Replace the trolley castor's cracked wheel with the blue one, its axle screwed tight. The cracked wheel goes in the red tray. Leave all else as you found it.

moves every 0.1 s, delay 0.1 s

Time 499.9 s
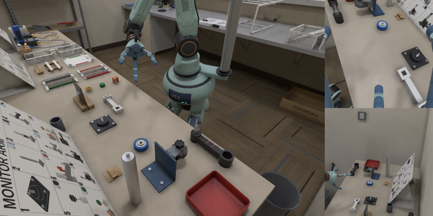C537 R467589439516545412406534501142t500418647i571541647m429541647e510491486

hold
B500501499
B500505498
B499511495
B499516492
B499520490
B499524489
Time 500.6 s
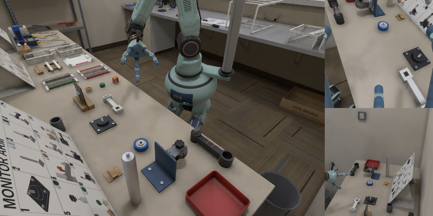C537 R470589438514545412406534502142t500418647i571541647m429541647e513491484

B499528487
B499531485
B499534483
B499536482
B498537482
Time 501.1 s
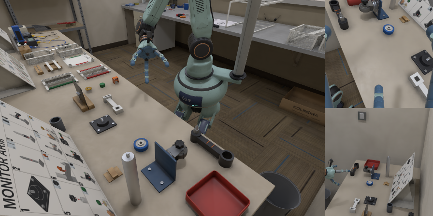C537 R482589434510545411406534507142t500418647i571541647m429541647e527491478

B498537482
B499536483
B499535483
B499533484
B499531485
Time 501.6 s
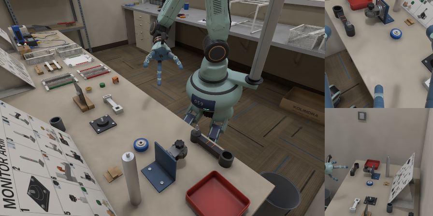C537 R495589428504545411407534513142t500418647i571541647m429541647e543491469

B499527486
B499523488
B499519491
B499515493
B499509495
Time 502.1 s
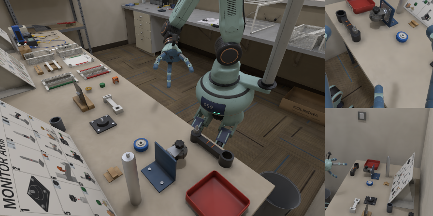C537 R505589424500545411407534518142t500418647i571541647m429541647e555491462

B500504498
hold
hold
hold
hold
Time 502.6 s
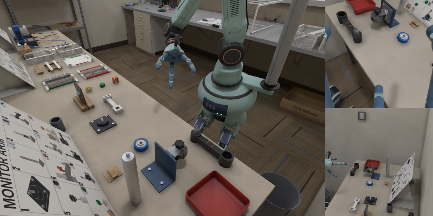C537 R507589423499545411408534518142t500418647i571541647m429541647e557491461

R500501497501497500500t500509500i492496500m508496500
R500501494502495500500t500512500i490494500m510494500
R500501492503493500500t500511500i490494500m510494500
R500501489504490500500t500508499i491495499m509495499
R500501485505487500500t500506500i491495500m509495500
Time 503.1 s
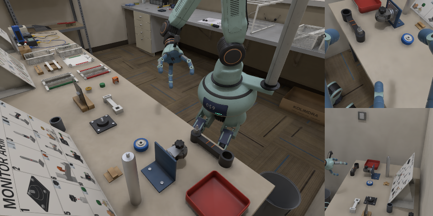C537 R507589420507549413406533511123t500430647i560535647m440535647e556491461

R500502481507484500500t500505500i491495500m509495500
R500503479508483501500t500506500i490494500m510494500
R500503477508482502500t500507500i490494500m510494500
R501502476509482503500t500508500i490494500m510494500
R501501475509482504500t500508500i490494500m510494500
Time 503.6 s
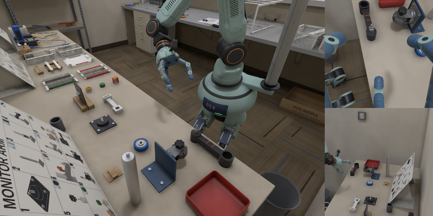C537 R508591410531560426406532486095t500440647i546527647m454527647e552493458

R501501474509482505500t500508500i490494500m510494500
R501503472510482505500t500508500i490494500m510494500
R501504471510483507500t500508500i495497500m505498500
R501504471510483508500t500511500i495497500m505497500
R502503469510484509500t500512500
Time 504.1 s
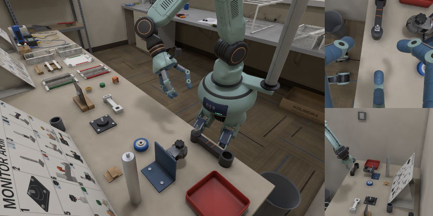C537 R509593395545576453412527461068t500452647i534519647m466520647e548495452

R502503468510485510500t500503500i494497499m506496499
R503503466510485511500t500514497i480489493m520488493
R504504464509486512500t500505499i494497499m506497499
R505504463508486514500t500503500i504503501m496503501
R505504463508487515500i511506503
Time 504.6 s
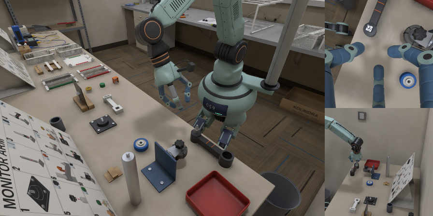C537 R510595378537591481421520441038t500467645i521512644m479512644e545500442

R505504462507489516500
R505504462505490516500
R505504465504491515500
R504504469503493514500m499500500
R503505476502494512500
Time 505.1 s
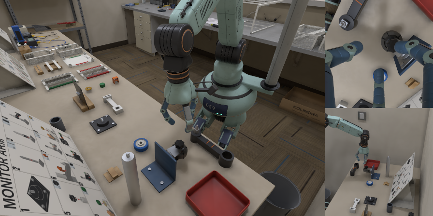C537 R511598359512599498431507428055t500464646i531518646m470518647e547505430

R502507482501496510500
R501512490500498506500
R501516496
R500513499
R500507500
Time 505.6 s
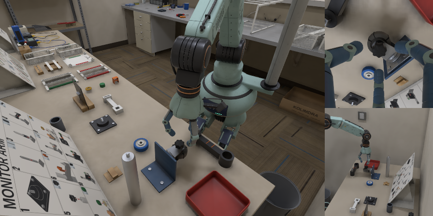C537 R512604352500600500434500425055t500464646i531518646m469518647e548508424

R500503500
hold
hold
hold
R499503500t500503499i496498499m504498499
R496507501t500515495i482489493m519489493
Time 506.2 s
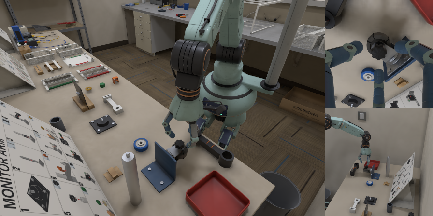C537 R512605352500600500434500425055t500464646i531518646m469518647e548508423

R493512501t500504499i495497499m505497499
R492515501t500516495i481489492m519489492
R494515501t500495503i507504504m493504504
R496513501
R498509501
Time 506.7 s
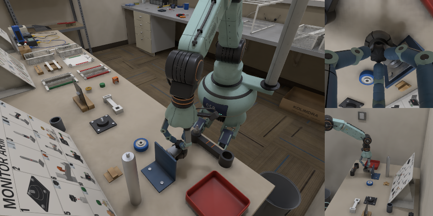C537 R508611352500600499434500425026t500475644i518510643m485508641e546511422

R499510501m485509506
R500510500501500500500m482510507
Rm479512509
Rm476514510
Rm474516510
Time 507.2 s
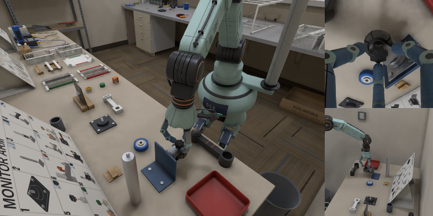C537 R508612352499600499434499425037t500469646i527515647m485508640e546511421

R499509501t500505500i495498500m486509510
Rm492505508
Rt500505500i495497500m494504507
Rt500505500i495497500m494504507
Rt500505500i495497500m494504507
Rt500505500i495497500m494504507
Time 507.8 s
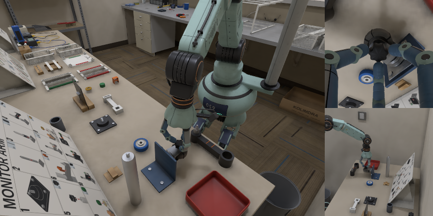C537 R507612353499600499434499425027t500475647i521513647m487507640e546511421

R502509500501499499500t500499500i499499500
R502510500501495499500m494503506
R502510500500491498500m495503506
R502510501500487498500
R502510501501484499500t500509497i489493495m499502503
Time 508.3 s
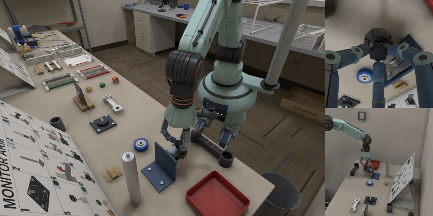C537 R507611353499600499439499421026t500475647i520512647m487506640e546511421

R502510500501482499500t500517493i479487488m508497498
R502510500501479498500t500522489i471482481m515493493
R502509501501476499500
R500507501501473499500i477479483m508497497
R498505501500468499500t500518492i482476486m503499500
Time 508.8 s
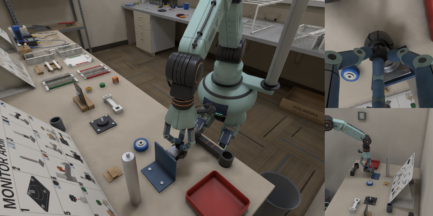C537 R509613353500600499471499404011t500480644i511517644m499500635e546511421

R497505501500462500500i486474487m500500501
R496504500500456500500i490472488
R496504500500451500500i488476488
R495504500500449500500
R495504499499447500500
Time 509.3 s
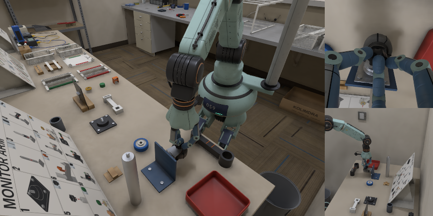C537 R509613353501600500542500409011t500481644i502519642m502499635e545511421

R495504498499448500500
R496504497499448500500
R497505497499447500500
R498505497500448500500
R499505496500448500500
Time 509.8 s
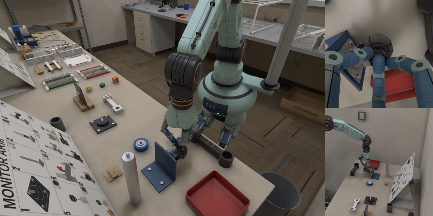C537 R508613354501600500599499483011t500482644i502520642m502499635e545511421

R500505496500448499500
R500505497500448499500
R501505498500452499500
R502505498500469499500
Rt500516493i491474489m500502501
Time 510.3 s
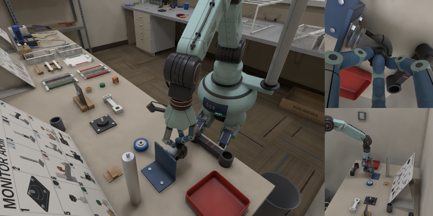C537 R507613353500600501571499570011t500482644i501520642m502498634e545512421

R503505499500498500500
hold
hold
R503505499501500499500t500512494i491482491
R503505499501502499500t500504498i497494498m500500501
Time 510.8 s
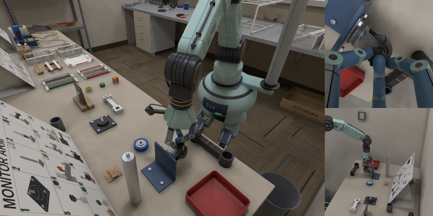C537 R507613353499600500564500576011t500482644i501520642m502499635e545511421

R503505499501506499500t500499500i501500500m499500500
R503505499501514499500t500497500i503501500m497502500
R502505499501530499500t500495500i504502500m495503501
R501503500500546500500t500490501i514504502m478512510
R501501500500554500500t500489502i519499504m469517515
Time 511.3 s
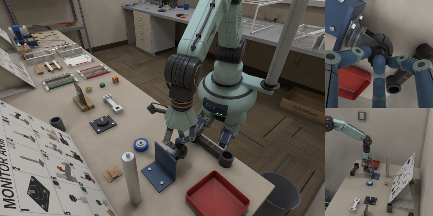C537 R508614353500600501581499559016t500478644i504522642m503499631e545512420

R501502500500555500500t500496502i520494504m462521516
R501504499500555500500i511493502m461523514
R501506499501555500500i505494501m459523513
R501507498501556499500m457523512
R501509498500555500500m456523511
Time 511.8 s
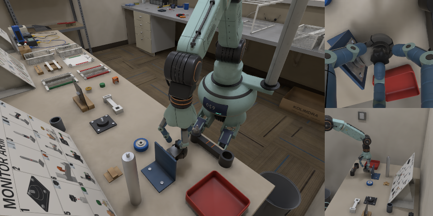C537 R508612354500600500593500462033t500471647i525517646m488509637e545511421

R500510498501555500500m455522510
R499510497501556499500
R498511497501556499500m456519508
R497512498502555499500
R497510498502556499500m478507503
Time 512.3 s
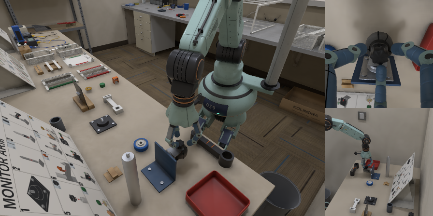C537 R509612353499600498516498401045t500471647i525515646m473519646e546510422

R497505500501555499500m499495500
R497503500500556499500m507494499
R500500500500556499500m516492498
R502499500500555500500m515493498
R501500500500555500500m512495498
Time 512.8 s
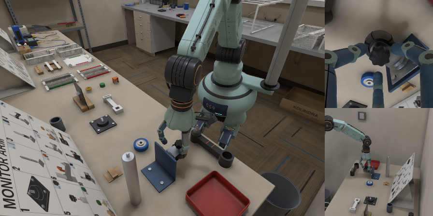C537 R508614353500600500424499435051t500471647i525515646m463520649e545511421

R500500500500555500500
R500500500500554500500
R500500499500554500500
R500500499500555500500
R500500500500555500500
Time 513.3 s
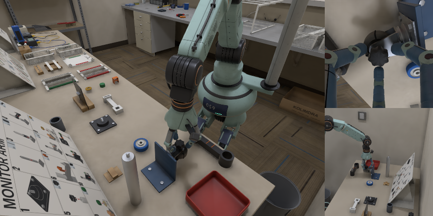C537 R508614353500600500405500532042t500471647i525515646m474515647e545512421

R500499501500554501500
R500499500500555501500
R500500500500555500500
R500501500500555500500
R500500500500550500500
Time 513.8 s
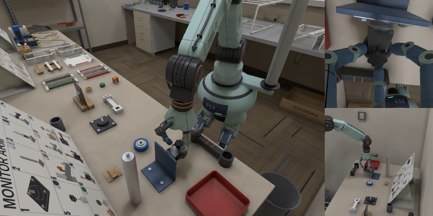C537 R508614353500600501480499598042t500471647i525515646m474515647e545512421

R500500500500533500500
hold
hold
hold
Rt500505500i496497500m505497500
hold
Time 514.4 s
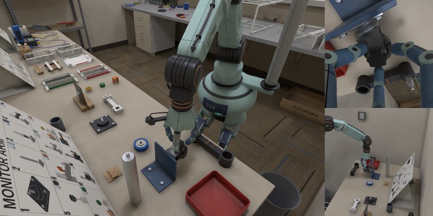C537 R508614353500600501528499596042t500471647i525515646m474515647e545512421

Rt500505500
Rt500505500i496498500m505497500
Rt500502500i496498500m505497500
Rt500499500i496498500m505497500
R500500500500496500500i496498500m500500499
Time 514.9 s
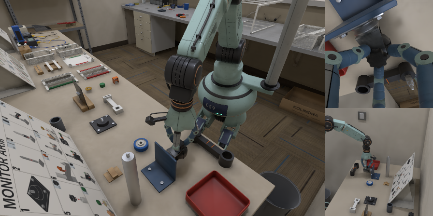C537 R508614353500600501527499596030t500477647i520512647m480511647e545512420

R500501500500489500500i496498500
R499501499500478500500i496498500
R500500499500468500500t500504499i496497498m506497498
R500500500500458500500t500510496i490493494m514492494
R500500500500450500500t500516493i483489489m520489490
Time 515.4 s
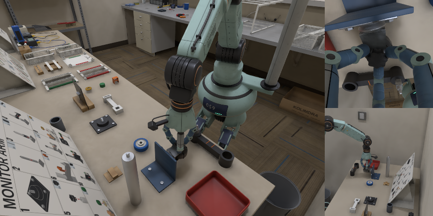C537 R508614353500600501497499600028t500476647i516511647m480511647e545512420

R500500500500445500500t500517492i481487487m522488488
R501499500500444500500t500519491i479487486m523488487
R501499501500445500500t500519491i478486485m523487486
R501499501500444500500
R501499501500445499500
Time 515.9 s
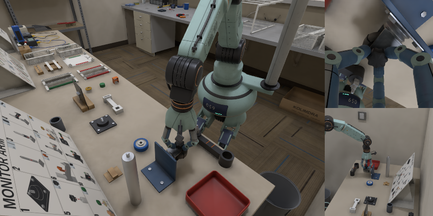C537 R508614353499600501414499552024t500477646i515510646m483510646e545512420

R501499502500445499500
R501499502500445500500
R501499502500445500500
R500499503501444500500
R500499503501445500500i478485486
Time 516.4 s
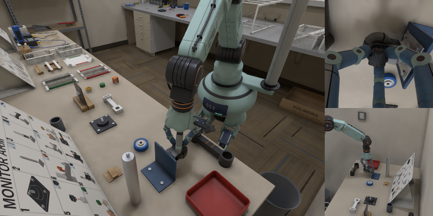C537 R508614352499600499412499452024t500478646i515511646m483510646e545512421

R500499503500445500500
R499499503500445499500
R499499503501445500500
R499499503501444500500
R499499503501445500500
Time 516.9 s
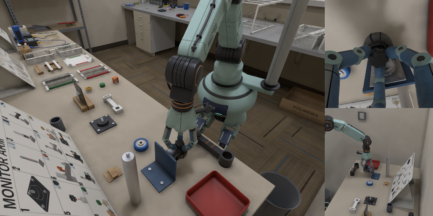C537 R508614352500600499497499400024t500479646i516511646m484511646e545512421

R498499502500445500500
R498499502500445500500i477483485m522484486
R498499502500445500500
R498499502500445500500
R498499501500445500500
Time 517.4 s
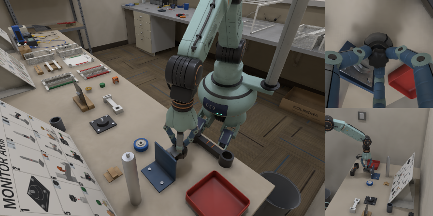C537 R509614353501600500585499447024t500479646i515511646m483511646e545512421

R498499501500445501500
R498499500500445501500i479483485m524485485
R498499500500444500500
R498499500500444500500
R498499500500457500500
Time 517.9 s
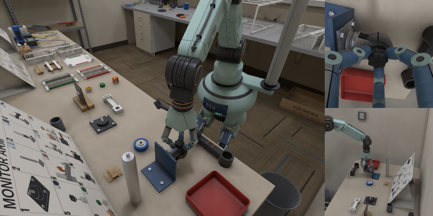C537 R509614353501600501589499545024t500478646i514511646m482510646e545512420

R498499500500479500500
hold
hold
R499499499500501501500t500513494i484487490m519489490
R499499499500503501500t500505498i494495497m507496497
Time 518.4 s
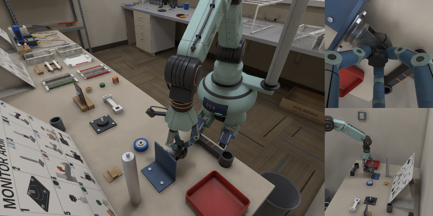C537 R508614353501600501564499577024t500478646i514511646m482510646e545512420

R499499500500507500500t500499500i501500500m499500500
R499499500500514500500t500497500i503502500m497501500
R499500499500531501500t500495500i504502500m496502500
R500500499500547501500t500493500i509504500m494503500
R500500500500554500500t500496501i508503500m494503500
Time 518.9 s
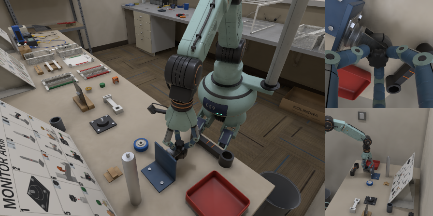C537 R508614353500600501581499558031t500475646i518512646m479512647e545512420

R500500500500555500500t500499500i506502500m497502500
R500500500500555500500i502500500m499500500
R500500501500554500500
R500500501500554500500
R500500500500554500500
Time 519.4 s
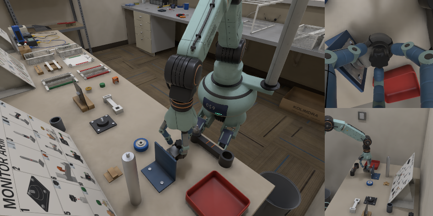C537 R508614353501600500592499460042t500471646i525515647m474515647e545512421

R500500500500554500500
R500500500500554500500
R500500500500554500500
R500500499500554500500
R500500499500556500500
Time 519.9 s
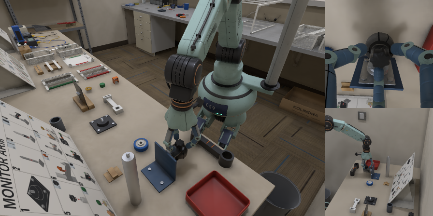C537 R508614353500600500515500401042t500472646i525515647m474514647e545511421

R500500500500555500500
R500500500500555500500
R500500500500554500500
R500500500500554500500
R500500500500554500500
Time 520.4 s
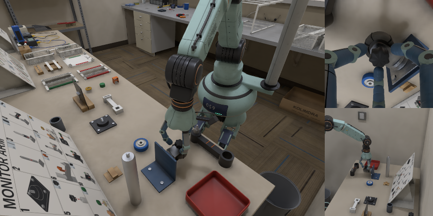C537 R508614353500600500422500437042t500472646i525515647m474514647e545511421

R500500500500554500500
R500500500500554500500
R500500500500554501500
R500500500500554501500
R500499500500554500500
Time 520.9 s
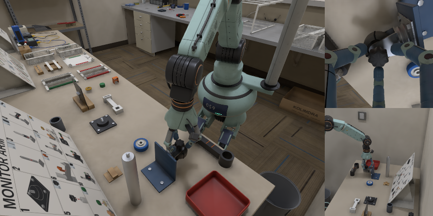C537 R508614353499600500406499534042t500472646i525515647m474514647e545512421

R500499500500555500500
R500500500500555500500
R500501500500554500500
R500500501500555500500
R501500501500552500500
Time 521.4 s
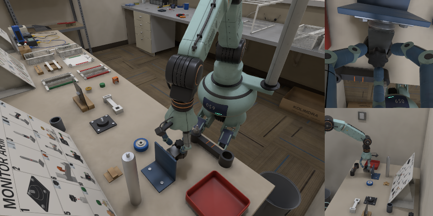C537 R508614353500600501479499598042t500472646i525515647m474514647e545512420

R501500500500532500500
R500500499500511500500
hold
hold
Rt500504500i496497500m505498500
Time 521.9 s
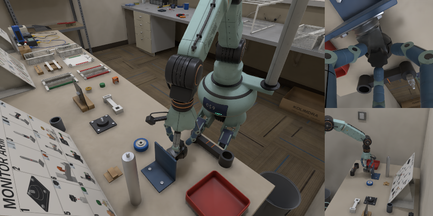C537 R508614353500600501529499596042t500472646i525515647m474514647e545512421

hold
Ri496497500m505498500
Rt500504501i496498500m505497500
Rt500504501i496498500m505497500
Rt500504500i496498500m505497500
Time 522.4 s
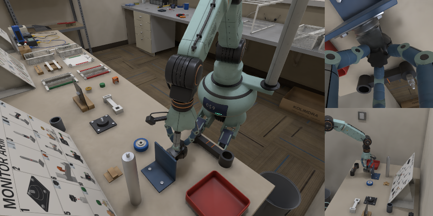C537 R508614353500600501529499596030t500476647i520511647m480512647e545512421

R500500501500499500500t500500499i496498500m500499499
R500500501500492500500t500502499i499500500m502498499
R499501500500483500500t500510497i491495496m511493495
R500500500500473500500t500517493i484490491m520489490
R500500500500463500500t500516493i484489491m520490490
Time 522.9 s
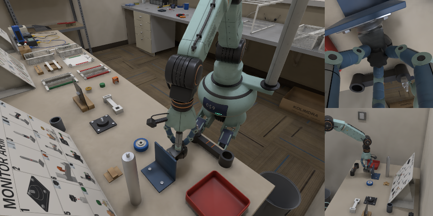C537 R508614353500600501511499599026t500478647i516511646m481510647e545512421

R500500500500453500500
R500500500500448500500t500517492i483489489m521489488
R500500500500445500500t500519491i481487487m523487486
R500500501500445500500t500521490i478486486m525486485
R500500501500445500500
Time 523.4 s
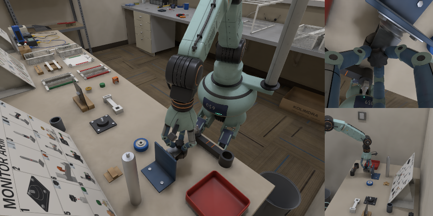C537 R508614353500600500427499568024t500479647i516510646m483510646e545512421

R500500501500446500500m524486485
R500500501500444500500i478486486
R500500501500444500500
R500500501501444500500
R500499502501445500500
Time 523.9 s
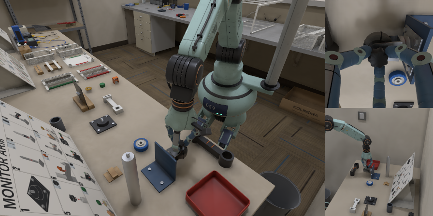C537 R508614353499600500404499473024t500479647i517510646m484511646e545511421

R500499502500444500500
R500499502500444500500
R499499502500444500500t500519490i477485485m522484485
R499499502500445500500
R499499502500445500500
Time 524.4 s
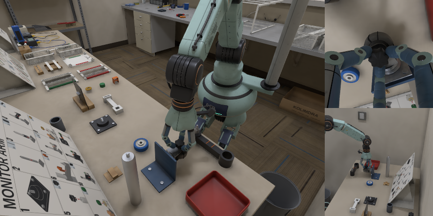C537 R508614353500600499476499403024t500480646i517510646m484512646e546511421

R499499502501444500500
R499499502501445500500
R499499502500444500500
R499499501500445500500
R499499501500444500500
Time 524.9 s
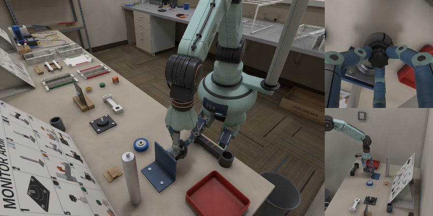C537 R508614353501600499571499430024t500480646i516511646m483512647e545511421

R499499501500444500500
R499499501500444500500
R499499501500444500500
R499499501500445500500
R499499501500444500500
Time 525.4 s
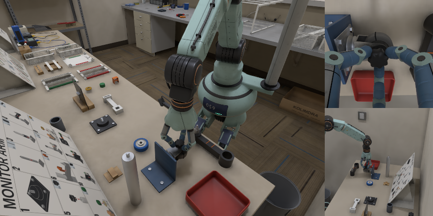C537 R508614353501600500596499526024t500480646i516511646m482511647e545512421

R499499500500449500500t500519491i479483485m524485485
R499499500500467501500
R500499500500488501500
R500499500500498500500
Rt500517492i482486488m521487488
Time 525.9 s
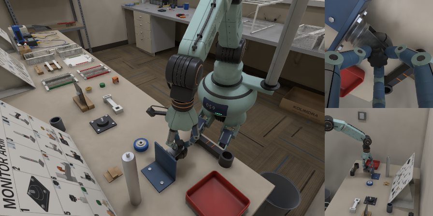C537 R508614353500600501564499576024t500479646i516510646m482510646e545512421

Rt500511495i489490493m514491493
R499499500500501500500t500504499i496497498m505497498
R499499500500502500500t500499500i501500500m499500500
R499500501500507500500t500497500i502501500m498501500
R500500501500514500500t500495500i504502500m496502500
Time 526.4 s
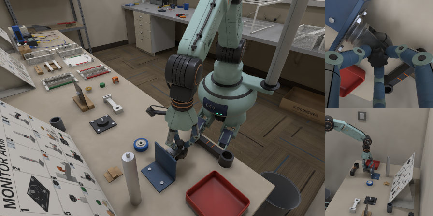C537 R508613353501600501567499575028t500477647i517511646m481512647e545512421

R500499500500530500500t500492499i508504500m493503499
R500499500500545500500t500495500i507503500m493503499
R500500500500553500500m496502500
R500501500501553500500m499501500
R500501500501554500500t500501500m501500500
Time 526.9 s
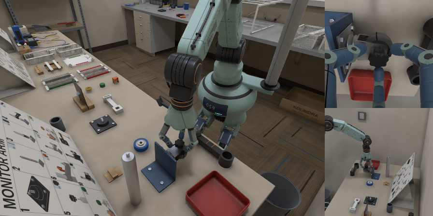C537 R508613353501600500599499513043t500470647i525514646m474515646e545511421

R500500500500555500500
R500500500500554501500
R499500500500555500500
R500500499500554500500
R500500499500554500500
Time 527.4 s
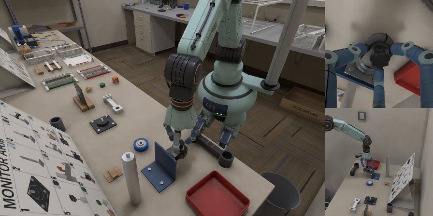C537 R508613353501600500563499422042t500471647i525514646m475515646e545511421

R500500500500554500500
R500500501500555500500
R500500500500554500500
R500500500500554500500
R500500500500553500500
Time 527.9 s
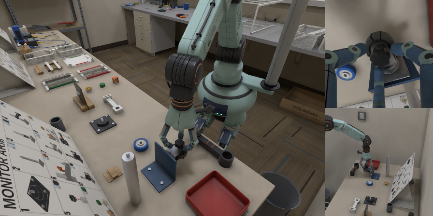C537 R508613353500600500466500406042t500471647i525514646m475515646e545511421

R500500500500554500500
R501500500500553500500
R501500500500554500500
R500500500500555501500
R500500500500554501500
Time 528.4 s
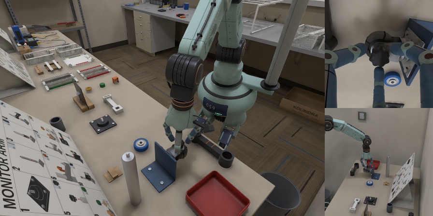C537 R508613353500600500402500479042t500471647i525514646m475515646e546511421

R500500500500553500500
R499500500500553500500
R499500500500554500500
R500500500500555500500
R500500500500554500500
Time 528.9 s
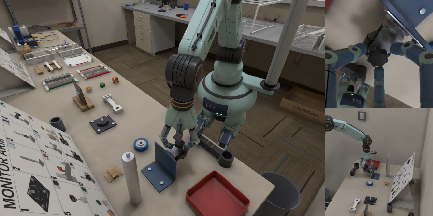C537 R508613353500600501430499572042t500471647i525514646m475515646e545512421

R500500500500554501500
R500500500500555501500
R501500500500550500500
R500500500500532500500
hold
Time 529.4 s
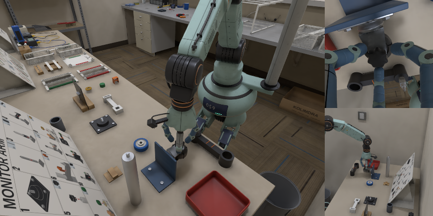C537 R508613353500600501518499598042t500471647i525514646m475515646e545512421

hold
R500500500500500500500
hold
Rt500505500i496498500m504497500
hold
Rt500505500
Rt500505500i496498500m504498500
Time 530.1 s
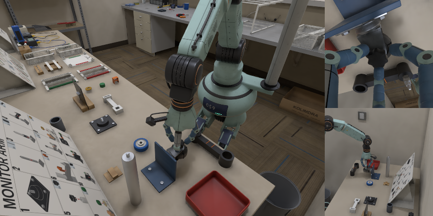C537 R508613353500600501522499598035t500475647i522513646m478513646e545512421

Rt500505500i496498500m504498500
Rt500500499m504498500
Rt500499499i496498500m500499500
R500500501i496498500
R500500501500499500500i496498500
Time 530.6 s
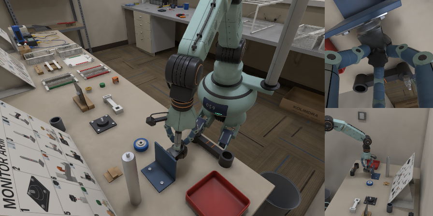C537 R508613353500600501522499598029t500476646i518510646m480511647e545512421

R500500500500492500500t500503499i497498498m506497498
R500500500500483500500t500511496i489494494m514493494
R500499499500472500500t500517493i482489489m521489489
R500499499500463500500t500514494i485491491m517491491
R500499500500454500500
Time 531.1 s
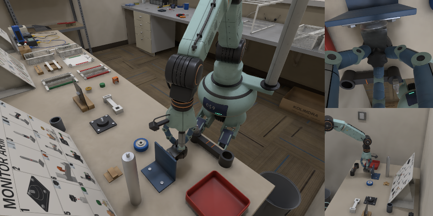C537 R508614353500600501490499599025t500478646i516510646m482510646e545512421

R500499500500449500500t500514494i483489490m518489490
R501499500500445500500t500516492i481487488m520488488
R501499501500446499500t500518491i479486486m522486486
R501499501500446499500
R501499501500445500500m521486487
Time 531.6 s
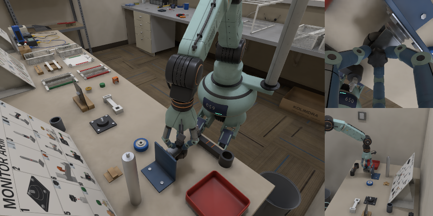C537 R508614353500600500412499548024t500478646i516509646m483510646e545512421

R501499502500445500500
R501499502500445500500
R501499502501445500500
R500499503501446500500
R500499503500444499500
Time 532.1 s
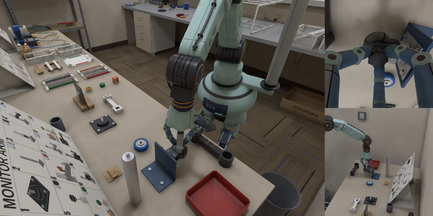C537 R508613352499600500414499449024t500479646i516509646m483511646e546511421

R500499503500446499500
R499499502501445500500
R499499502501446500500m520484487
R499499502500445500500
R498499502500445500500
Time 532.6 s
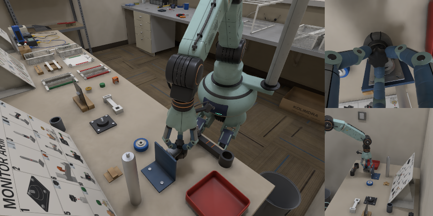C537 R509613352500600500499500400024t500479646i516510646m483511646e545512421

R498499502500445500500
R498499502500446500500
R498499502500445500500
R497499502500446500500
R497499501500446500500
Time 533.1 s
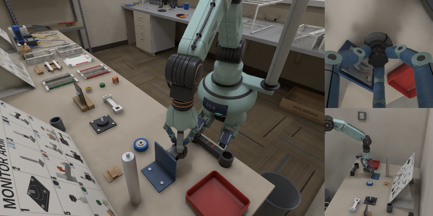C537 R509613353501600500585499448024t500479645i516510646m483511646e545511421

R498499501500445501500i479485485m520483486
R498499501500445501500
R498499500500445500500
R498499500500445500500
R498499500500450500500
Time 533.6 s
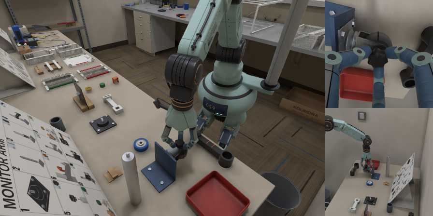C537 R508613353501600501589499546024t500479646i515510645m482510646e545512421

R498499500500468500500i480485487
R498499499500488500500
hold
hold
Rt500513494i485488490m517488490
R499499500499503501500t500505498i495496497m506496497
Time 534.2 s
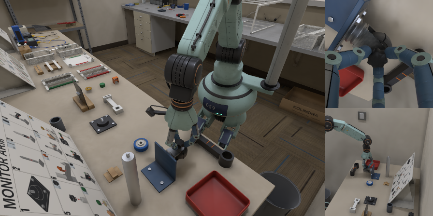C537 R508613353501600501564498577024t500478646i515510645m482510646e545512420

R499499499499508501500t500499500i501500500m499500500
R499499499500515500500t500497500i503502500m497501500
R499500500500530500500t500495500i504502500m496501500
R499500500500545500500t500493500i508504500m494502500
R500500500500552500500t500496501m494503500
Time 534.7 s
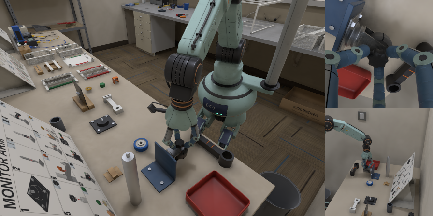C537 R508613353501600501581499558031t500475646i518511646m479512647e545512421

R500500500500553500500i505502501m497502500
R500500500500553500500
R500500500500553500500m501500500
R500500500501554500500
R500500500501554500500
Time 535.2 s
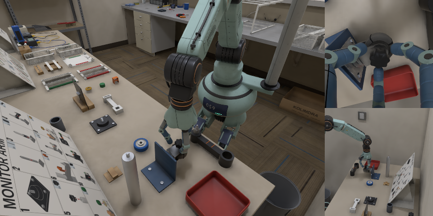C537 R508613353501600500594499465042t500471647i525514647m474514647e545511421

R500500500500553500500
R500500500500552500500
R500500500500552500500
R500501500500552500500
R501500500500553500500
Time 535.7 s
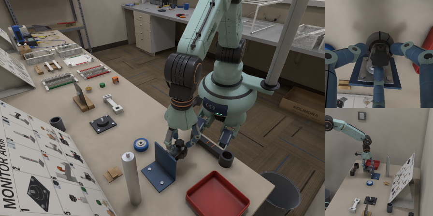C537 R508613353501600500520500402042t500471647i525514647m475514647e545511421

R500500500500553500500
R500500500500553501500
R500500500500554501500
R500500499500553500500
R500500500500554500500
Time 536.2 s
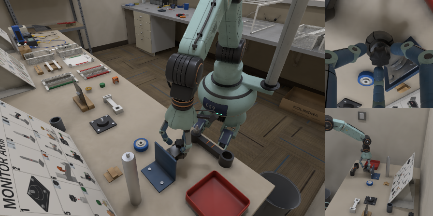C537 R508613353499600500429499429042t500471647i525514647m475514647e546511421

R500500500500554500500
R500500500500553500500
R500500500500553500500
R500500500500553501500
R500500500500552501500
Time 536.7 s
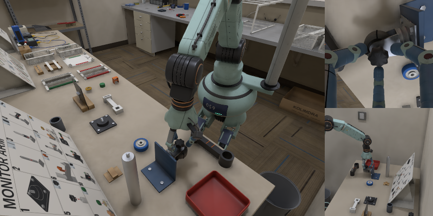C537 R508613353500600501403500522042t500471647i525514647m475514647e545512421

R500500500500553500500
R500500500500553500500
R500500500500552500500
R500500500500552501500
R500500501500550501500
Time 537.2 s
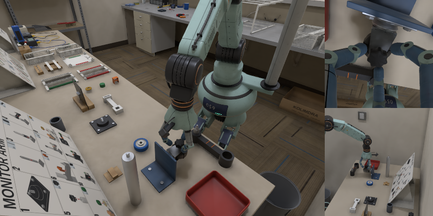C537 R508613353500600501465499594042t500471647i525514647m475514647e545512421

R500500500500530500500
R500500500500511500500
R500500500500502500500
hold
Rt500505500i496498500m504498500
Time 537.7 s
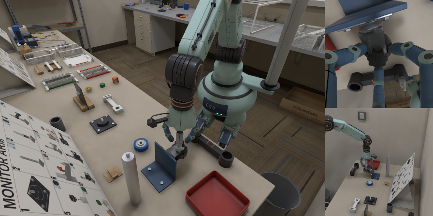C537 R508613353500600501513499599042t500471647i525514647m475514647e545512421

hold
Rt500505500i495498500m505498500
Rt500505500i495497500m505498500
Rt500503500i496497500m504497500
Rt500500499i496497500m504497500
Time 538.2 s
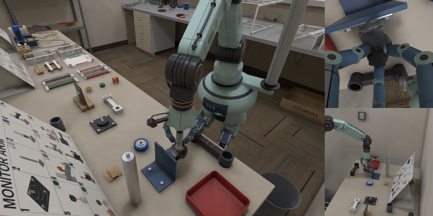C537 R508613353500600501512499599030t500477647i519511647m480512647e545512421

R500500500500499500500i495497500m500499500
R500500500500492500500
R500500500500483500500t500509498i492496496m510494496
R500500500500473500500t500515495i486491491m518490491
R501500500500463500500t500516494i484490490m520490490
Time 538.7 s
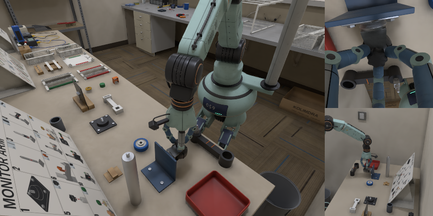C537 R508613353500600501494499600026t500477647i516510647m481510647e545512421

R501500500500455500500i485489491
R501500500500449500500t500515493i484488489m519490489
R501500501500447500500t500517492i481487488m521488488
R501500501500446500500t500519491i479486486m523487486
R501499501500446499500t500520491i477485485m523486486
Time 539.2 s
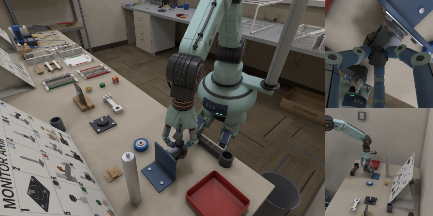C537 R508613353499600500419499558024t500478646i516510646m483511646e546511421

R501499502501445499500
R501499502501446500500t500519491
R501499502500446500500
R500499502500446500500
R500499502500446500500
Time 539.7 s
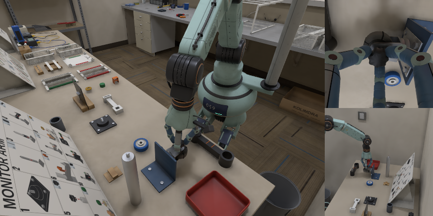C537 R508613352499600499407499462024t500479646i516510647m484511646e546511421

R500499502501445500500
R500499502501446500500
R499498502500447500500i477484484m522484485
R499498502500446500500
R499497502500446500500
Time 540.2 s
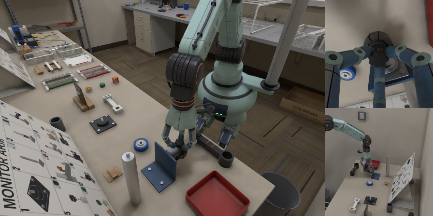C537 R508613352500600499484499401024t500479646i516510647m483511646e546511421

R499497502501446500500
R498496502500447500500
R498495502500447500500
R498495502500446500500
R498495502500447500500
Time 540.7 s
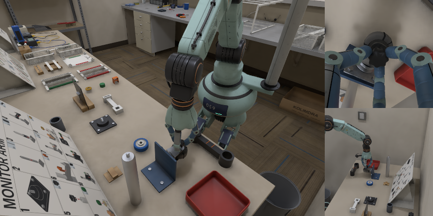C537 R509613353501600500575499434024t500479646i516511647m483511647e545511421

R498495502500446500500i478482484
R498495501500447500500
R498495501500445500500
R499496501499447501500
R499496501499446500500
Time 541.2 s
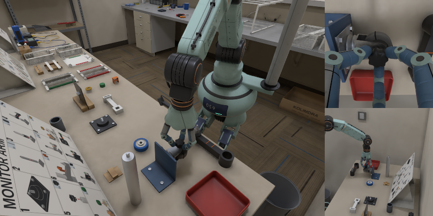C537 R509613353501600501596498528024t500479646i515510646m482511647e545512421

R499496501500450500500
R499496500500468500500
R499496500500489500500
hold
hold
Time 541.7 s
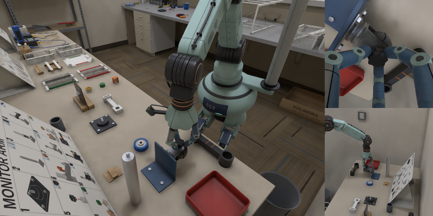C537 R508613353501600502564498577024t500478646i515510646m482510647e545512421

Rt500515494i484487489m519489490
R499496500499502500500t500505498i494495497m507496497
R499497500499507500500t500499500i501500500m499500500
R499497500500514500500t500497500i503501500m497501500
R499498500500527500500t500495499i504502499m496502499
R499500499500539500500t500492500i509505500m494503499
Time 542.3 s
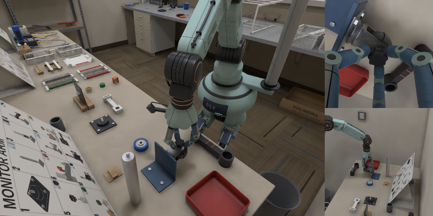C537 R508612353501600501575499566030t500476647i518511647m479512647e545511421

R500501500501546500500t500496500m494503499
R500501500501547500500i505503500m497502500
R500501500500546500500
R500501500500547500500m501500500
R500501500500547500500
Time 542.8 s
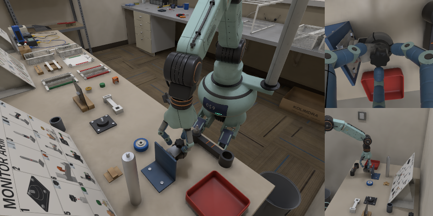C537 R508612353501600500599499487043t500471647i525515646m474515647e545511421

R500501500500546500500
R500501501500546500500
R500500501500547500500
R500500500501546500500
R500500500501543500500
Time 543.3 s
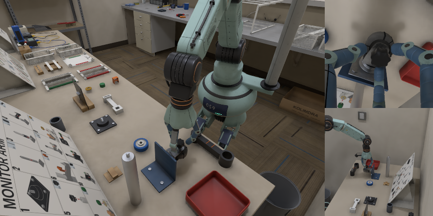C537 R508612353501600499553499415042t500471647i525515646m475515647e545511421

R500501500500527500500
hold
R500500500500501500500
hold
R500500500500500500500t500505500i496497500m504497500
hold
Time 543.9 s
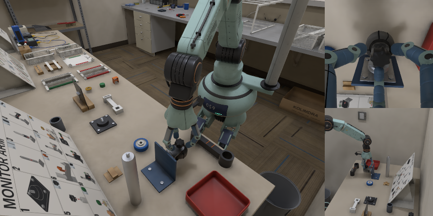C537 R508613353500600500523500403042t500471647i525515646m475515647e545511421

Rt500505500m504497500
Rt500505500i496498500m504498500
Rt500505500i496498500m504498500
Rt500505500i501500500m504498500
R500500500t500505500i501500500m504497500
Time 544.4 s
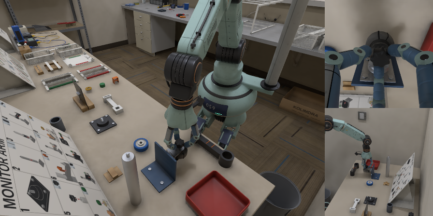C537 R508613353500600500523499403029t500479647i521512647m480511647e545511421

Rt500501499i498499499m501499499
Rt500507497i487493495m510494495
Rt500513494i480489491m517490491
R500500500500499500500t500513494i481489491m518490491
R500499500500492500500m517491491
R500498500500484500500
R500498500500472500500t500513494i482489491m518492491
R500497500500463500500t500515493i480488489m520491489
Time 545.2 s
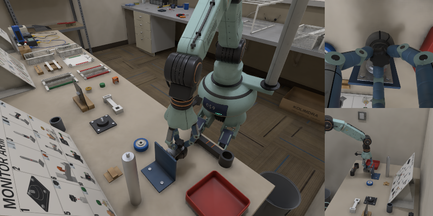C537 R508613353501600500535500406025t500482646i519512646m482509646e545511421

R500496500500457500500t500517491i478486487m522489487
R501496500500455500500t500518490i476485485m524488485
R501496501500454500500
R501497501500453500500t500517491m524488486
R501500500500454500500
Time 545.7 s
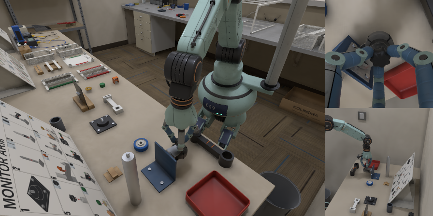C537 R508612353501600500591500459024t500482646i519511646m483510646e545511421

R501500501500454500500
R501500501500453500500
R501501501500454500500
R500501501501454500500
R500501502501458500500
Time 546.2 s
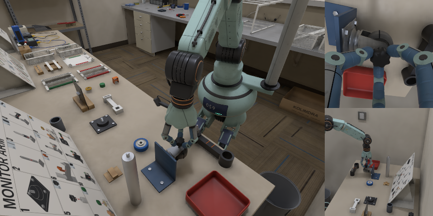C537 R508611352500600500590500543024t500482646i519511646m483510646e546511421

R500501502501473499500
Rm523489487
R500501502500498500500
hold
hold
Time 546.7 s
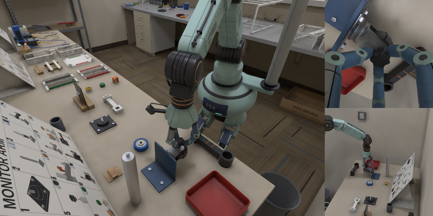C537 R508611352500600500565499576024t500482646i519511646m483509646e546511421

R500495501501501500500
R500489501
R500481501
R499476502500502500500
R489480506500510500500
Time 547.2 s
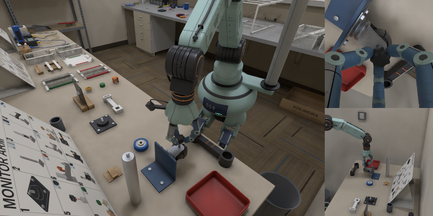C537 R508607353500600500566499576024t500482646i520511646m483510646e546510422

R477489510501521500500
R463501516501532500500
R456510521500538500500
R455512522500540500500
R458511520500538501500
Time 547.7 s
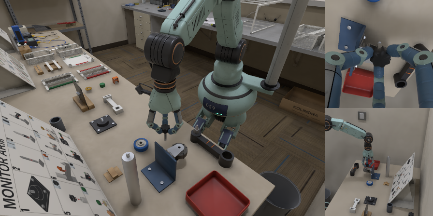C537 R494603360501600501591499541024t500482646i520511646m483510646e542510425

R465511516500531501500
R471509514500526501500
R479511511500519501500
R487512507500512501500
R493511503500506500500
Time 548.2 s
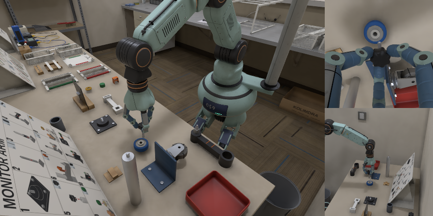C537 R476609369500600500599500486024t500482646i520511646m483510646e533515426

R497508500500502500500
R500504499
R501501500
Ri475487485m523490487
hold
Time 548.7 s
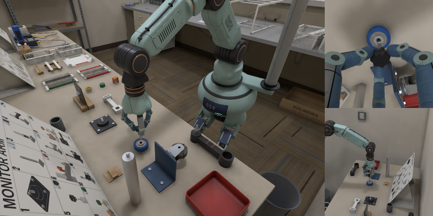C537 R474613369500600500598500480024t500482646i520511646m483510646e531516425

R500500500
R499502500
R499505501
R499507501
R499509500
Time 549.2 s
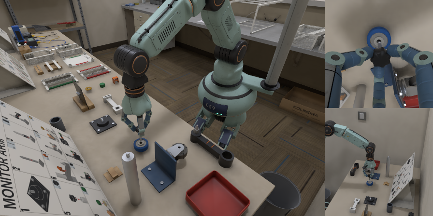C537 R474614370500600500598500480024t500482646i520511646m483510646e531517425

R499509500
R500510500
R500512500
R500513500
R500510500
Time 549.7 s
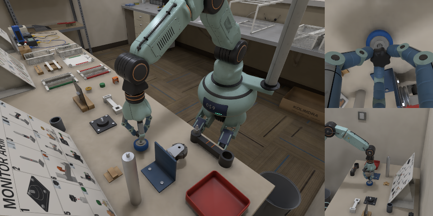C537 R474620370500600500598500480024t500482646i520511646m483510646e530518424

R500506500
R500504500
hold
hold
R500500500500499500500t500513494i480490490m518492491
R500499500t500504498i493496497m506497497
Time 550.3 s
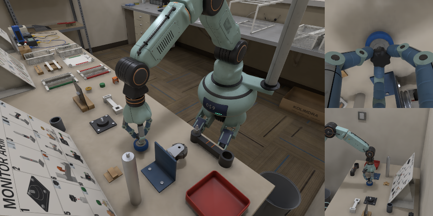C537 R474622369500600500598500480024t500482646i520511646m483510646e529520423

R500495500t500499500i501500500m499500500
R500489500500501500500t500497500i502501500m497502500
R502481499t500495500i504502500m496502500
R504475499500503500500t500481500i514508499m485509500
R507479499497514502500t500472500i522513499m478513500
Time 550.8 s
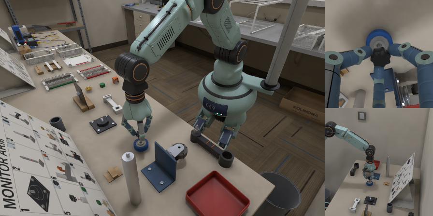C537 R474618369500600500598500480030t500479646i522513647m480512646e530518424

R511487499493527505500t500477501i517510500
R515491498491535505500t500488500m489506500
R518493498489538504500
R519495497487538502500
R519496496486538501500m499500500
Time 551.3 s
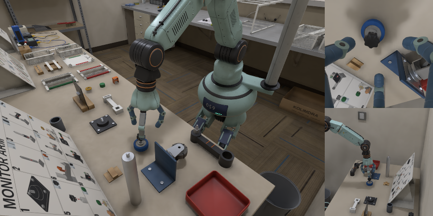C537 R480610368491599489577501437079t500452647i542524647m459524646e539508431

R519497497485538499500
R520499497485537498500
R520499497484536496500
R520499496482535494500
R519500497481535493500
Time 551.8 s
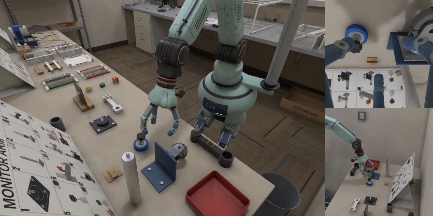C537 R491609365478594473518476404080t500452646i542524647m459524646e549500438

R520501497481535491500
R521501497480534489500
R520501496480532488500
R517502497482527488500
R515503497484523488500
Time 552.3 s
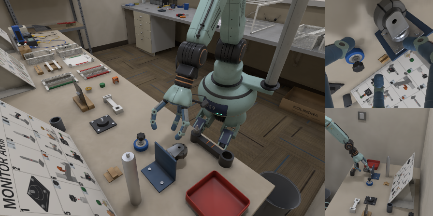C537 R501609363471585456455447428080t500452646i542524647m459524646e555496443

R513502498486520490500
R511502498488517491500
R510502497490514491500
R509503497491512491500
R508503498491511491500
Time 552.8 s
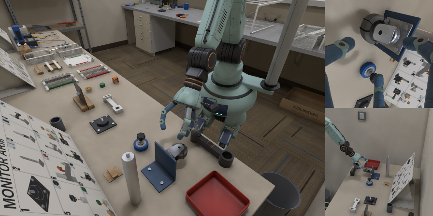C537 R507610362468579447425445464080t500452646i542524647m459524646e557495444

R509503498490512491500
R511504497487516488500
R512507497485519485500
R506511493488516488500
R499515489493510492500
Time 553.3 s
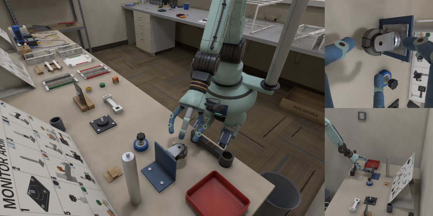C537 R512612360468573440409458498080t500452646i542524647m459524646e557496443

R494515487497504497500
R491512487
R490506488499501500500
R490501488
R493500491
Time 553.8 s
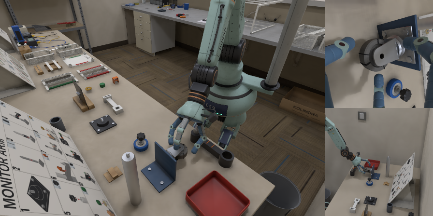C537 R509618354466571438407465510080t500452646i542524647m459524646e552501434

R495500494
hold
R499500499
hold
hold
Rt500506500i495497500m505497500
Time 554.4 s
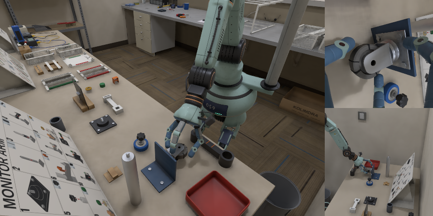C537 R507618351466571438407465510080t500452646i542524647m459524646e551502432

Rt500502500i499499500m501499500
Rt500505499i493496499m507496499
Rt500504500i496498500m504498500
Rt500505500i496498500m504498500
Rt500504501i496498501m504498501
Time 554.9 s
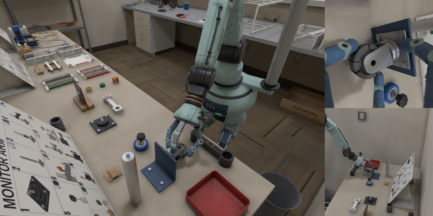C537 R507618351466571438407465510067t500458646i536521646m464520646e551502432

Rt500499500i496498500
Rt500501500i499499500m501499500
Rt500507499i493496498m507495498
Rt500514497i486492495m515491495
R501500500t500517495i481489493m520488493
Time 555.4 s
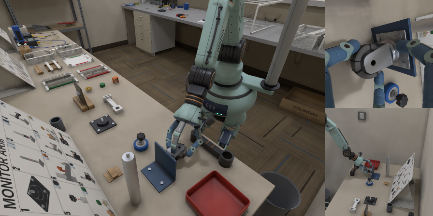C537 R507618351466571438407465510059t500460647i531518646m467520646e551502432

R504500501t500515496i486492495m518487494
R507499503500499500500t500516496i491495497m518485493
R510498504t500512497i500500501m513485495
R513497506500498500500t500508499i506503503m508486497
R514497507t500506499i509505504m505487498
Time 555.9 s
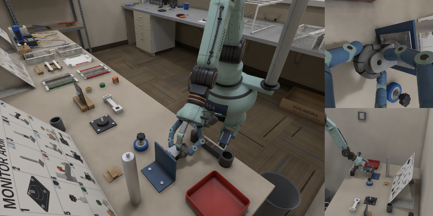C537 R510619352467571437407465509044t500464646i515509641m470523646e552501433

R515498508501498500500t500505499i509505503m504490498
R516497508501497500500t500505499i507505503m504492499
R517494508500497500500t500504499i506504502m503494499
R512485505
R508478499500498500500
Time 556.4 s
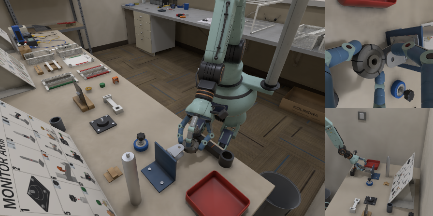C537 R519616356470571436407465505055t500462647i526515646m467521647e555498437

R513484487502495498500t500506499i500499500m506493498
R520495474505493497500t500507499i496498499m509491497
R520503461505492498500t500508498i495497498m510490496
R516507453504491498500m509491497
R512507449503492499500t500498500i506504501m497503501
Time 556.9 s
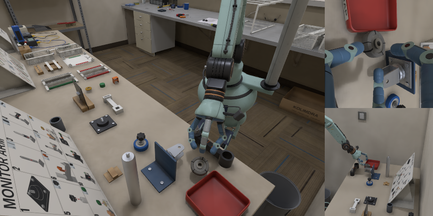C537 R527612343479575438406467493043t500468645i524514645m474513644e558498437

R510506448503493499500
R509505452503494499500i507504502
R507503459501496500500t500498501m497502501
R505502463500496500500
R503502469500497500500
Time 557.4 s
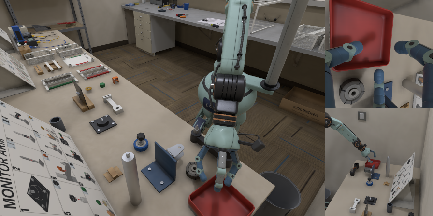C537 R531615317486579440407469481055t500464646i530518646m469518646e555508421

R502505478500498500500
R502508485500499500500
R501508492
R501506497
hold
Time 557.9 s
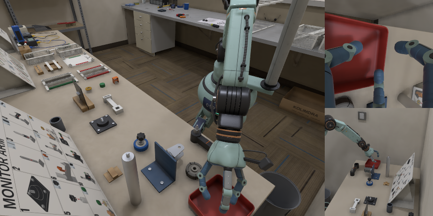C537 R531618308488579440407469478055t500464647i530518646m469518647e555514413

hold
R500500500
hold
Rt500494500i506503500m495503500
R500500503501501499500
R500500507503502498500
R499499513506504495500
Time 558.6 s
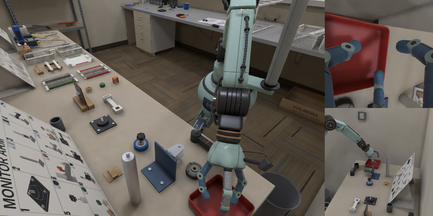C537 R531618309488579440407470479063t500460647i534520646m466520647e555515413

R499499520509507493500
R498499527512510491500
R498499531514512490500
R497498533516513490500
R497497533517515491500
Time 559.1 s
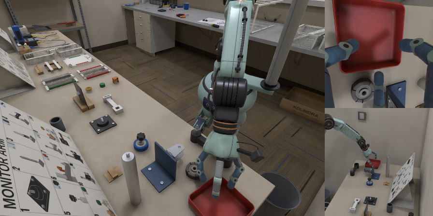C537 R531618321492590456402486489067t500458647i536521646m464521647e554511417

R496497531517515493500
R495498529517515493500
R489497522516516494500
R483497515514516496500
R480500509512515497500
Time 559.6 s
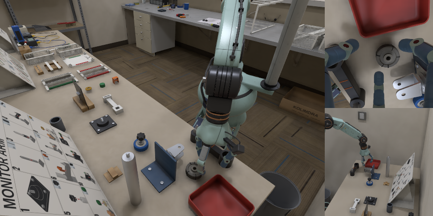C537 R528617338498599486401500515067t500458647i536521646m464521647e553511418

R482503504510513498500
R487508501506508499500
R492512500502504500500
R497511501
R499508501
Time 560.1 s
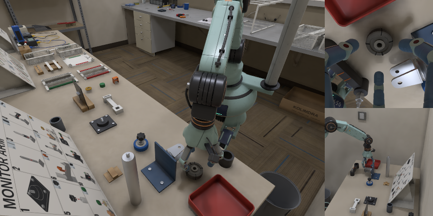C537 R520620341500600500406500534067t500458647i536521646m464521647e548517413

R500504500
hold
hold
R501504500
R501509500
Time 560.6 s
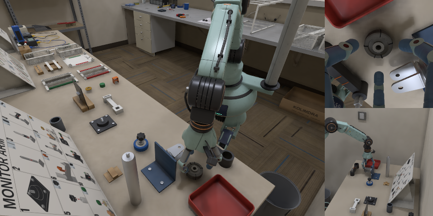C537 R520622341500600500406500534067t500458647i536521646m464521647e548518412

R501514500500499500500
R500516500
R500516500500499500500
R500514500
R500510500
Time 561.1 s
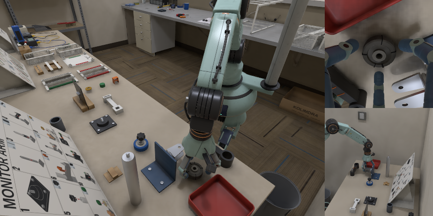C537 R521630341500600500406500533067t500458647i536521646m464521647e547520410

R500506500
R500503500
hold
hold
Rt500506500i495497500m505497500
Rt500504500i498499500m501499500
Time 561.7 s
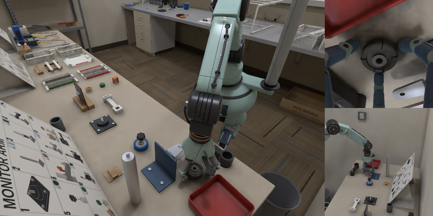C537 R521632341500600500406500533067t500458647i536521646m464521647e547522409

Rt500506499i492496499m508495499
Rt500504500i497498500m504498500
Rt500505500i496498500m504498500
Ri500500501m504498501
Rt500501500i501501500m504498500
Rt500507498i491495497m509495497
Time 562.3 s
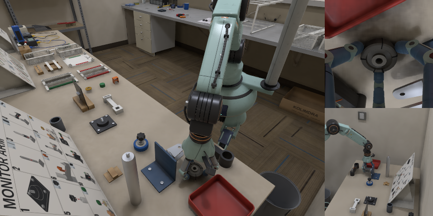C537 R521632341500600500406500533053t500466647i531518647m470517647e547522409

Rt500515495i481489493m518489492
Rt500520492i475486489m524486488
Rt500519493i476486490
R500495500
R500490500
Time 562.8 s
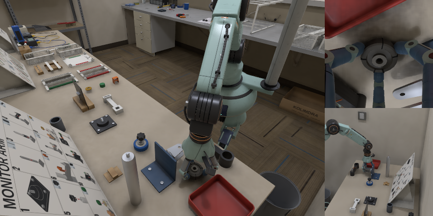C537 R521632341500600500406500533049t500468646i529517646m472516646e547522409

R501482499i477487490
R501477498
R504475493
R508479487
R515487476500499500500
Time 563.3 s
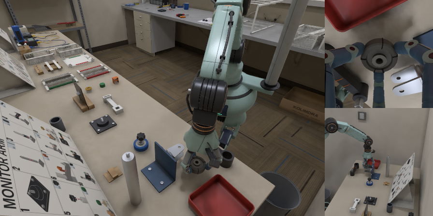C537 R522621339500600500406500533049t500468646i529517646m472516646e548518411

R520494467
R522498463
R520498464500499500500
R517498469
R515499474
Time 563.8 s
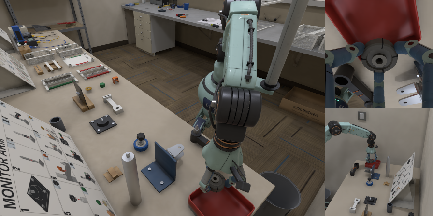C537 R532618321500600500405500531049t500468646i529517646m472516646e552527402

R512503481
R509507487
R504508493
R501507497
hold
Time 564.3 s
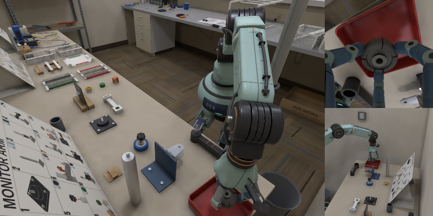C537 R536621313500600500405500531049t500468646i529517646m472516646e555536395

hold
hold
R501504501
R501508501
R500512500
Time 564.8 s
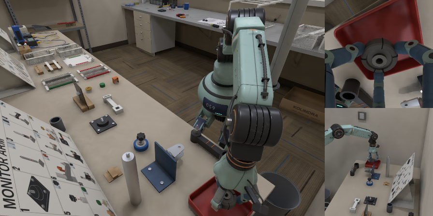C537 R537622313500600500405500531049t500468646i529517646m472516646e555536395

R499515499
R500516500
R500514500
R500510500
R500507500
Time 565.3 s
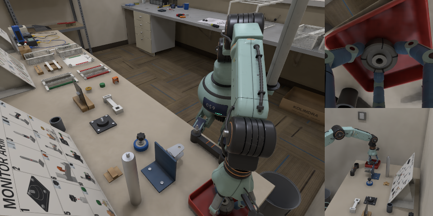C537 R537630313500600500405500531049t500468646i529517646m472516646e554539394

Rm523486489
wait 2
Rt500509497i488494496m512493495
Rt500501500i500500501m501500500
Rt500498500i502501500m498501500
Rt500496500i503502500m497502500
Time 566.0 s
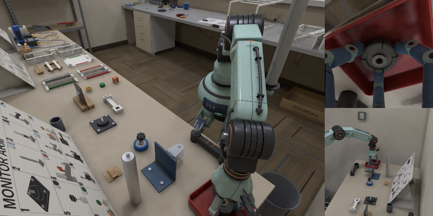C537 R537631313500600500405500531052t500467646i530517646m471516646e554540393

Rt500490500i508504500m491505500
Rt500490500i508505500m491505500
Rt500493500i505503500m493504500
Rm497502500
R500497500
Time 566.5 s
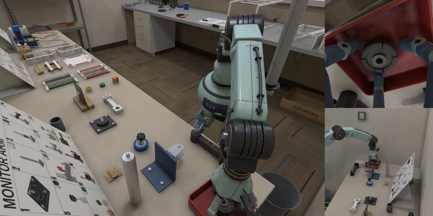C537 R537631313500600500405500531071t500456646i538522646m462522646e554540393

R500493499
R500485500t500500501
R499475502
R496471511501501499500
R492475523503503499500
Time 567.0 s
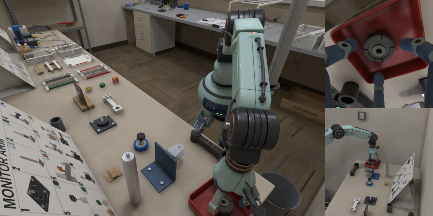C537 R536623314500600500405500531072t500456647i538522646m462522646e555537395

R487480535504506498500
R482483545505508498500
R478485550505510498500
R475488549504511499500
R469491546503513499500
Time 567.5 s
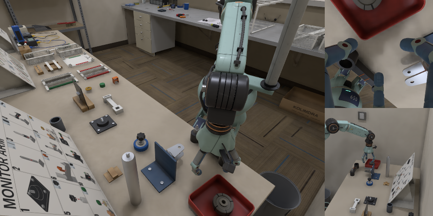C537 R528613336504600506410501544072t500456647i538522646m462522646e551521408

R463495542503514499500
R458499540503515500500
R458501538502515501500
R456500536501516501500
R453498533500516502500
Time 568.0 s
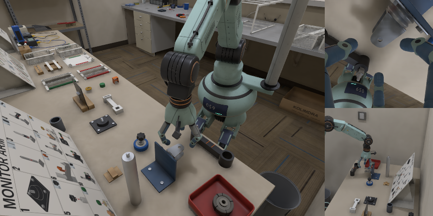C537 R507611359506599508426499567072t500456647i538522646m462522646e544512420

R451498527499515503500
R453499517498513503500
R457501508497511504500
R462502503497509504500
R470504502497507503500
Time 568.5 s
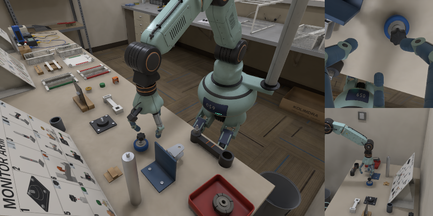C537 R483611369503600503445499583072t500456647i538522646m462522646e536513426

R479507501498505503500
R488509500
R496508500
R499505500
hold
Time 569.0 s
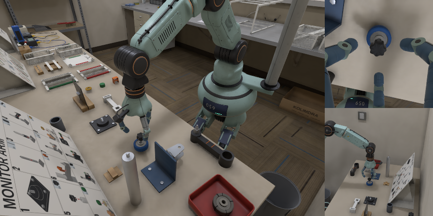C537 R474614369500600501450500586072t500456647i538522646m462522646e531517425

hold
hold
R500505500t500511500i490495501m510495501
R499510499t500506499i494497500m506497500
R499514499i497498500m503498500
R499515499t500504500i496497500m504497500
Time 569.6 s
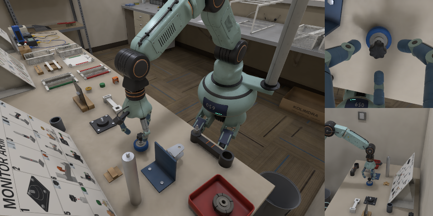C537 R474617369500600501449500586059t500463647i533519647m467519647e531518424

R500512500t500509499i491494498m510494498
R500508500t500503500i496498500m504498500
Rt500506499i492496498m508496498
Rt500498501i502501501m498501501
R500500500i502501501
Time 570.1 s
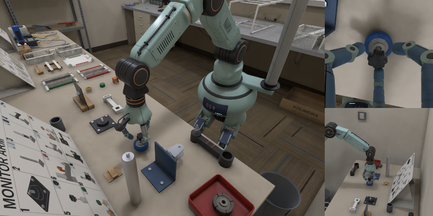C537 R474622369500600501449499586043t500469646i525515645m475515646e529520423

Rm496502501
Rt500505500i497498500m504498500
Ri496498500m504498500
Ri496498500
Rt500505500i496498500m504498500
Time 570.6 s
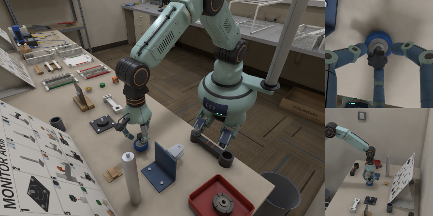C537 R474622369500600501449500586040t500472647i525514646m476514646e529520423

Rt500505500i496498500m504498500
Rt500505500i496498500m504498500
Rt500505500i496498500m504497500
Rt500501500i496498500m500499500
R500499500t500499500i496498500
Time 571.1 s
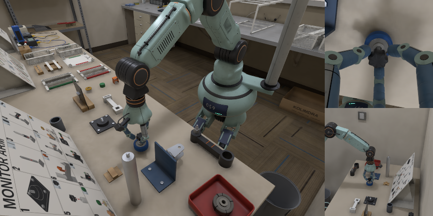C537 R474622369500600501449500586030t500478647i520512646m479513647e529520423

R500495500i496497500
R500490500i496497500
R500481501i496497500
R500474501t500504498i497498498m504498498
R501468500t500509497i492496496m510495496
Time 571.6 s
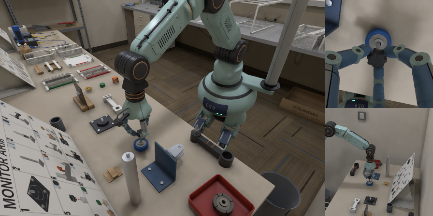C537 R474616369500600500449500586028t500476647i516509647m478512647e530518424

R504466498t500513495i487493492m515492493
R518470492500497500500i487492492m515491493
R533478486500493500500
R544486480500490500500
R548491476500489500500i488493493
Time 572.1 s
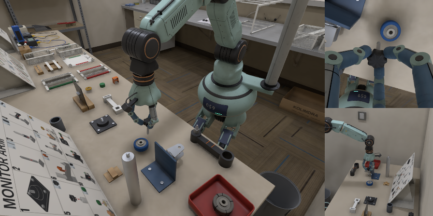C537 R484601365499600500444500583025t500478646i515508646m480512646e537511427

R547495470500489499500
R544497466500489499500
R543500463500489499500
R542501464500490499500m513490493
R542502464500489499500
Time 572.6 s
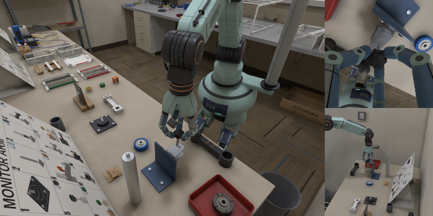C537 R509599347500600501428499569025t500478646i514508646m480512646e546510422

R540503464500489500500t500512495i487493493m514490493
R537503462499489500500t500511495i488494494
R535504459499490499500
R531506459500490499500t500512495i487493493
R525508461500491500500t500514494i485492492m516488491
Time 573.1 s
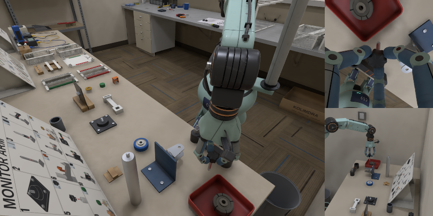C537 R529601326500600501416500554025t500478646i514508645m480512646e552519409

R519512468499493500500t500512495i487493493m514490493
R514517477499495500500t500514494i485492492m516488491
R507519487499497500500t500515493i483491491m519487490
R503519495t500514494i485492492m517488491
R501514499t500511495i489494494m514490493
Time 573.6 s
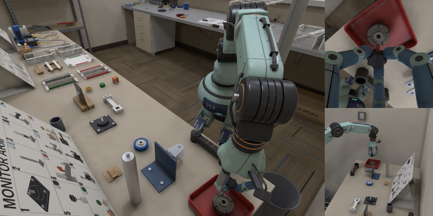C537 R536609313500600501411499545024t500478646i514508645m480511646e555533397

R500508500
hold
R500501500
hold
R500500500
hold
R500503500
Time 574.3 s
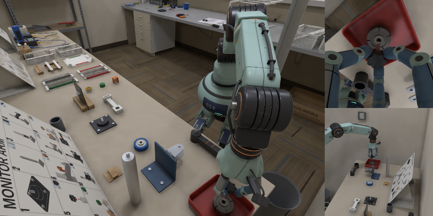C537 R537612313500600500411500545025t500478646i514508646m480511646e555534396

R500505500
R500507499
R500508499
R499509500
R499509500
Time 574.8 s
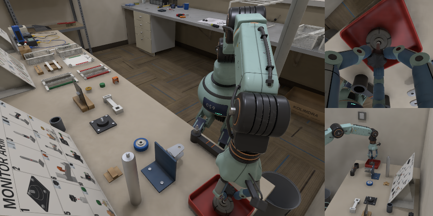C537 R537615313500600500411500545025t500478646i514508646m480511646e555535396

R500511500
R500512500
R500510500
R500507500
hold
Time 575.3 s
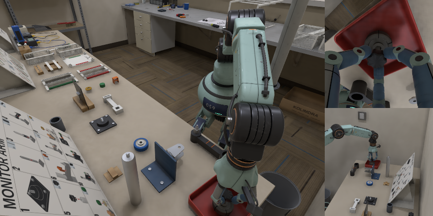C537 R536621313500600500411500545025t500478646i514508646m480511646e555537395

hold
Rt500513494i487493493m515488492
Rt500509497i492495496m510492495
R500501499500499500500t500503499i497498499m504497499
R500500499t500499500i501501500m499501500
R500496500t500497500i503502500m497502500
R500490501t500495500i504503500m496502500
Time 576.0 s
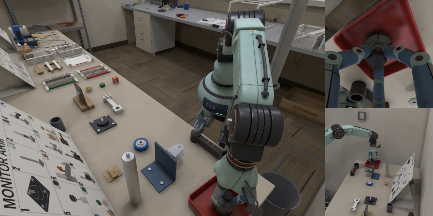C537 R536621312500600500410500544027t500477647i515509646m479512646e555537395

R499480501t500483500i519511500m485508500
R497474502t500479500i523513501m482510500
R491473507500495500500m486509500
R484476513500489500500
R474483523500483500500
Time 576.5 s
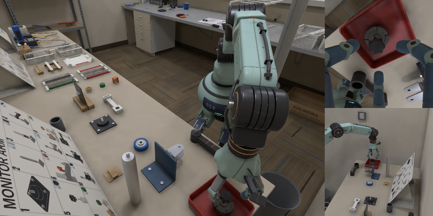C537 R535611314500600500409500541069t500457647i535521647m463521647e554533397

R467490532501478500500
R462493537501475500500m499500500
R461495537500474500500
R460497536500473500500
R460500535501473500500
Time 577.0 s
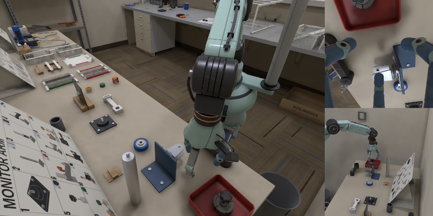C537 R517605331500600500400500502075t500454647i539523647m460523646e548521409

R460501534501474500500
R459501534500474500500
R460502534500474500500
R461503534501474501500
R460505535501473501500
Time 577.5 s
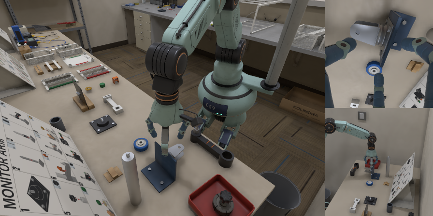C537 R496605350500600499411500454075t500454647i539523647m460523646e540515419

R462507534501474500500
R466512530500476500500
R472518524500478500500
R482524515501487501500
R491526507501496501500
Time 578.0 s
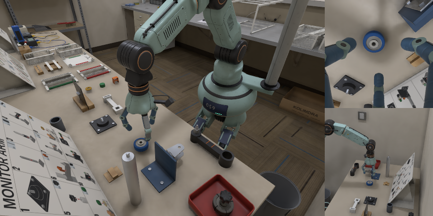C537 R477611367501600500442500419075t500454647i539523647m460523646e533516425

R497523503
R500519502
R500512501
R500507500
R500504500
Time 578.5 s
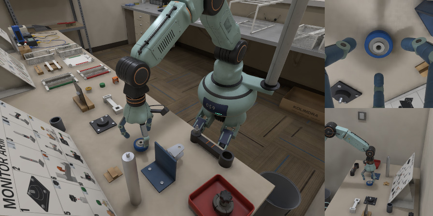C537 R474622369500600500445500417075t500454647i539523647m460523646e529519423

hold
hold
hold
R500503500
R500507500
R501512501
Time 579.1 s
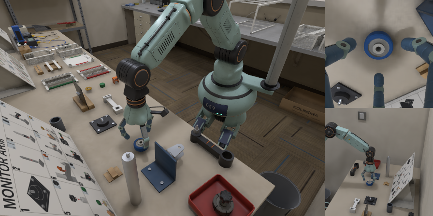C537 R474623369500600500444500417075t500454647i539523647m460523646e529520423

R502515501
R501515501
R499514501
R499511500
R499506500
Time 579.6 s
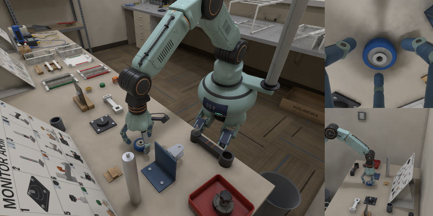C537 R475631370500600501444500417075t500454647i539523647m460523646e528523421

R500502500
hold
hold
Rt500505500i496497500m504498500
hold
Rt500505500i496497500m504498500
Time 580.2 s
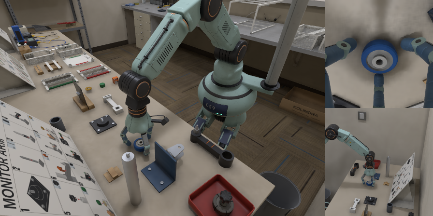C537 R475632369500600500444500417072t500456647i538522647m461522647e527523421

Rt500505500i495498500m504498500
Rt500505500i495498500m504497500
Rt500505500i495498500m504497500
Rt500505500i495497500m504497500
Rt500505500i495497500m504498500
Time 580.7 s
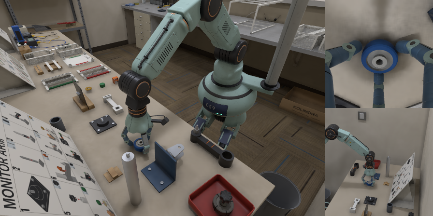C537 R475632369500600500444500417058t500464647i531518647m467519647e527523421

Rt500505500i495497500m504498500
Rt500502500i499500500m505498500
R500498500t500504499i495497498m505498499
R500493499t500509497i488493495m511494496
R500485499t500515495i480488492m517490493
R501478499m518489493
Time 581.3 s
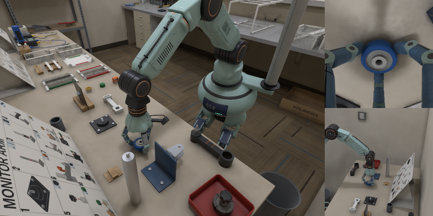C537 R475631369500600500444500417051t500467647i529517647m470517647e527523421

R504474501500499500500t500514495m518490493
R509476505500498500500
R520479508500496500500
R533483511500492500500
R544488511500489499500
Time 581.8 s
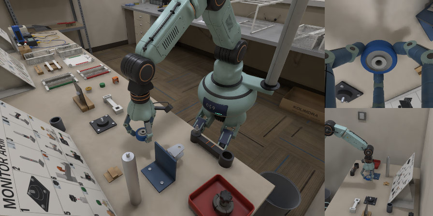C537 R479619371500600500447500415049t500468646i528516646m470516646e533515425

R550494507500489499500
R550498502500489500500
R548500498501489500500
R540504492501491499500
R528510485500492499500
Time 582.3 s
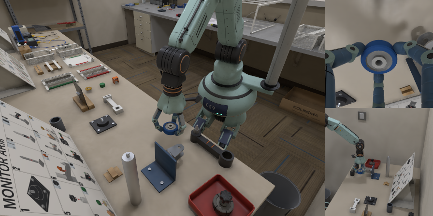C537 R505616373499600500466500406049t500468646i528516646m470516646e547504432

R516512482500497499500
R507511482500505499500
R501508487500509499500
R498505491500508500500
R498502496499505500500
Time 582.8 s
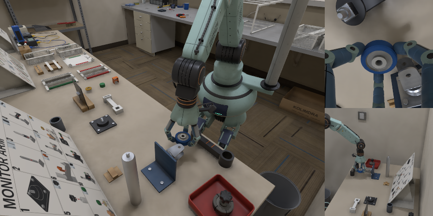C537 R513621365500600501465501406049t500468646i528516646m470516646e547507426

hold
R500500500
hold
hold
R499501497495500502500
R498501494491500504500
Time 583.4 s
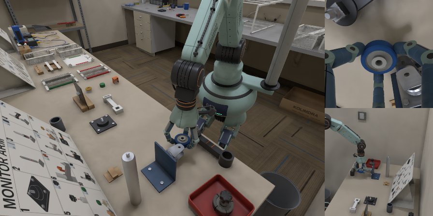C537 R512622364500600500461500408049t500468646i528516646m470516646e547508425

R498500493491500504500
R498498492493501502500
R498498492496503501500
R499500493499504500500
R500501496500503500500
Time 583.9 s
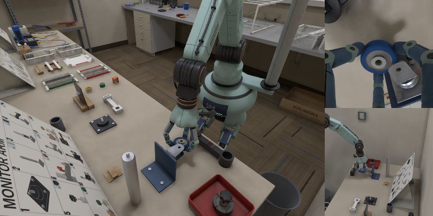C537 R511622360495599487459486410049t500468646i528516646m470516646e548506427

R500502499
R500502500500501500500
R500501499500502499500
R500501497501505498500
R499500494503509498500i482491493m519492493
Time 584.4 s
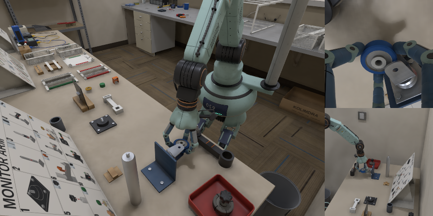C537 R511622359495599487456486411049t500468646i528516646m470516646e548507426

R497499491506512497500
R496499491507515496500
R496499491506517496500
R496499492505517498500
R497500493503515499500
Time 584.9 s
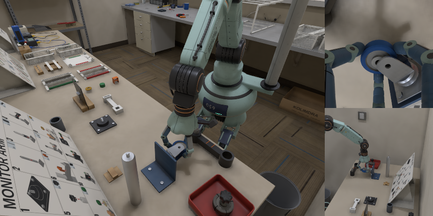C537 R510622355499600497435497424049t500468646i528516646m471517646e545512421

R497500493501512500500
R498500496500507500500
hold
hold
Rt500511497i486493495m514493495
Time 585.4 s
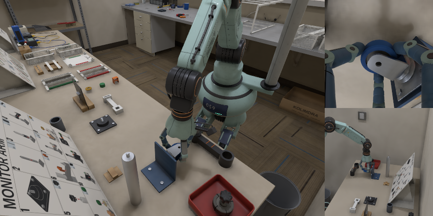C537 R508622353500600500422500437049t500468646i528516646m471517646e544514418

Rt500504499i495498499m505498499
Rt500499500i501500500m499500500
Rt500497500i503501500m497501500
Rt500495500i504502500m496502500
Rt500490500i508505500m492505500
Rt500492500m495504500
Ri504503500
hold
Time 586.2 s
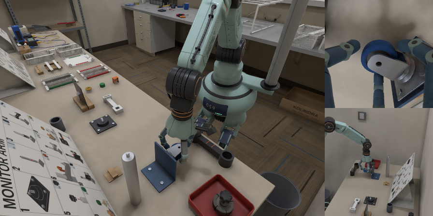C537 R508622353500600500423500437067t500458646i536520647m463521646e544514418

hold
R500499500
R500495500
R500490500
R501482500
R504475499500498500500
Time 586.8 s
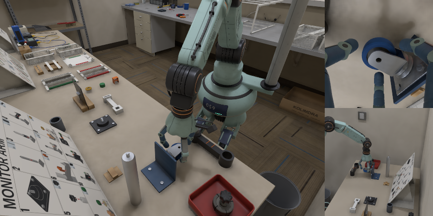C537 R508619353500600500423500437070t500457646i537521647m463522646e544513419

R509478498500487500500
R514486496500474500500
R519494492500462500500
R523496488500456500500
R522498484501453500500
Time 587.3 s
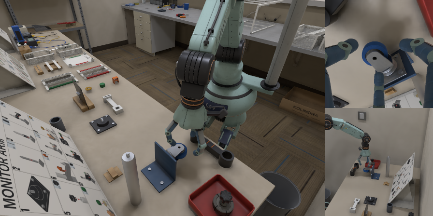C537 R516610350500600500458499409070t500457646i537522647m463522646e548510421

R520499480501452500500
R518499478500452499500
R517499478500453499500
R517499476500451500500
R516501475500452500500
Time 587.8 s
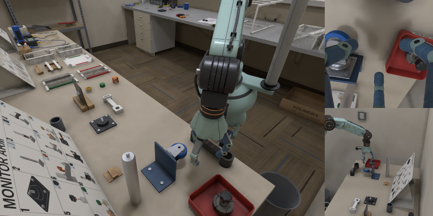C537 R526609339500600500545500411070t500457646i537522647m463522646e551513415

R514501475500452500500
R513501475499451500500
R511500475499452500500
R510501475500453500500
R508501476500457500500
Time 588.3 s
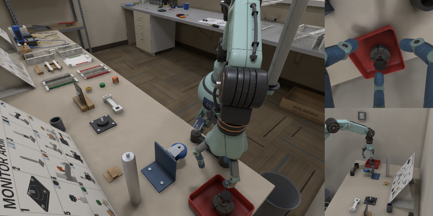C537 R533609325500600500598500480070t500457646i537522647m463522646e554521406

R507500477500460500500
R505501481500466500500
R504502485500472500500
R503505489499480499500
R502508493499487499500
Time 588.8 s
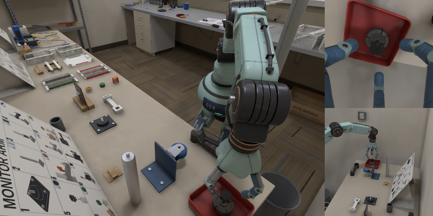C537 R536610314500600501590500544070t500457646i537522647m463522646e555532398

R501508497
R501506499
R500504500
hold
R500500500
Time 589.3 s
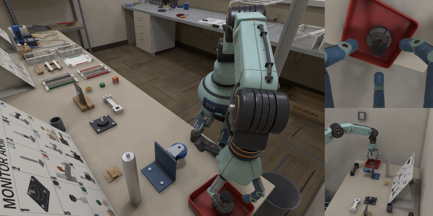C537 R536614313500600500586500550070t500457646i537522647m463522646e555534396

hold
R500500500t500505500i496497500m505497500
R500505500t500510500m508495500
R500510500t500506500i496497500m504497500
R501514500t500504500i495498500m504497500
R501515501t500503500i495498500m503498500
R500512501t500501500i498499500m502499500
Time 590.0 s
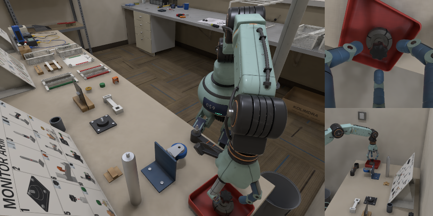C537 R536617313500600500586500550057t500464646i533519647m468518646e555535396

R500508500t500506499i493496498m507496498
Rt500503500i496497499m504498499
R500501500t500508498i489494497m510494497
Rt500498501i502501501m498502501
hold
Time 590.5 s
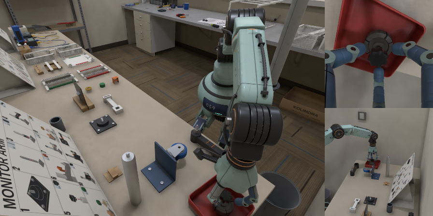C537 R537621313500600500586500550042t500470646i525515645m475514645e555536395

Rt500502501i499499502m501500502
Rt500504500i497498501m502498501
Rt500505500
Rt500505500i495497500m504497500
Ri495497500m504498500
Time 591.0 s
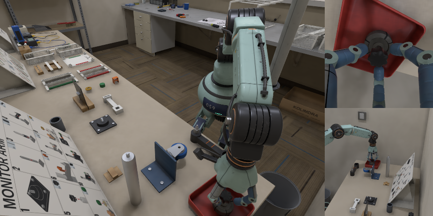C537 R537621313500600500586500550038t500473646i523513647m476514647e555536395

Rt500505500i495497500m504498500
Rt500505500i495497500m504498500
Rt500505500i495497500m504498500
R500499500t500502499i496498498m503498499
R500495500t500508496i488493493m511493494
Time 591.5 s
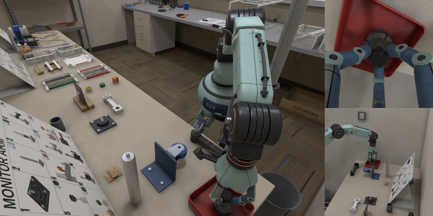C537 R537621313500600500586500550028t500479647i518511648m480512647e555536395

R500489500t500514493i481489488m518489489
R500480500t500516492i480488488m520489488
R499475501500499500500
R494474508500497500500m519490490
R487476518500496500500
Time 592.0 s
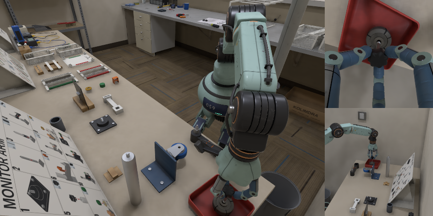C537 R536613313500600500586500551024t500479646i517510646m482510646e555534397

R478482530501493500500
R471487539501491500500
R468488542500490500500
R468488542500489500500
R472490539501490500500
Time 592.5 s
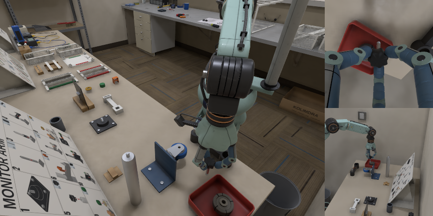C537 R524604330500600500578500562024t500479646i517510646m482510646e551519410

R475492534501491500500
R478493529500493501500
R481493525500494501500
R486496519501495500500
R489500514501496500500
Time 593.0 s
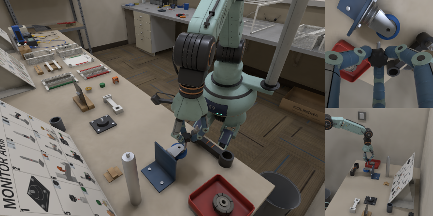C537 R511599348500600499568501574024t500479646i517510646m482511646e548509422

R494504508
R498505504
R500504501
hold
hold
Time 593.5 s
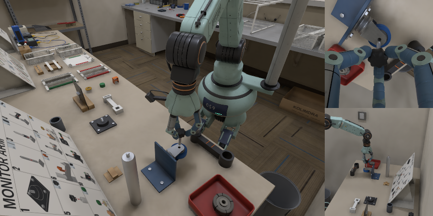C537 R508601352500600500565500576024t500479646i517510646m482511646e547508424

Ri482488489m518488490
R500500500
R500502500
R500504501
R500506501
R500507500
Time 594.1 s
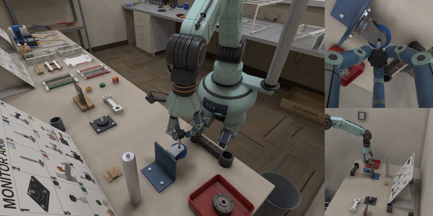C537 R508602352500600500565500576024t500479646i517510646m482510646e547508424

R500507500
R500507500
R499506501
R499506501
hold
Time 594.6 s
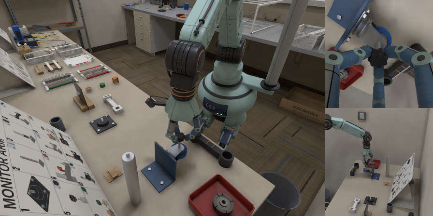C537 R508606353500600500565500576024t500479646i517510646m482510646e547509423

hold
hold
R500504500
R500508500i483487490
R500510500
R500510500
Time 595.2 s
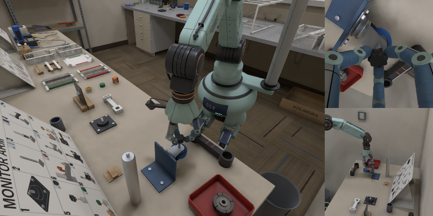C537 R508608353500600500565500576024t500479646i517510646m482510646e546510422

R500509500
R500507500
R500506500
R500505500
R500503500500505500500
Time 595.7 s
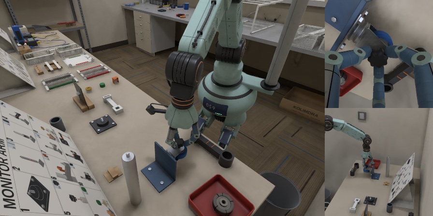C537 R508612353500600500565500576024t500479646i517509646m482510646e546511421

R500500499500512500500
R500500499500522500500
R500501499500531500500
R500501500500540500500
R499501499500548500500
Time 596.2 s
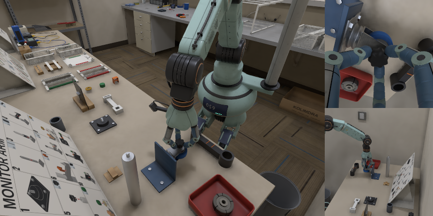C537 R508613353500600500585500553024t500479646i517509646m483511646e546511421

R499501499500552500500t500516492i481488489m516487490
R499501500500553500500
R499501500500553500500
R499501499500552500500
R499501499500553500500
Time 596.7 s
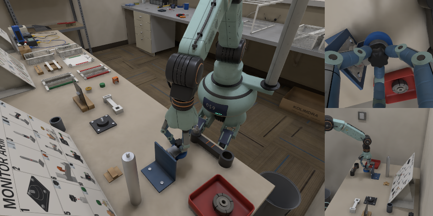C537 R508613353500600500593500462024t500480646i517509646m483511646e546511421

R499501500500552500500
R499501500500553500500
R499501500500553500500
R499501500500553500500m515486491
R499501500500552500500
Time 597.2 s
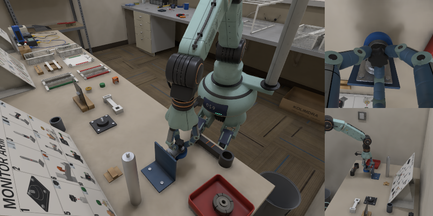C537 R508613352500600500519500402024t500479646i518509646m483511646e546511421

R499500500500553500500
R500500501500552500500
R500501501500553500500
R500501501500552500500
R500501500500552500500
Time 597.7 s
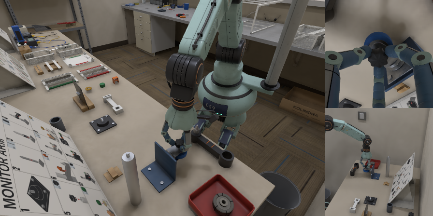C537 R508613352500600500429500430025t500479646i517509646m482510646e546511421

R500501500500552500500
R500501501500552500500
R500501501500553500500
R500501501500552500500
R500501500500553500500
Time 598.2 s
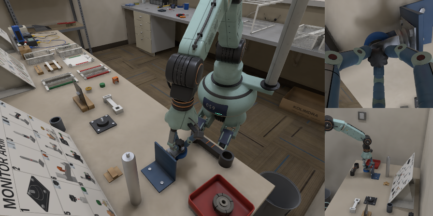C537 R508613352500600500402500520024t500479646i517509646m482510646e545511421

R501501500500552500500
R501501500500552500500
R501501500500553500500
R501500500500553500500
R501500500500552500500
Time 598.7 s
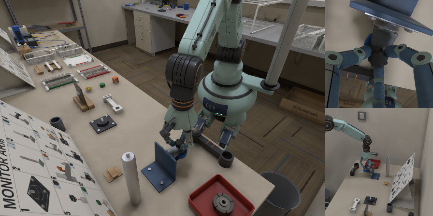C537 R508613353500600500463500593024t500479646i517509646m482510646e545512421

R501500499500548500500
R501500499500530500500
R500500499500511500500
hold
hold
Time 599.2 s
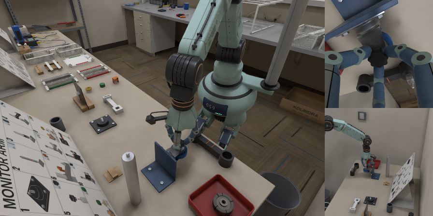C537 R508613353500600500528500596024t500479646i517509646m482510646e545512421

Rt500508497i490494496m508492496
R500500499500498500500t500499500i499500500m501500500
R501500499500493500500t500498500i502501500m498501500
R501501499499486500500t500496500i504502500m497502500
R500501500499470500500t500494500i507503499m494503500
R500500500500453500500i507503499
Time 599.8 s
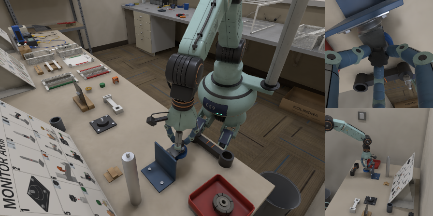C537 R509613353500600500518500598030t500477646i520512647m480511646e546511421

R500500500500447500500i505503500
R500500500500446500500i502502500
R499500500500445500500
R500500500500445500500
R500500500500446500500
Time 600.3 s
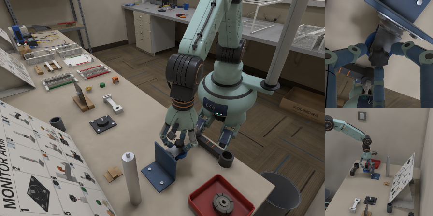C537 R508613353500600500430500571042t500471646i526515646m475514646e545511421

R500499500500445500500
R500500500500446500500
R500500500500446500500
R500500500500446500500
R500499500500445500500
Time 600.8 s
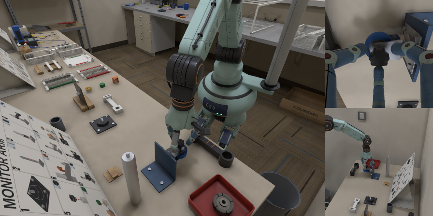C537 R508613353500600500403500478042t500471646i525515646m475514646e546511421

R500500500500446500500
R499500500500446500500
R499500500501445500500
R500500500501446500500
R501500500500446500500
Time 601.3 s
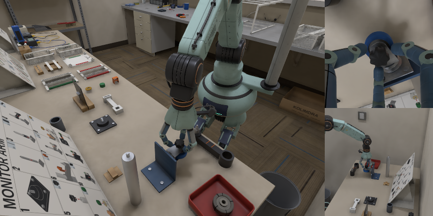C537 R508613353500600500470500405042t500471646i525515646m475514646e545511421

R500500500500446500500
R500500500500445500500
R500500500500445500500
R500500500500445500500
R500500500500445500500
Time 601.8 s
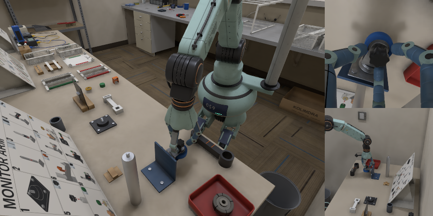C537 R508613353500600500565500424042t500471646i525515646m475514646e546511421

R500500500500445500500
R500500500500445500500
R500500500500445500500
R500500500500445500500
R500500500500445500500
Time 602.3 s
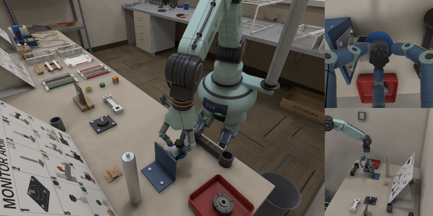C537 R508613353500600500599500517042t500471646i525515646m475514646e545511421

R500500500500449500500
R500500500500468500500
hold
hold
R500500500500500500500
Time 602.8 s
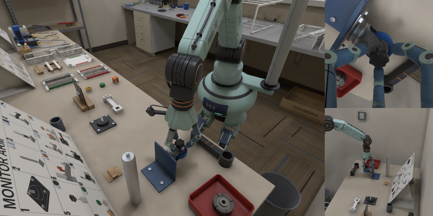C537 R508613353500600500565500576042t500471646i525515646m475514646e545512421

hold
Rt500504500i497498500m504498500
hold
Ri497498500m504498500
Rt500504500i496498500m504498500
Rt500504500m504498500
Ri497498500m504498500
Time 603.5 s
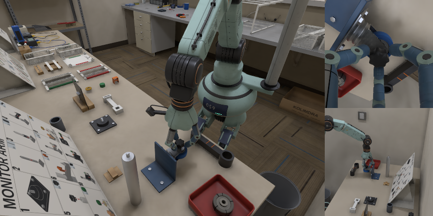C537 R508613353500600500565500576033t500476646i522513646m479512646e545512421

Rt500504500i496498500m500501500
R500500500t500499500
R500500500500501500500t500499500i501500500m501499499
R500500500500508500500t500507497i492495496m511493495
R500500500500516500500t500514494i485491491m518489491
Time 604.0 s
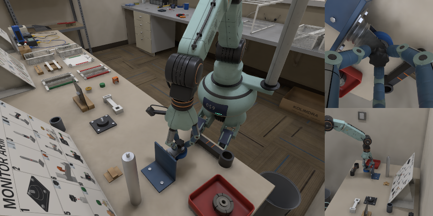C537 R508613353500600500566500575029t500478646i519511647m480512647e545512421

R500500500500527500500t500512495i486492493m516490492
R500500500500538500500t500513494i484492492m517489491
R500499500500546500500t500513494i483491491m517488490
R500499500500552500500t500515493i481490490m520487489
R500499500500555500500t500517492i478489488m522486487
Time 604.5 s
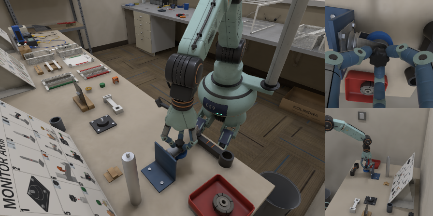C537 R508613352500600500598500519025t500480646i518510645m483511646e545512421

R500499500500556500500t500518491i477488487m522485486
R500500500500556500500i477489487
R500500500500556500500
R500500500500556500500
R500500500500555500500
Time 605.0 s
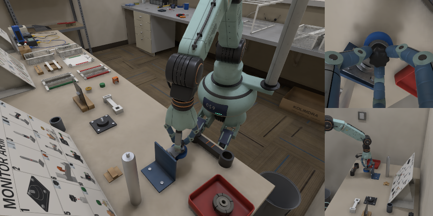C537 R508613353500600500566500425024t500480646i518510645m483511646e546511421

R500500500500556500500
R500500500500556500500
R500500500500555500500
R500500500500556499500
R500500500500557499500
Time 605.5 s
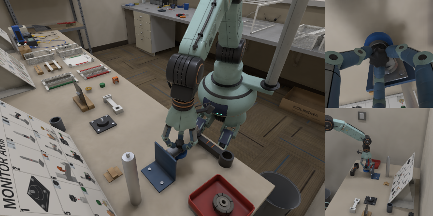C537 R508613353500600500468500405024t500480646i518510645m483511646e546511421

R500500500500555500500
R500499500500555500500
R500499500500555500500
R500500500500556500500
R500500500500555500500
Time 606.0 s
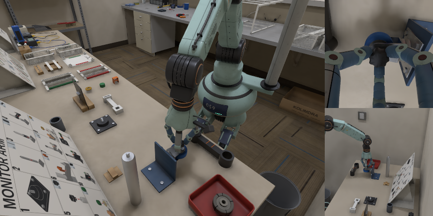C537 R508613353500600500402500479024t500480646i518510645m483511646e545512421

R500500500500556500500
R500500500500556500500
R500500500500556500500
R500500500500555500500
R500500500500555500500
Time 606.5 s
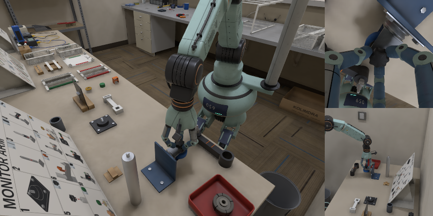C537 R508613353500600500433500575024t500480646i518510645m483511646e545512421

R500499500500555501500i478489488m522484486
R500499500500555501500
R500499500500551500500
R500499500500533500500
R500499500500512500500
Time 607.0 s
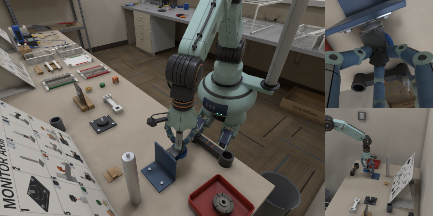C537 R508613353500600500524500597024t500480646i517510646m483511646e545512421

hold
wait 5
Rt500509496i489494495m512491494
R500499500500498500500t500499500i499500500m501500500
R500499500500493500500t500498500i502501500m498501500
R500499500500486500500t500496500i503502500m497502500
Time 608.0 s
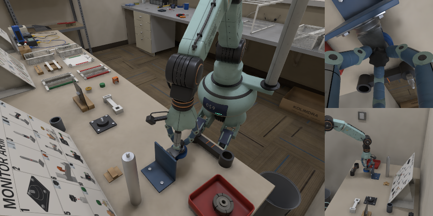C537 R508613353500600500527500596026t500479646i518510646m482511646e545512421

R500500500500470500500t500494500i506503500m495503500
R500500500500454500500t500494500i506503500m495503500
R500500500500447500500
R500500501500446500500
R500500501500446500500
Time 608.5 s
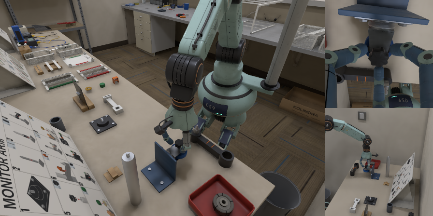C537 R508613352500600500464500593040t500472646i524514646m476514647e546511421

R500500500500446500500
R500500500500445500500
R500501500500445500500
R499501500500445500500
R499500499500445500500
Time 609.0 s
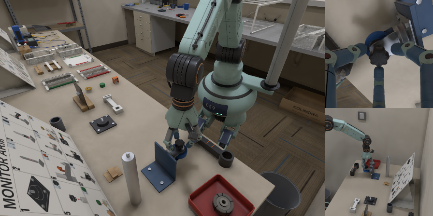C537 R508613353500600500402500518042t500471646i525515646m475515647e546511421

R500500499500445500500
R500500500500445500500
R500500500501444500500
R500500500501446500500
R501500500500446500500
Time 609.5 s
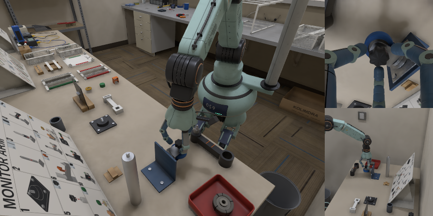C537 R508613353500600500434500425042t500471646i525515646m475515647e545511421

R500500500500445500500
R500500500500446500500
R500500500500447500500
R500500500500446500500
R500500500500444500500
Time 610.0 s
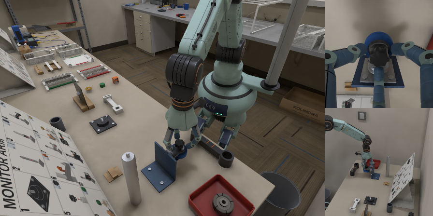C537 R508613353500600500529500404042t500471646i525515646m475515647e546511421

R500500500501445500500
R500500500500445500500
R500500500500445500500
R500500500500445500500
R501500500500445500500
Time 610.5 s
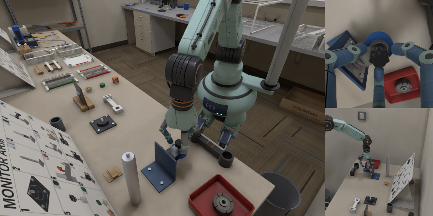C537 R508613353500600500597500476042t500471646i525515646m475515647e545511421

R500500500500445500500
R500499500500446500500
R500500500500450500500
R501500500500469500500
R501500500500489500500
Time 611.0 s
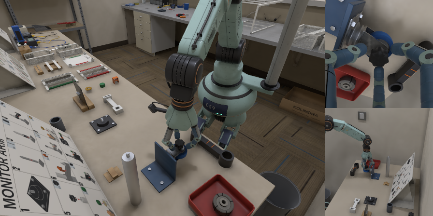C537 R508613352500600500572500569042t500471646i525515646m475515647e545512421

hold
hold
hold
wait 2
R499501500
hold
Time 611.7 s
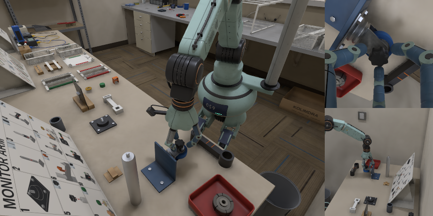C537 R508613352500600500565500576042t500471646i525515646m475515647e545512421

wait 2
Rt500504500i497498500m504497500
hold
Ri497498500m504497500
Rt500504501i496498501m504498500
Rm504498500
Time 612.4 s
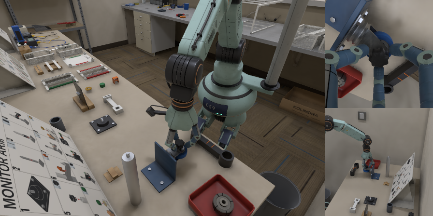C537 R508613352500600500565500576035t500475646i523513646m479512647e545512421

Rt500504500i496498500m504498500
Rt500505500i495497500m501500500
R500500500t500506500i495497500
R500500500500504500500t500504498i495497497m506496497
R500500500500511500500t500510494i487492492m516491492
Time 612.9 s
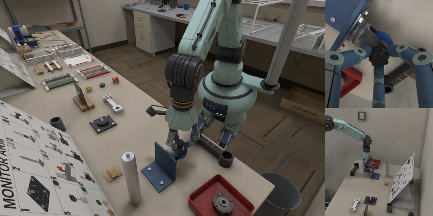C537 R508613352500600500565500576028t500479647i519511648m480511647e545512421

R500501500500522500500t500513492i482489489m520488489
R500500500500533500500t500513494i482491491
R500499500500542500500m517489491
R500499501500550500500t500514494i481491490m518489490
R500499501500554500500t500516493i479490489m520487489
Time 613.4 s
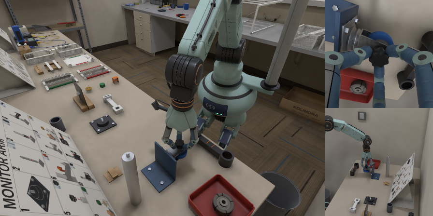C537 R508613352500600500593500537025t500480646i519510646m483511646e545512421

R500499500500555500500t500518492i477489487m522486487
R500499500500556500500t500519491i476488486m524486486
R500500500500556500500
R499500500500556500500t500518491
R499500500500555500500
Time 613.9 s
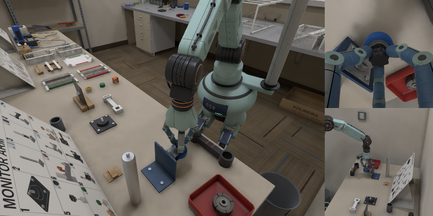C537 R508614352500600500579500439024t500480646i518510646m483510646e545512421

R500500500500555500500
R500500500500555500500
R500500500500556500500
R500500500500556500500
R500500500500555500500
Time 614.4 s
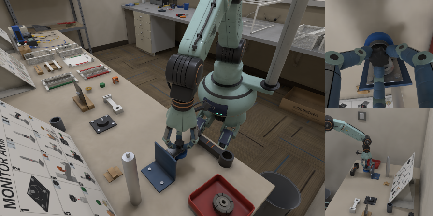C537 R508614353500600500488500401024t500480646i518510646m483510646e545511421

R500500499500555500500m522485486
R500500499500556500500
R500500500500555500500
R499500500499555500500
R499500500499555500500
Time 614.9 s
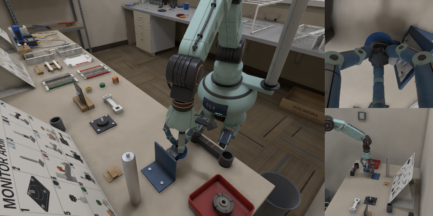C537 R508614353500600500408500460024t500480646i518510646m482510646e545512420

R499500500500555500500
R499500499500556500500
R499500499500556500500
R500500500500556500500
R500500500500555500500
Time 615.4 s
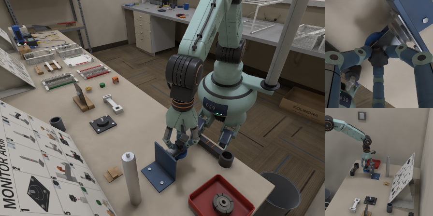C537 R508614353500600500419500559024t500480646i517510646m482509646e545512420

R499500500500555500500
R499500500500556500500
R500500500500555501500
R500499500500543501500
R499499500500520500500
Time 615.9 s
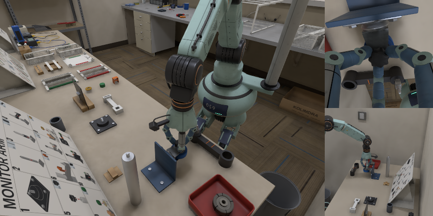C537 R508614352500600500510500599024t500480646i518510646m482509646e545512421

R499500500500505500500t500516492i479490488m521488488
Rt500514493i482492490m518490490
Rt500516493i480490489m521488489
Rt500508496i489495495m511494495
R500500501500499500500t500499500i500499500m500499500
R500500501500496500500t500498500i502501500m498501500
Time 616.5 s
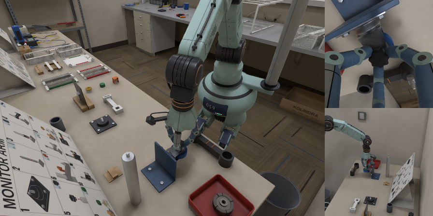C537 R508614352500600500528500596025t500480646i517511646m482510646e545512421

R500500500500491500500t500496500i503502500m497502500
R500500500500478500500t500493500i506504500m494504500
R500500500500461500500t500493500i506503500m494505500
R500500500500449500500t500496500m496503500
R500500500500445500500m499501500
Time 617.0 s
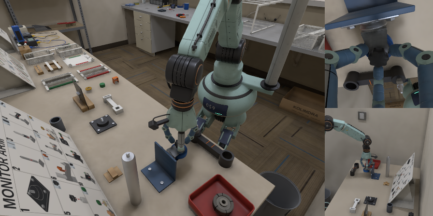C537 R508614353500600500494500600039t500472646i523514646m476513647e545512421

R500500500500446500500
R500500500500445500500
R500500500500445500500
R500501500500445500500
R500501500500445500500
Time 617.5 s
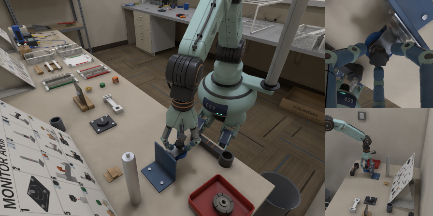C537 R508614353500600500412500547042t500471646i525515646m475514647e545512421

R499500500500446500500
R499500500500445500500
R500500500500445500500
R500500499500445500500
R500500499500446500500
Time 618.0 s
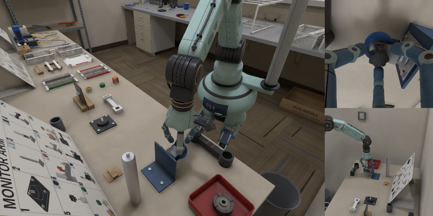C537 R508614353500600500415500448042t500471646i525515646m475514647e545512421

R500500500501446500500
R500500500501445500500
R501500500500446500500
R501500500500446500500
R500500500500446500500
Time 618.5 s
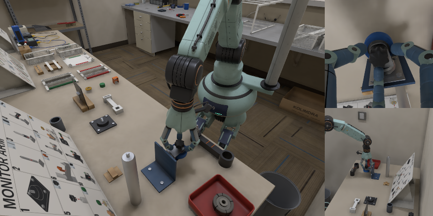C537 R508614352500600500500500400042t500471646i525515646m475514647e545512421

R500500500500445500500
R500499500500446500500
R500499500500445500500
R500500500500445500500
R500500500500445500500
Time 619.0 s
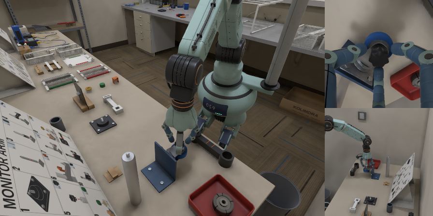C537 R508614352500600500585500448042t500471646i525515646m475514647e545512421

R500500500500446500500
R500500500500445500500
R500500501500446500500
R500500501500446500500
R500500500500458500500
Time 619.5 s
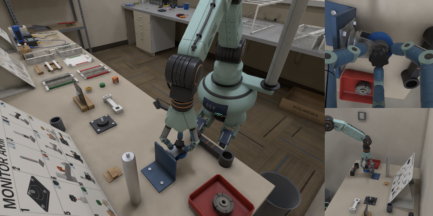C537 R508614353500600500589500546042t500471646i525515646m475514647e545512421

R500500500500480500500
R500500500
hold
hold
Rt500505500i496498500m505498500
hold
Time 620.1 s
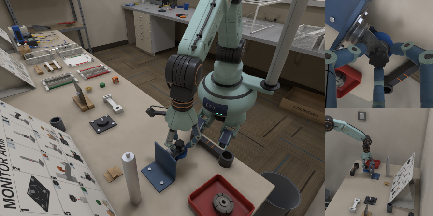C537 R508614353500600500565500576042t500471646i525515646m475514647e545512421

Ri496498500m505498500
Rt500505500i496497500m505497500
Ri496497500m504497500
Rt500505500i496497500m505497500
Rt500499500i496498500m500500499
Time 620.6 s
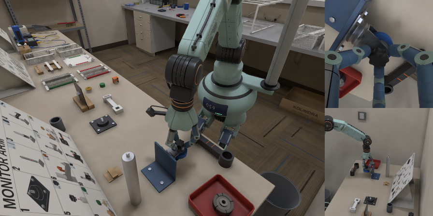C537 R508614353500600500565500576029t500478647i520511647m481512647e545512421

Rt500504498i495498498m506496497
Rt500511495i486492493m515491492
Rt500515494i483490491m519489490
R500500500500504500500
R500500500500511500500i484491491
R500500500500522500500m517489490
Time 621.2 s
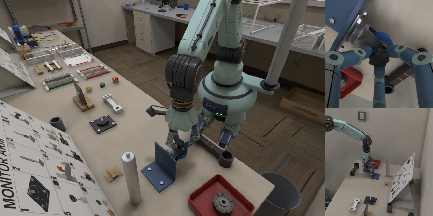C537 R508614353500600500568500573025t500480646i518510646m482511646e545512421

R500500500500533500500
R499500500500542500500m517488491
R499500499500550500500t500514494i483490491m518488490
R499500499500554500500t500516492i481489488m520486488
R499500499500556500500t500517491i478487486m522484486
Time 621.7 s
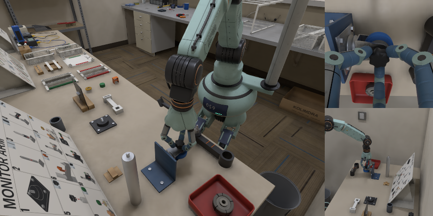C537 R508614353500600500600500509025t500480646i518510646m483511646e545512421

R499500499500556500500t500518491i477487485m523484485
R500500499500555500500
R500499499500555500500
R499499499500556500500
R499499499500556500500
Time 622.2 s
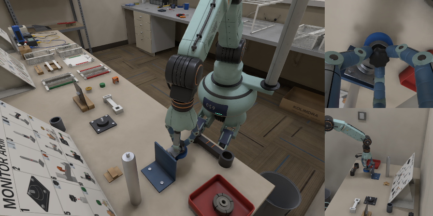C537 R508614353500600500557500418024t500480646i518510646m483511646e545512421

R499500499500555500500
R499500499500555500500
R499500500500556500500m521483486
R499500500500555500500
R499500500500555500500
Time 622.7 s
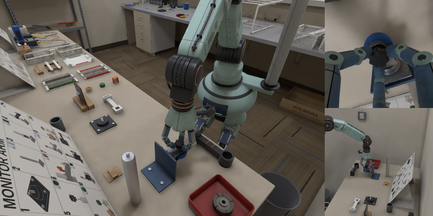C537 R508614353500600500458500409024t500480646i518510646m483511646e545512420

R499500500500555500500
R499500500500555500500
R499500500500556500500
R499500500500556501500
R499500500500555501500
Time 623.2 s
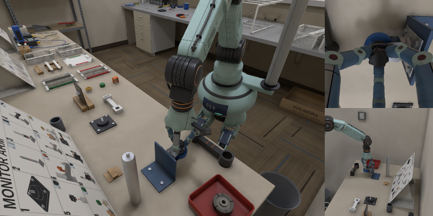C537 R508614352500600500401500490024t500479646i517509646m483510646e545512420

R499500501500556500500i478489487
R499500501499556500500
R500500500500555500500
R500500500500556500500
R499500500500555501500
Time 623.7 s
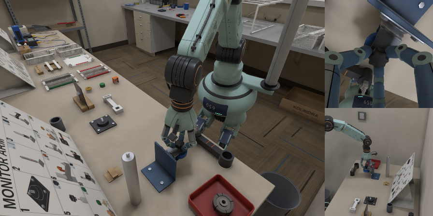C537 R508614353501600500441500581024t500479646i517510646m482510646e545512420

R499500500500555501500
R499500500500557500500
R499500500500543500500
R499500500500521500500
Ri479487487
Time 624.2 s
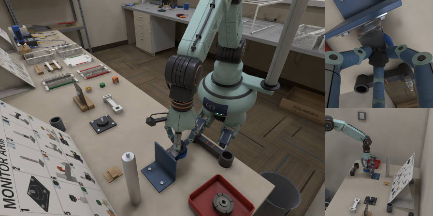C537 R508614353500600500526500596024t500480646i516510646m482510646e545512421

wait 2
Rt500510496i489493494m512492494
R499500499500498501500t500501500i499500500m501500500
R500500499500493501500t500498500i502501500m498501500
R500500500500486500500t500496500i504502500m497502500
R500500500500470500500t500493500i506503500m494503500
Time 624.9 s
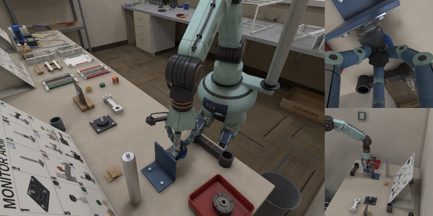C537 R508614353500600500524500597028t500478647i518512646m480511647e545512421

R500500500500456500500t500492500i507503500m494504500
R500500500500450500500t500496500m496503500
R500500500500449500500
R500500500500448500500m501500500
R500500500500449500500m501500500
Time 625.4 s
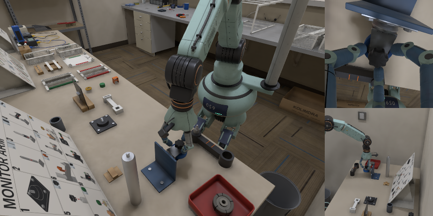C537 R508614353500600500449500586043t500471646i525515646m474515647e545512421

R500500500500449500500
R500500500500448500500
R500500500500449500500
R500500500500449500500
R501500500500448500500
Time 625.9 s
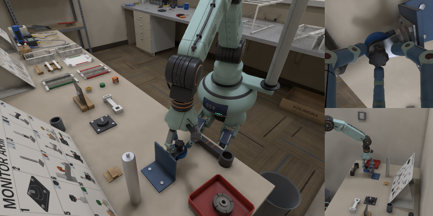C537 R508614353500600500400500508042t500471646i525515646m475515647e545512421

R501500500500448500500
R500500500500448500500
R499500500500451500500
R500500500500469500500
hold
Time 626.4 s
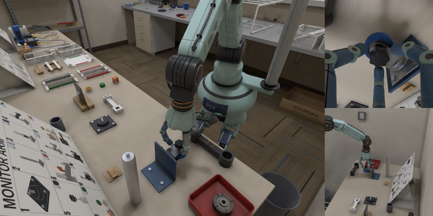C537 R508614353500600500436500423042t500471646i525515646m475515647e545512421

hold
hold
Rt500504501i497498501m505497500
Rt500504501
Rt500505500i497498500m505497500
Rt500506500i495497500m505497500
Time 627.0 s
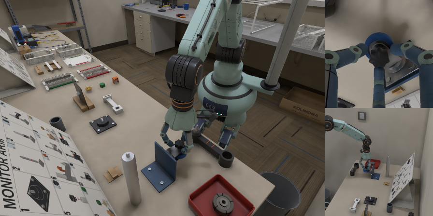C537 R508614353500600500443500418037t500474647i524514647m478513647e545512421

Rt500506500i495497500m505497500
Rt500506500m505497500
Rt500501499m501499499
Rt500509496i490494495m511493494
Rt500517491i480488488m521488487
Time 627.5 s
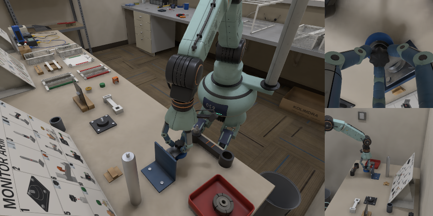C537 R508614353500600500443500418028t500479647i520512647m482511647e545512421

Rt500523488i473484483m528484482
R499500500500504500500t500520490i477487486m524486485
R499499500500511500500t500515493i482490490m519488489
R499499500500522500500
R500499500500532500500i481491490
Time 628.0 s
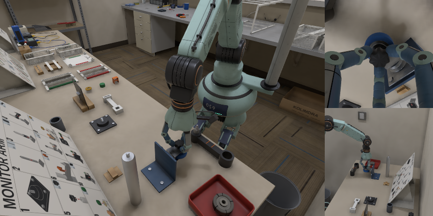C537 R508614353500600500434500425025t500480646i519510646m483510646e545512421

R500499500500540500500t500517492i480490489m520487488
R500499500500544500500t500519491i477489487m522486486
R500499499500545500500t500521489i475488485m524485484
R500499499500547500500t500522489i474487484m525484483
R499499500500546500500
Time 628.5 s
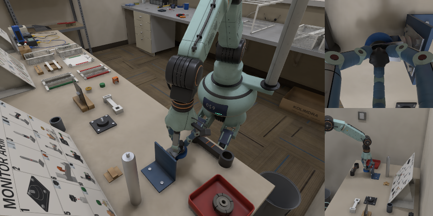C537 R508614353500600500400500493024t500480646i518510646m483510646e545512420

R499499500500546500500m526484483
R499499500500545501500
R499499500500542501500
R499499500500538500500
R499499500500534500500i472490484m524482483
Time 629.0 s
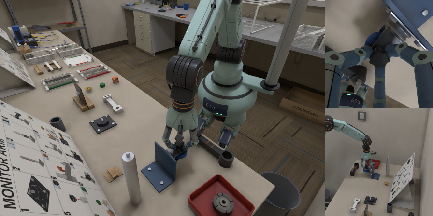C537 R509614353500600500427500568024t500480646i520508646m485512646e545512420

R499499500500528500500
R498499499500524500500i470492484m521480484
R498499499500520501500
R498499499500517501500i469494483m519478484
R497499499500512500500i468495483m517476484
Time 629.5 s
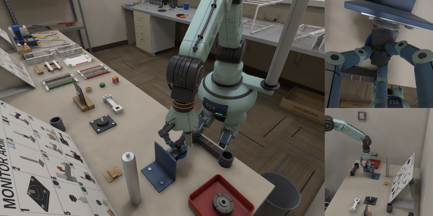C537 R509614353500600500464500593024t500481646i522506646m488514646e545512420

Ri467497483m516474484
R497499500i466498483m515472484
hold
Rt501521489i465499483m515471484
Rt500511495i481498493m509484493
Rt500501500i500499500m501500500
R497496500t500498500i502501500m498501500
R498491500t500496499i504503500m497502499
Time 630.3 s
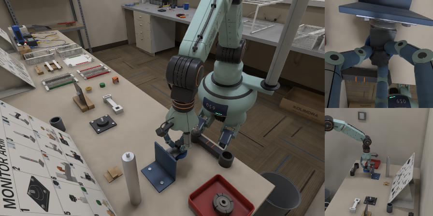C537 R509614353500600500471500596026t500480647i522505646m487516646e545512420

R500485501499501501500t500490499i509508500m490503499
R503479503498500501500t500476499i517514500m477509499
R505478507494500503500t500471500i522518500m469511500
R507481512488500506500t500479500i516514500m477508500
R509485516484499508500
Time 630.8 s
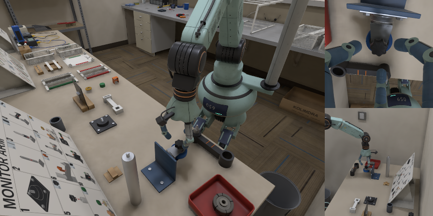C537 R509606354498600496472504596067t500457646i537518647m467523646e548507426

R510486519483499508500m496501500
R510487519483500508500m498500500
R509486519482500509500
R509487518484500509500i500501500
R509489517485500508500
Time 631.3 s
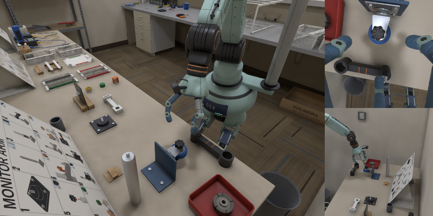C537 R514598362482592465469529591089t500447646i546526646m454527646e560493448

R508491514487500507500
R506492512488500507500
R505494509491500505500
R504495507493500504500
R503497506495500503500
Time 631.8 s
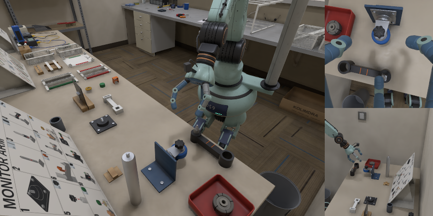C537 R518592369470578445464545582090t500447646i545526646m454527646e568489463

R502498504496500502500
R500499502
hold
R500500500500500500500
hold
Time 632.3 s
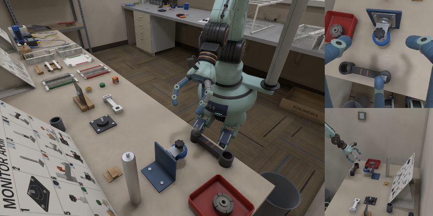C537 R518591371468573440462548579089t500447646i545526646m454527646e570488466

hold
hold
hold
hold
hold
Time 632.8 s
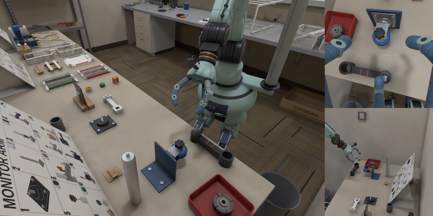C537 R518591371468573440462548579089t500447646i545526646m454527646e570488466

hold
hold
hold
hold
hold
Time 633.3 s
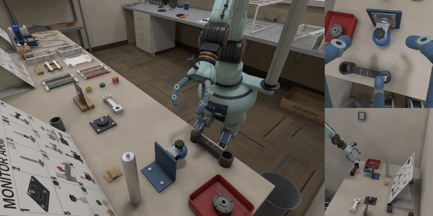C537 R518591371468573440462548579089t500447646i545526646m454527646e570488466

done
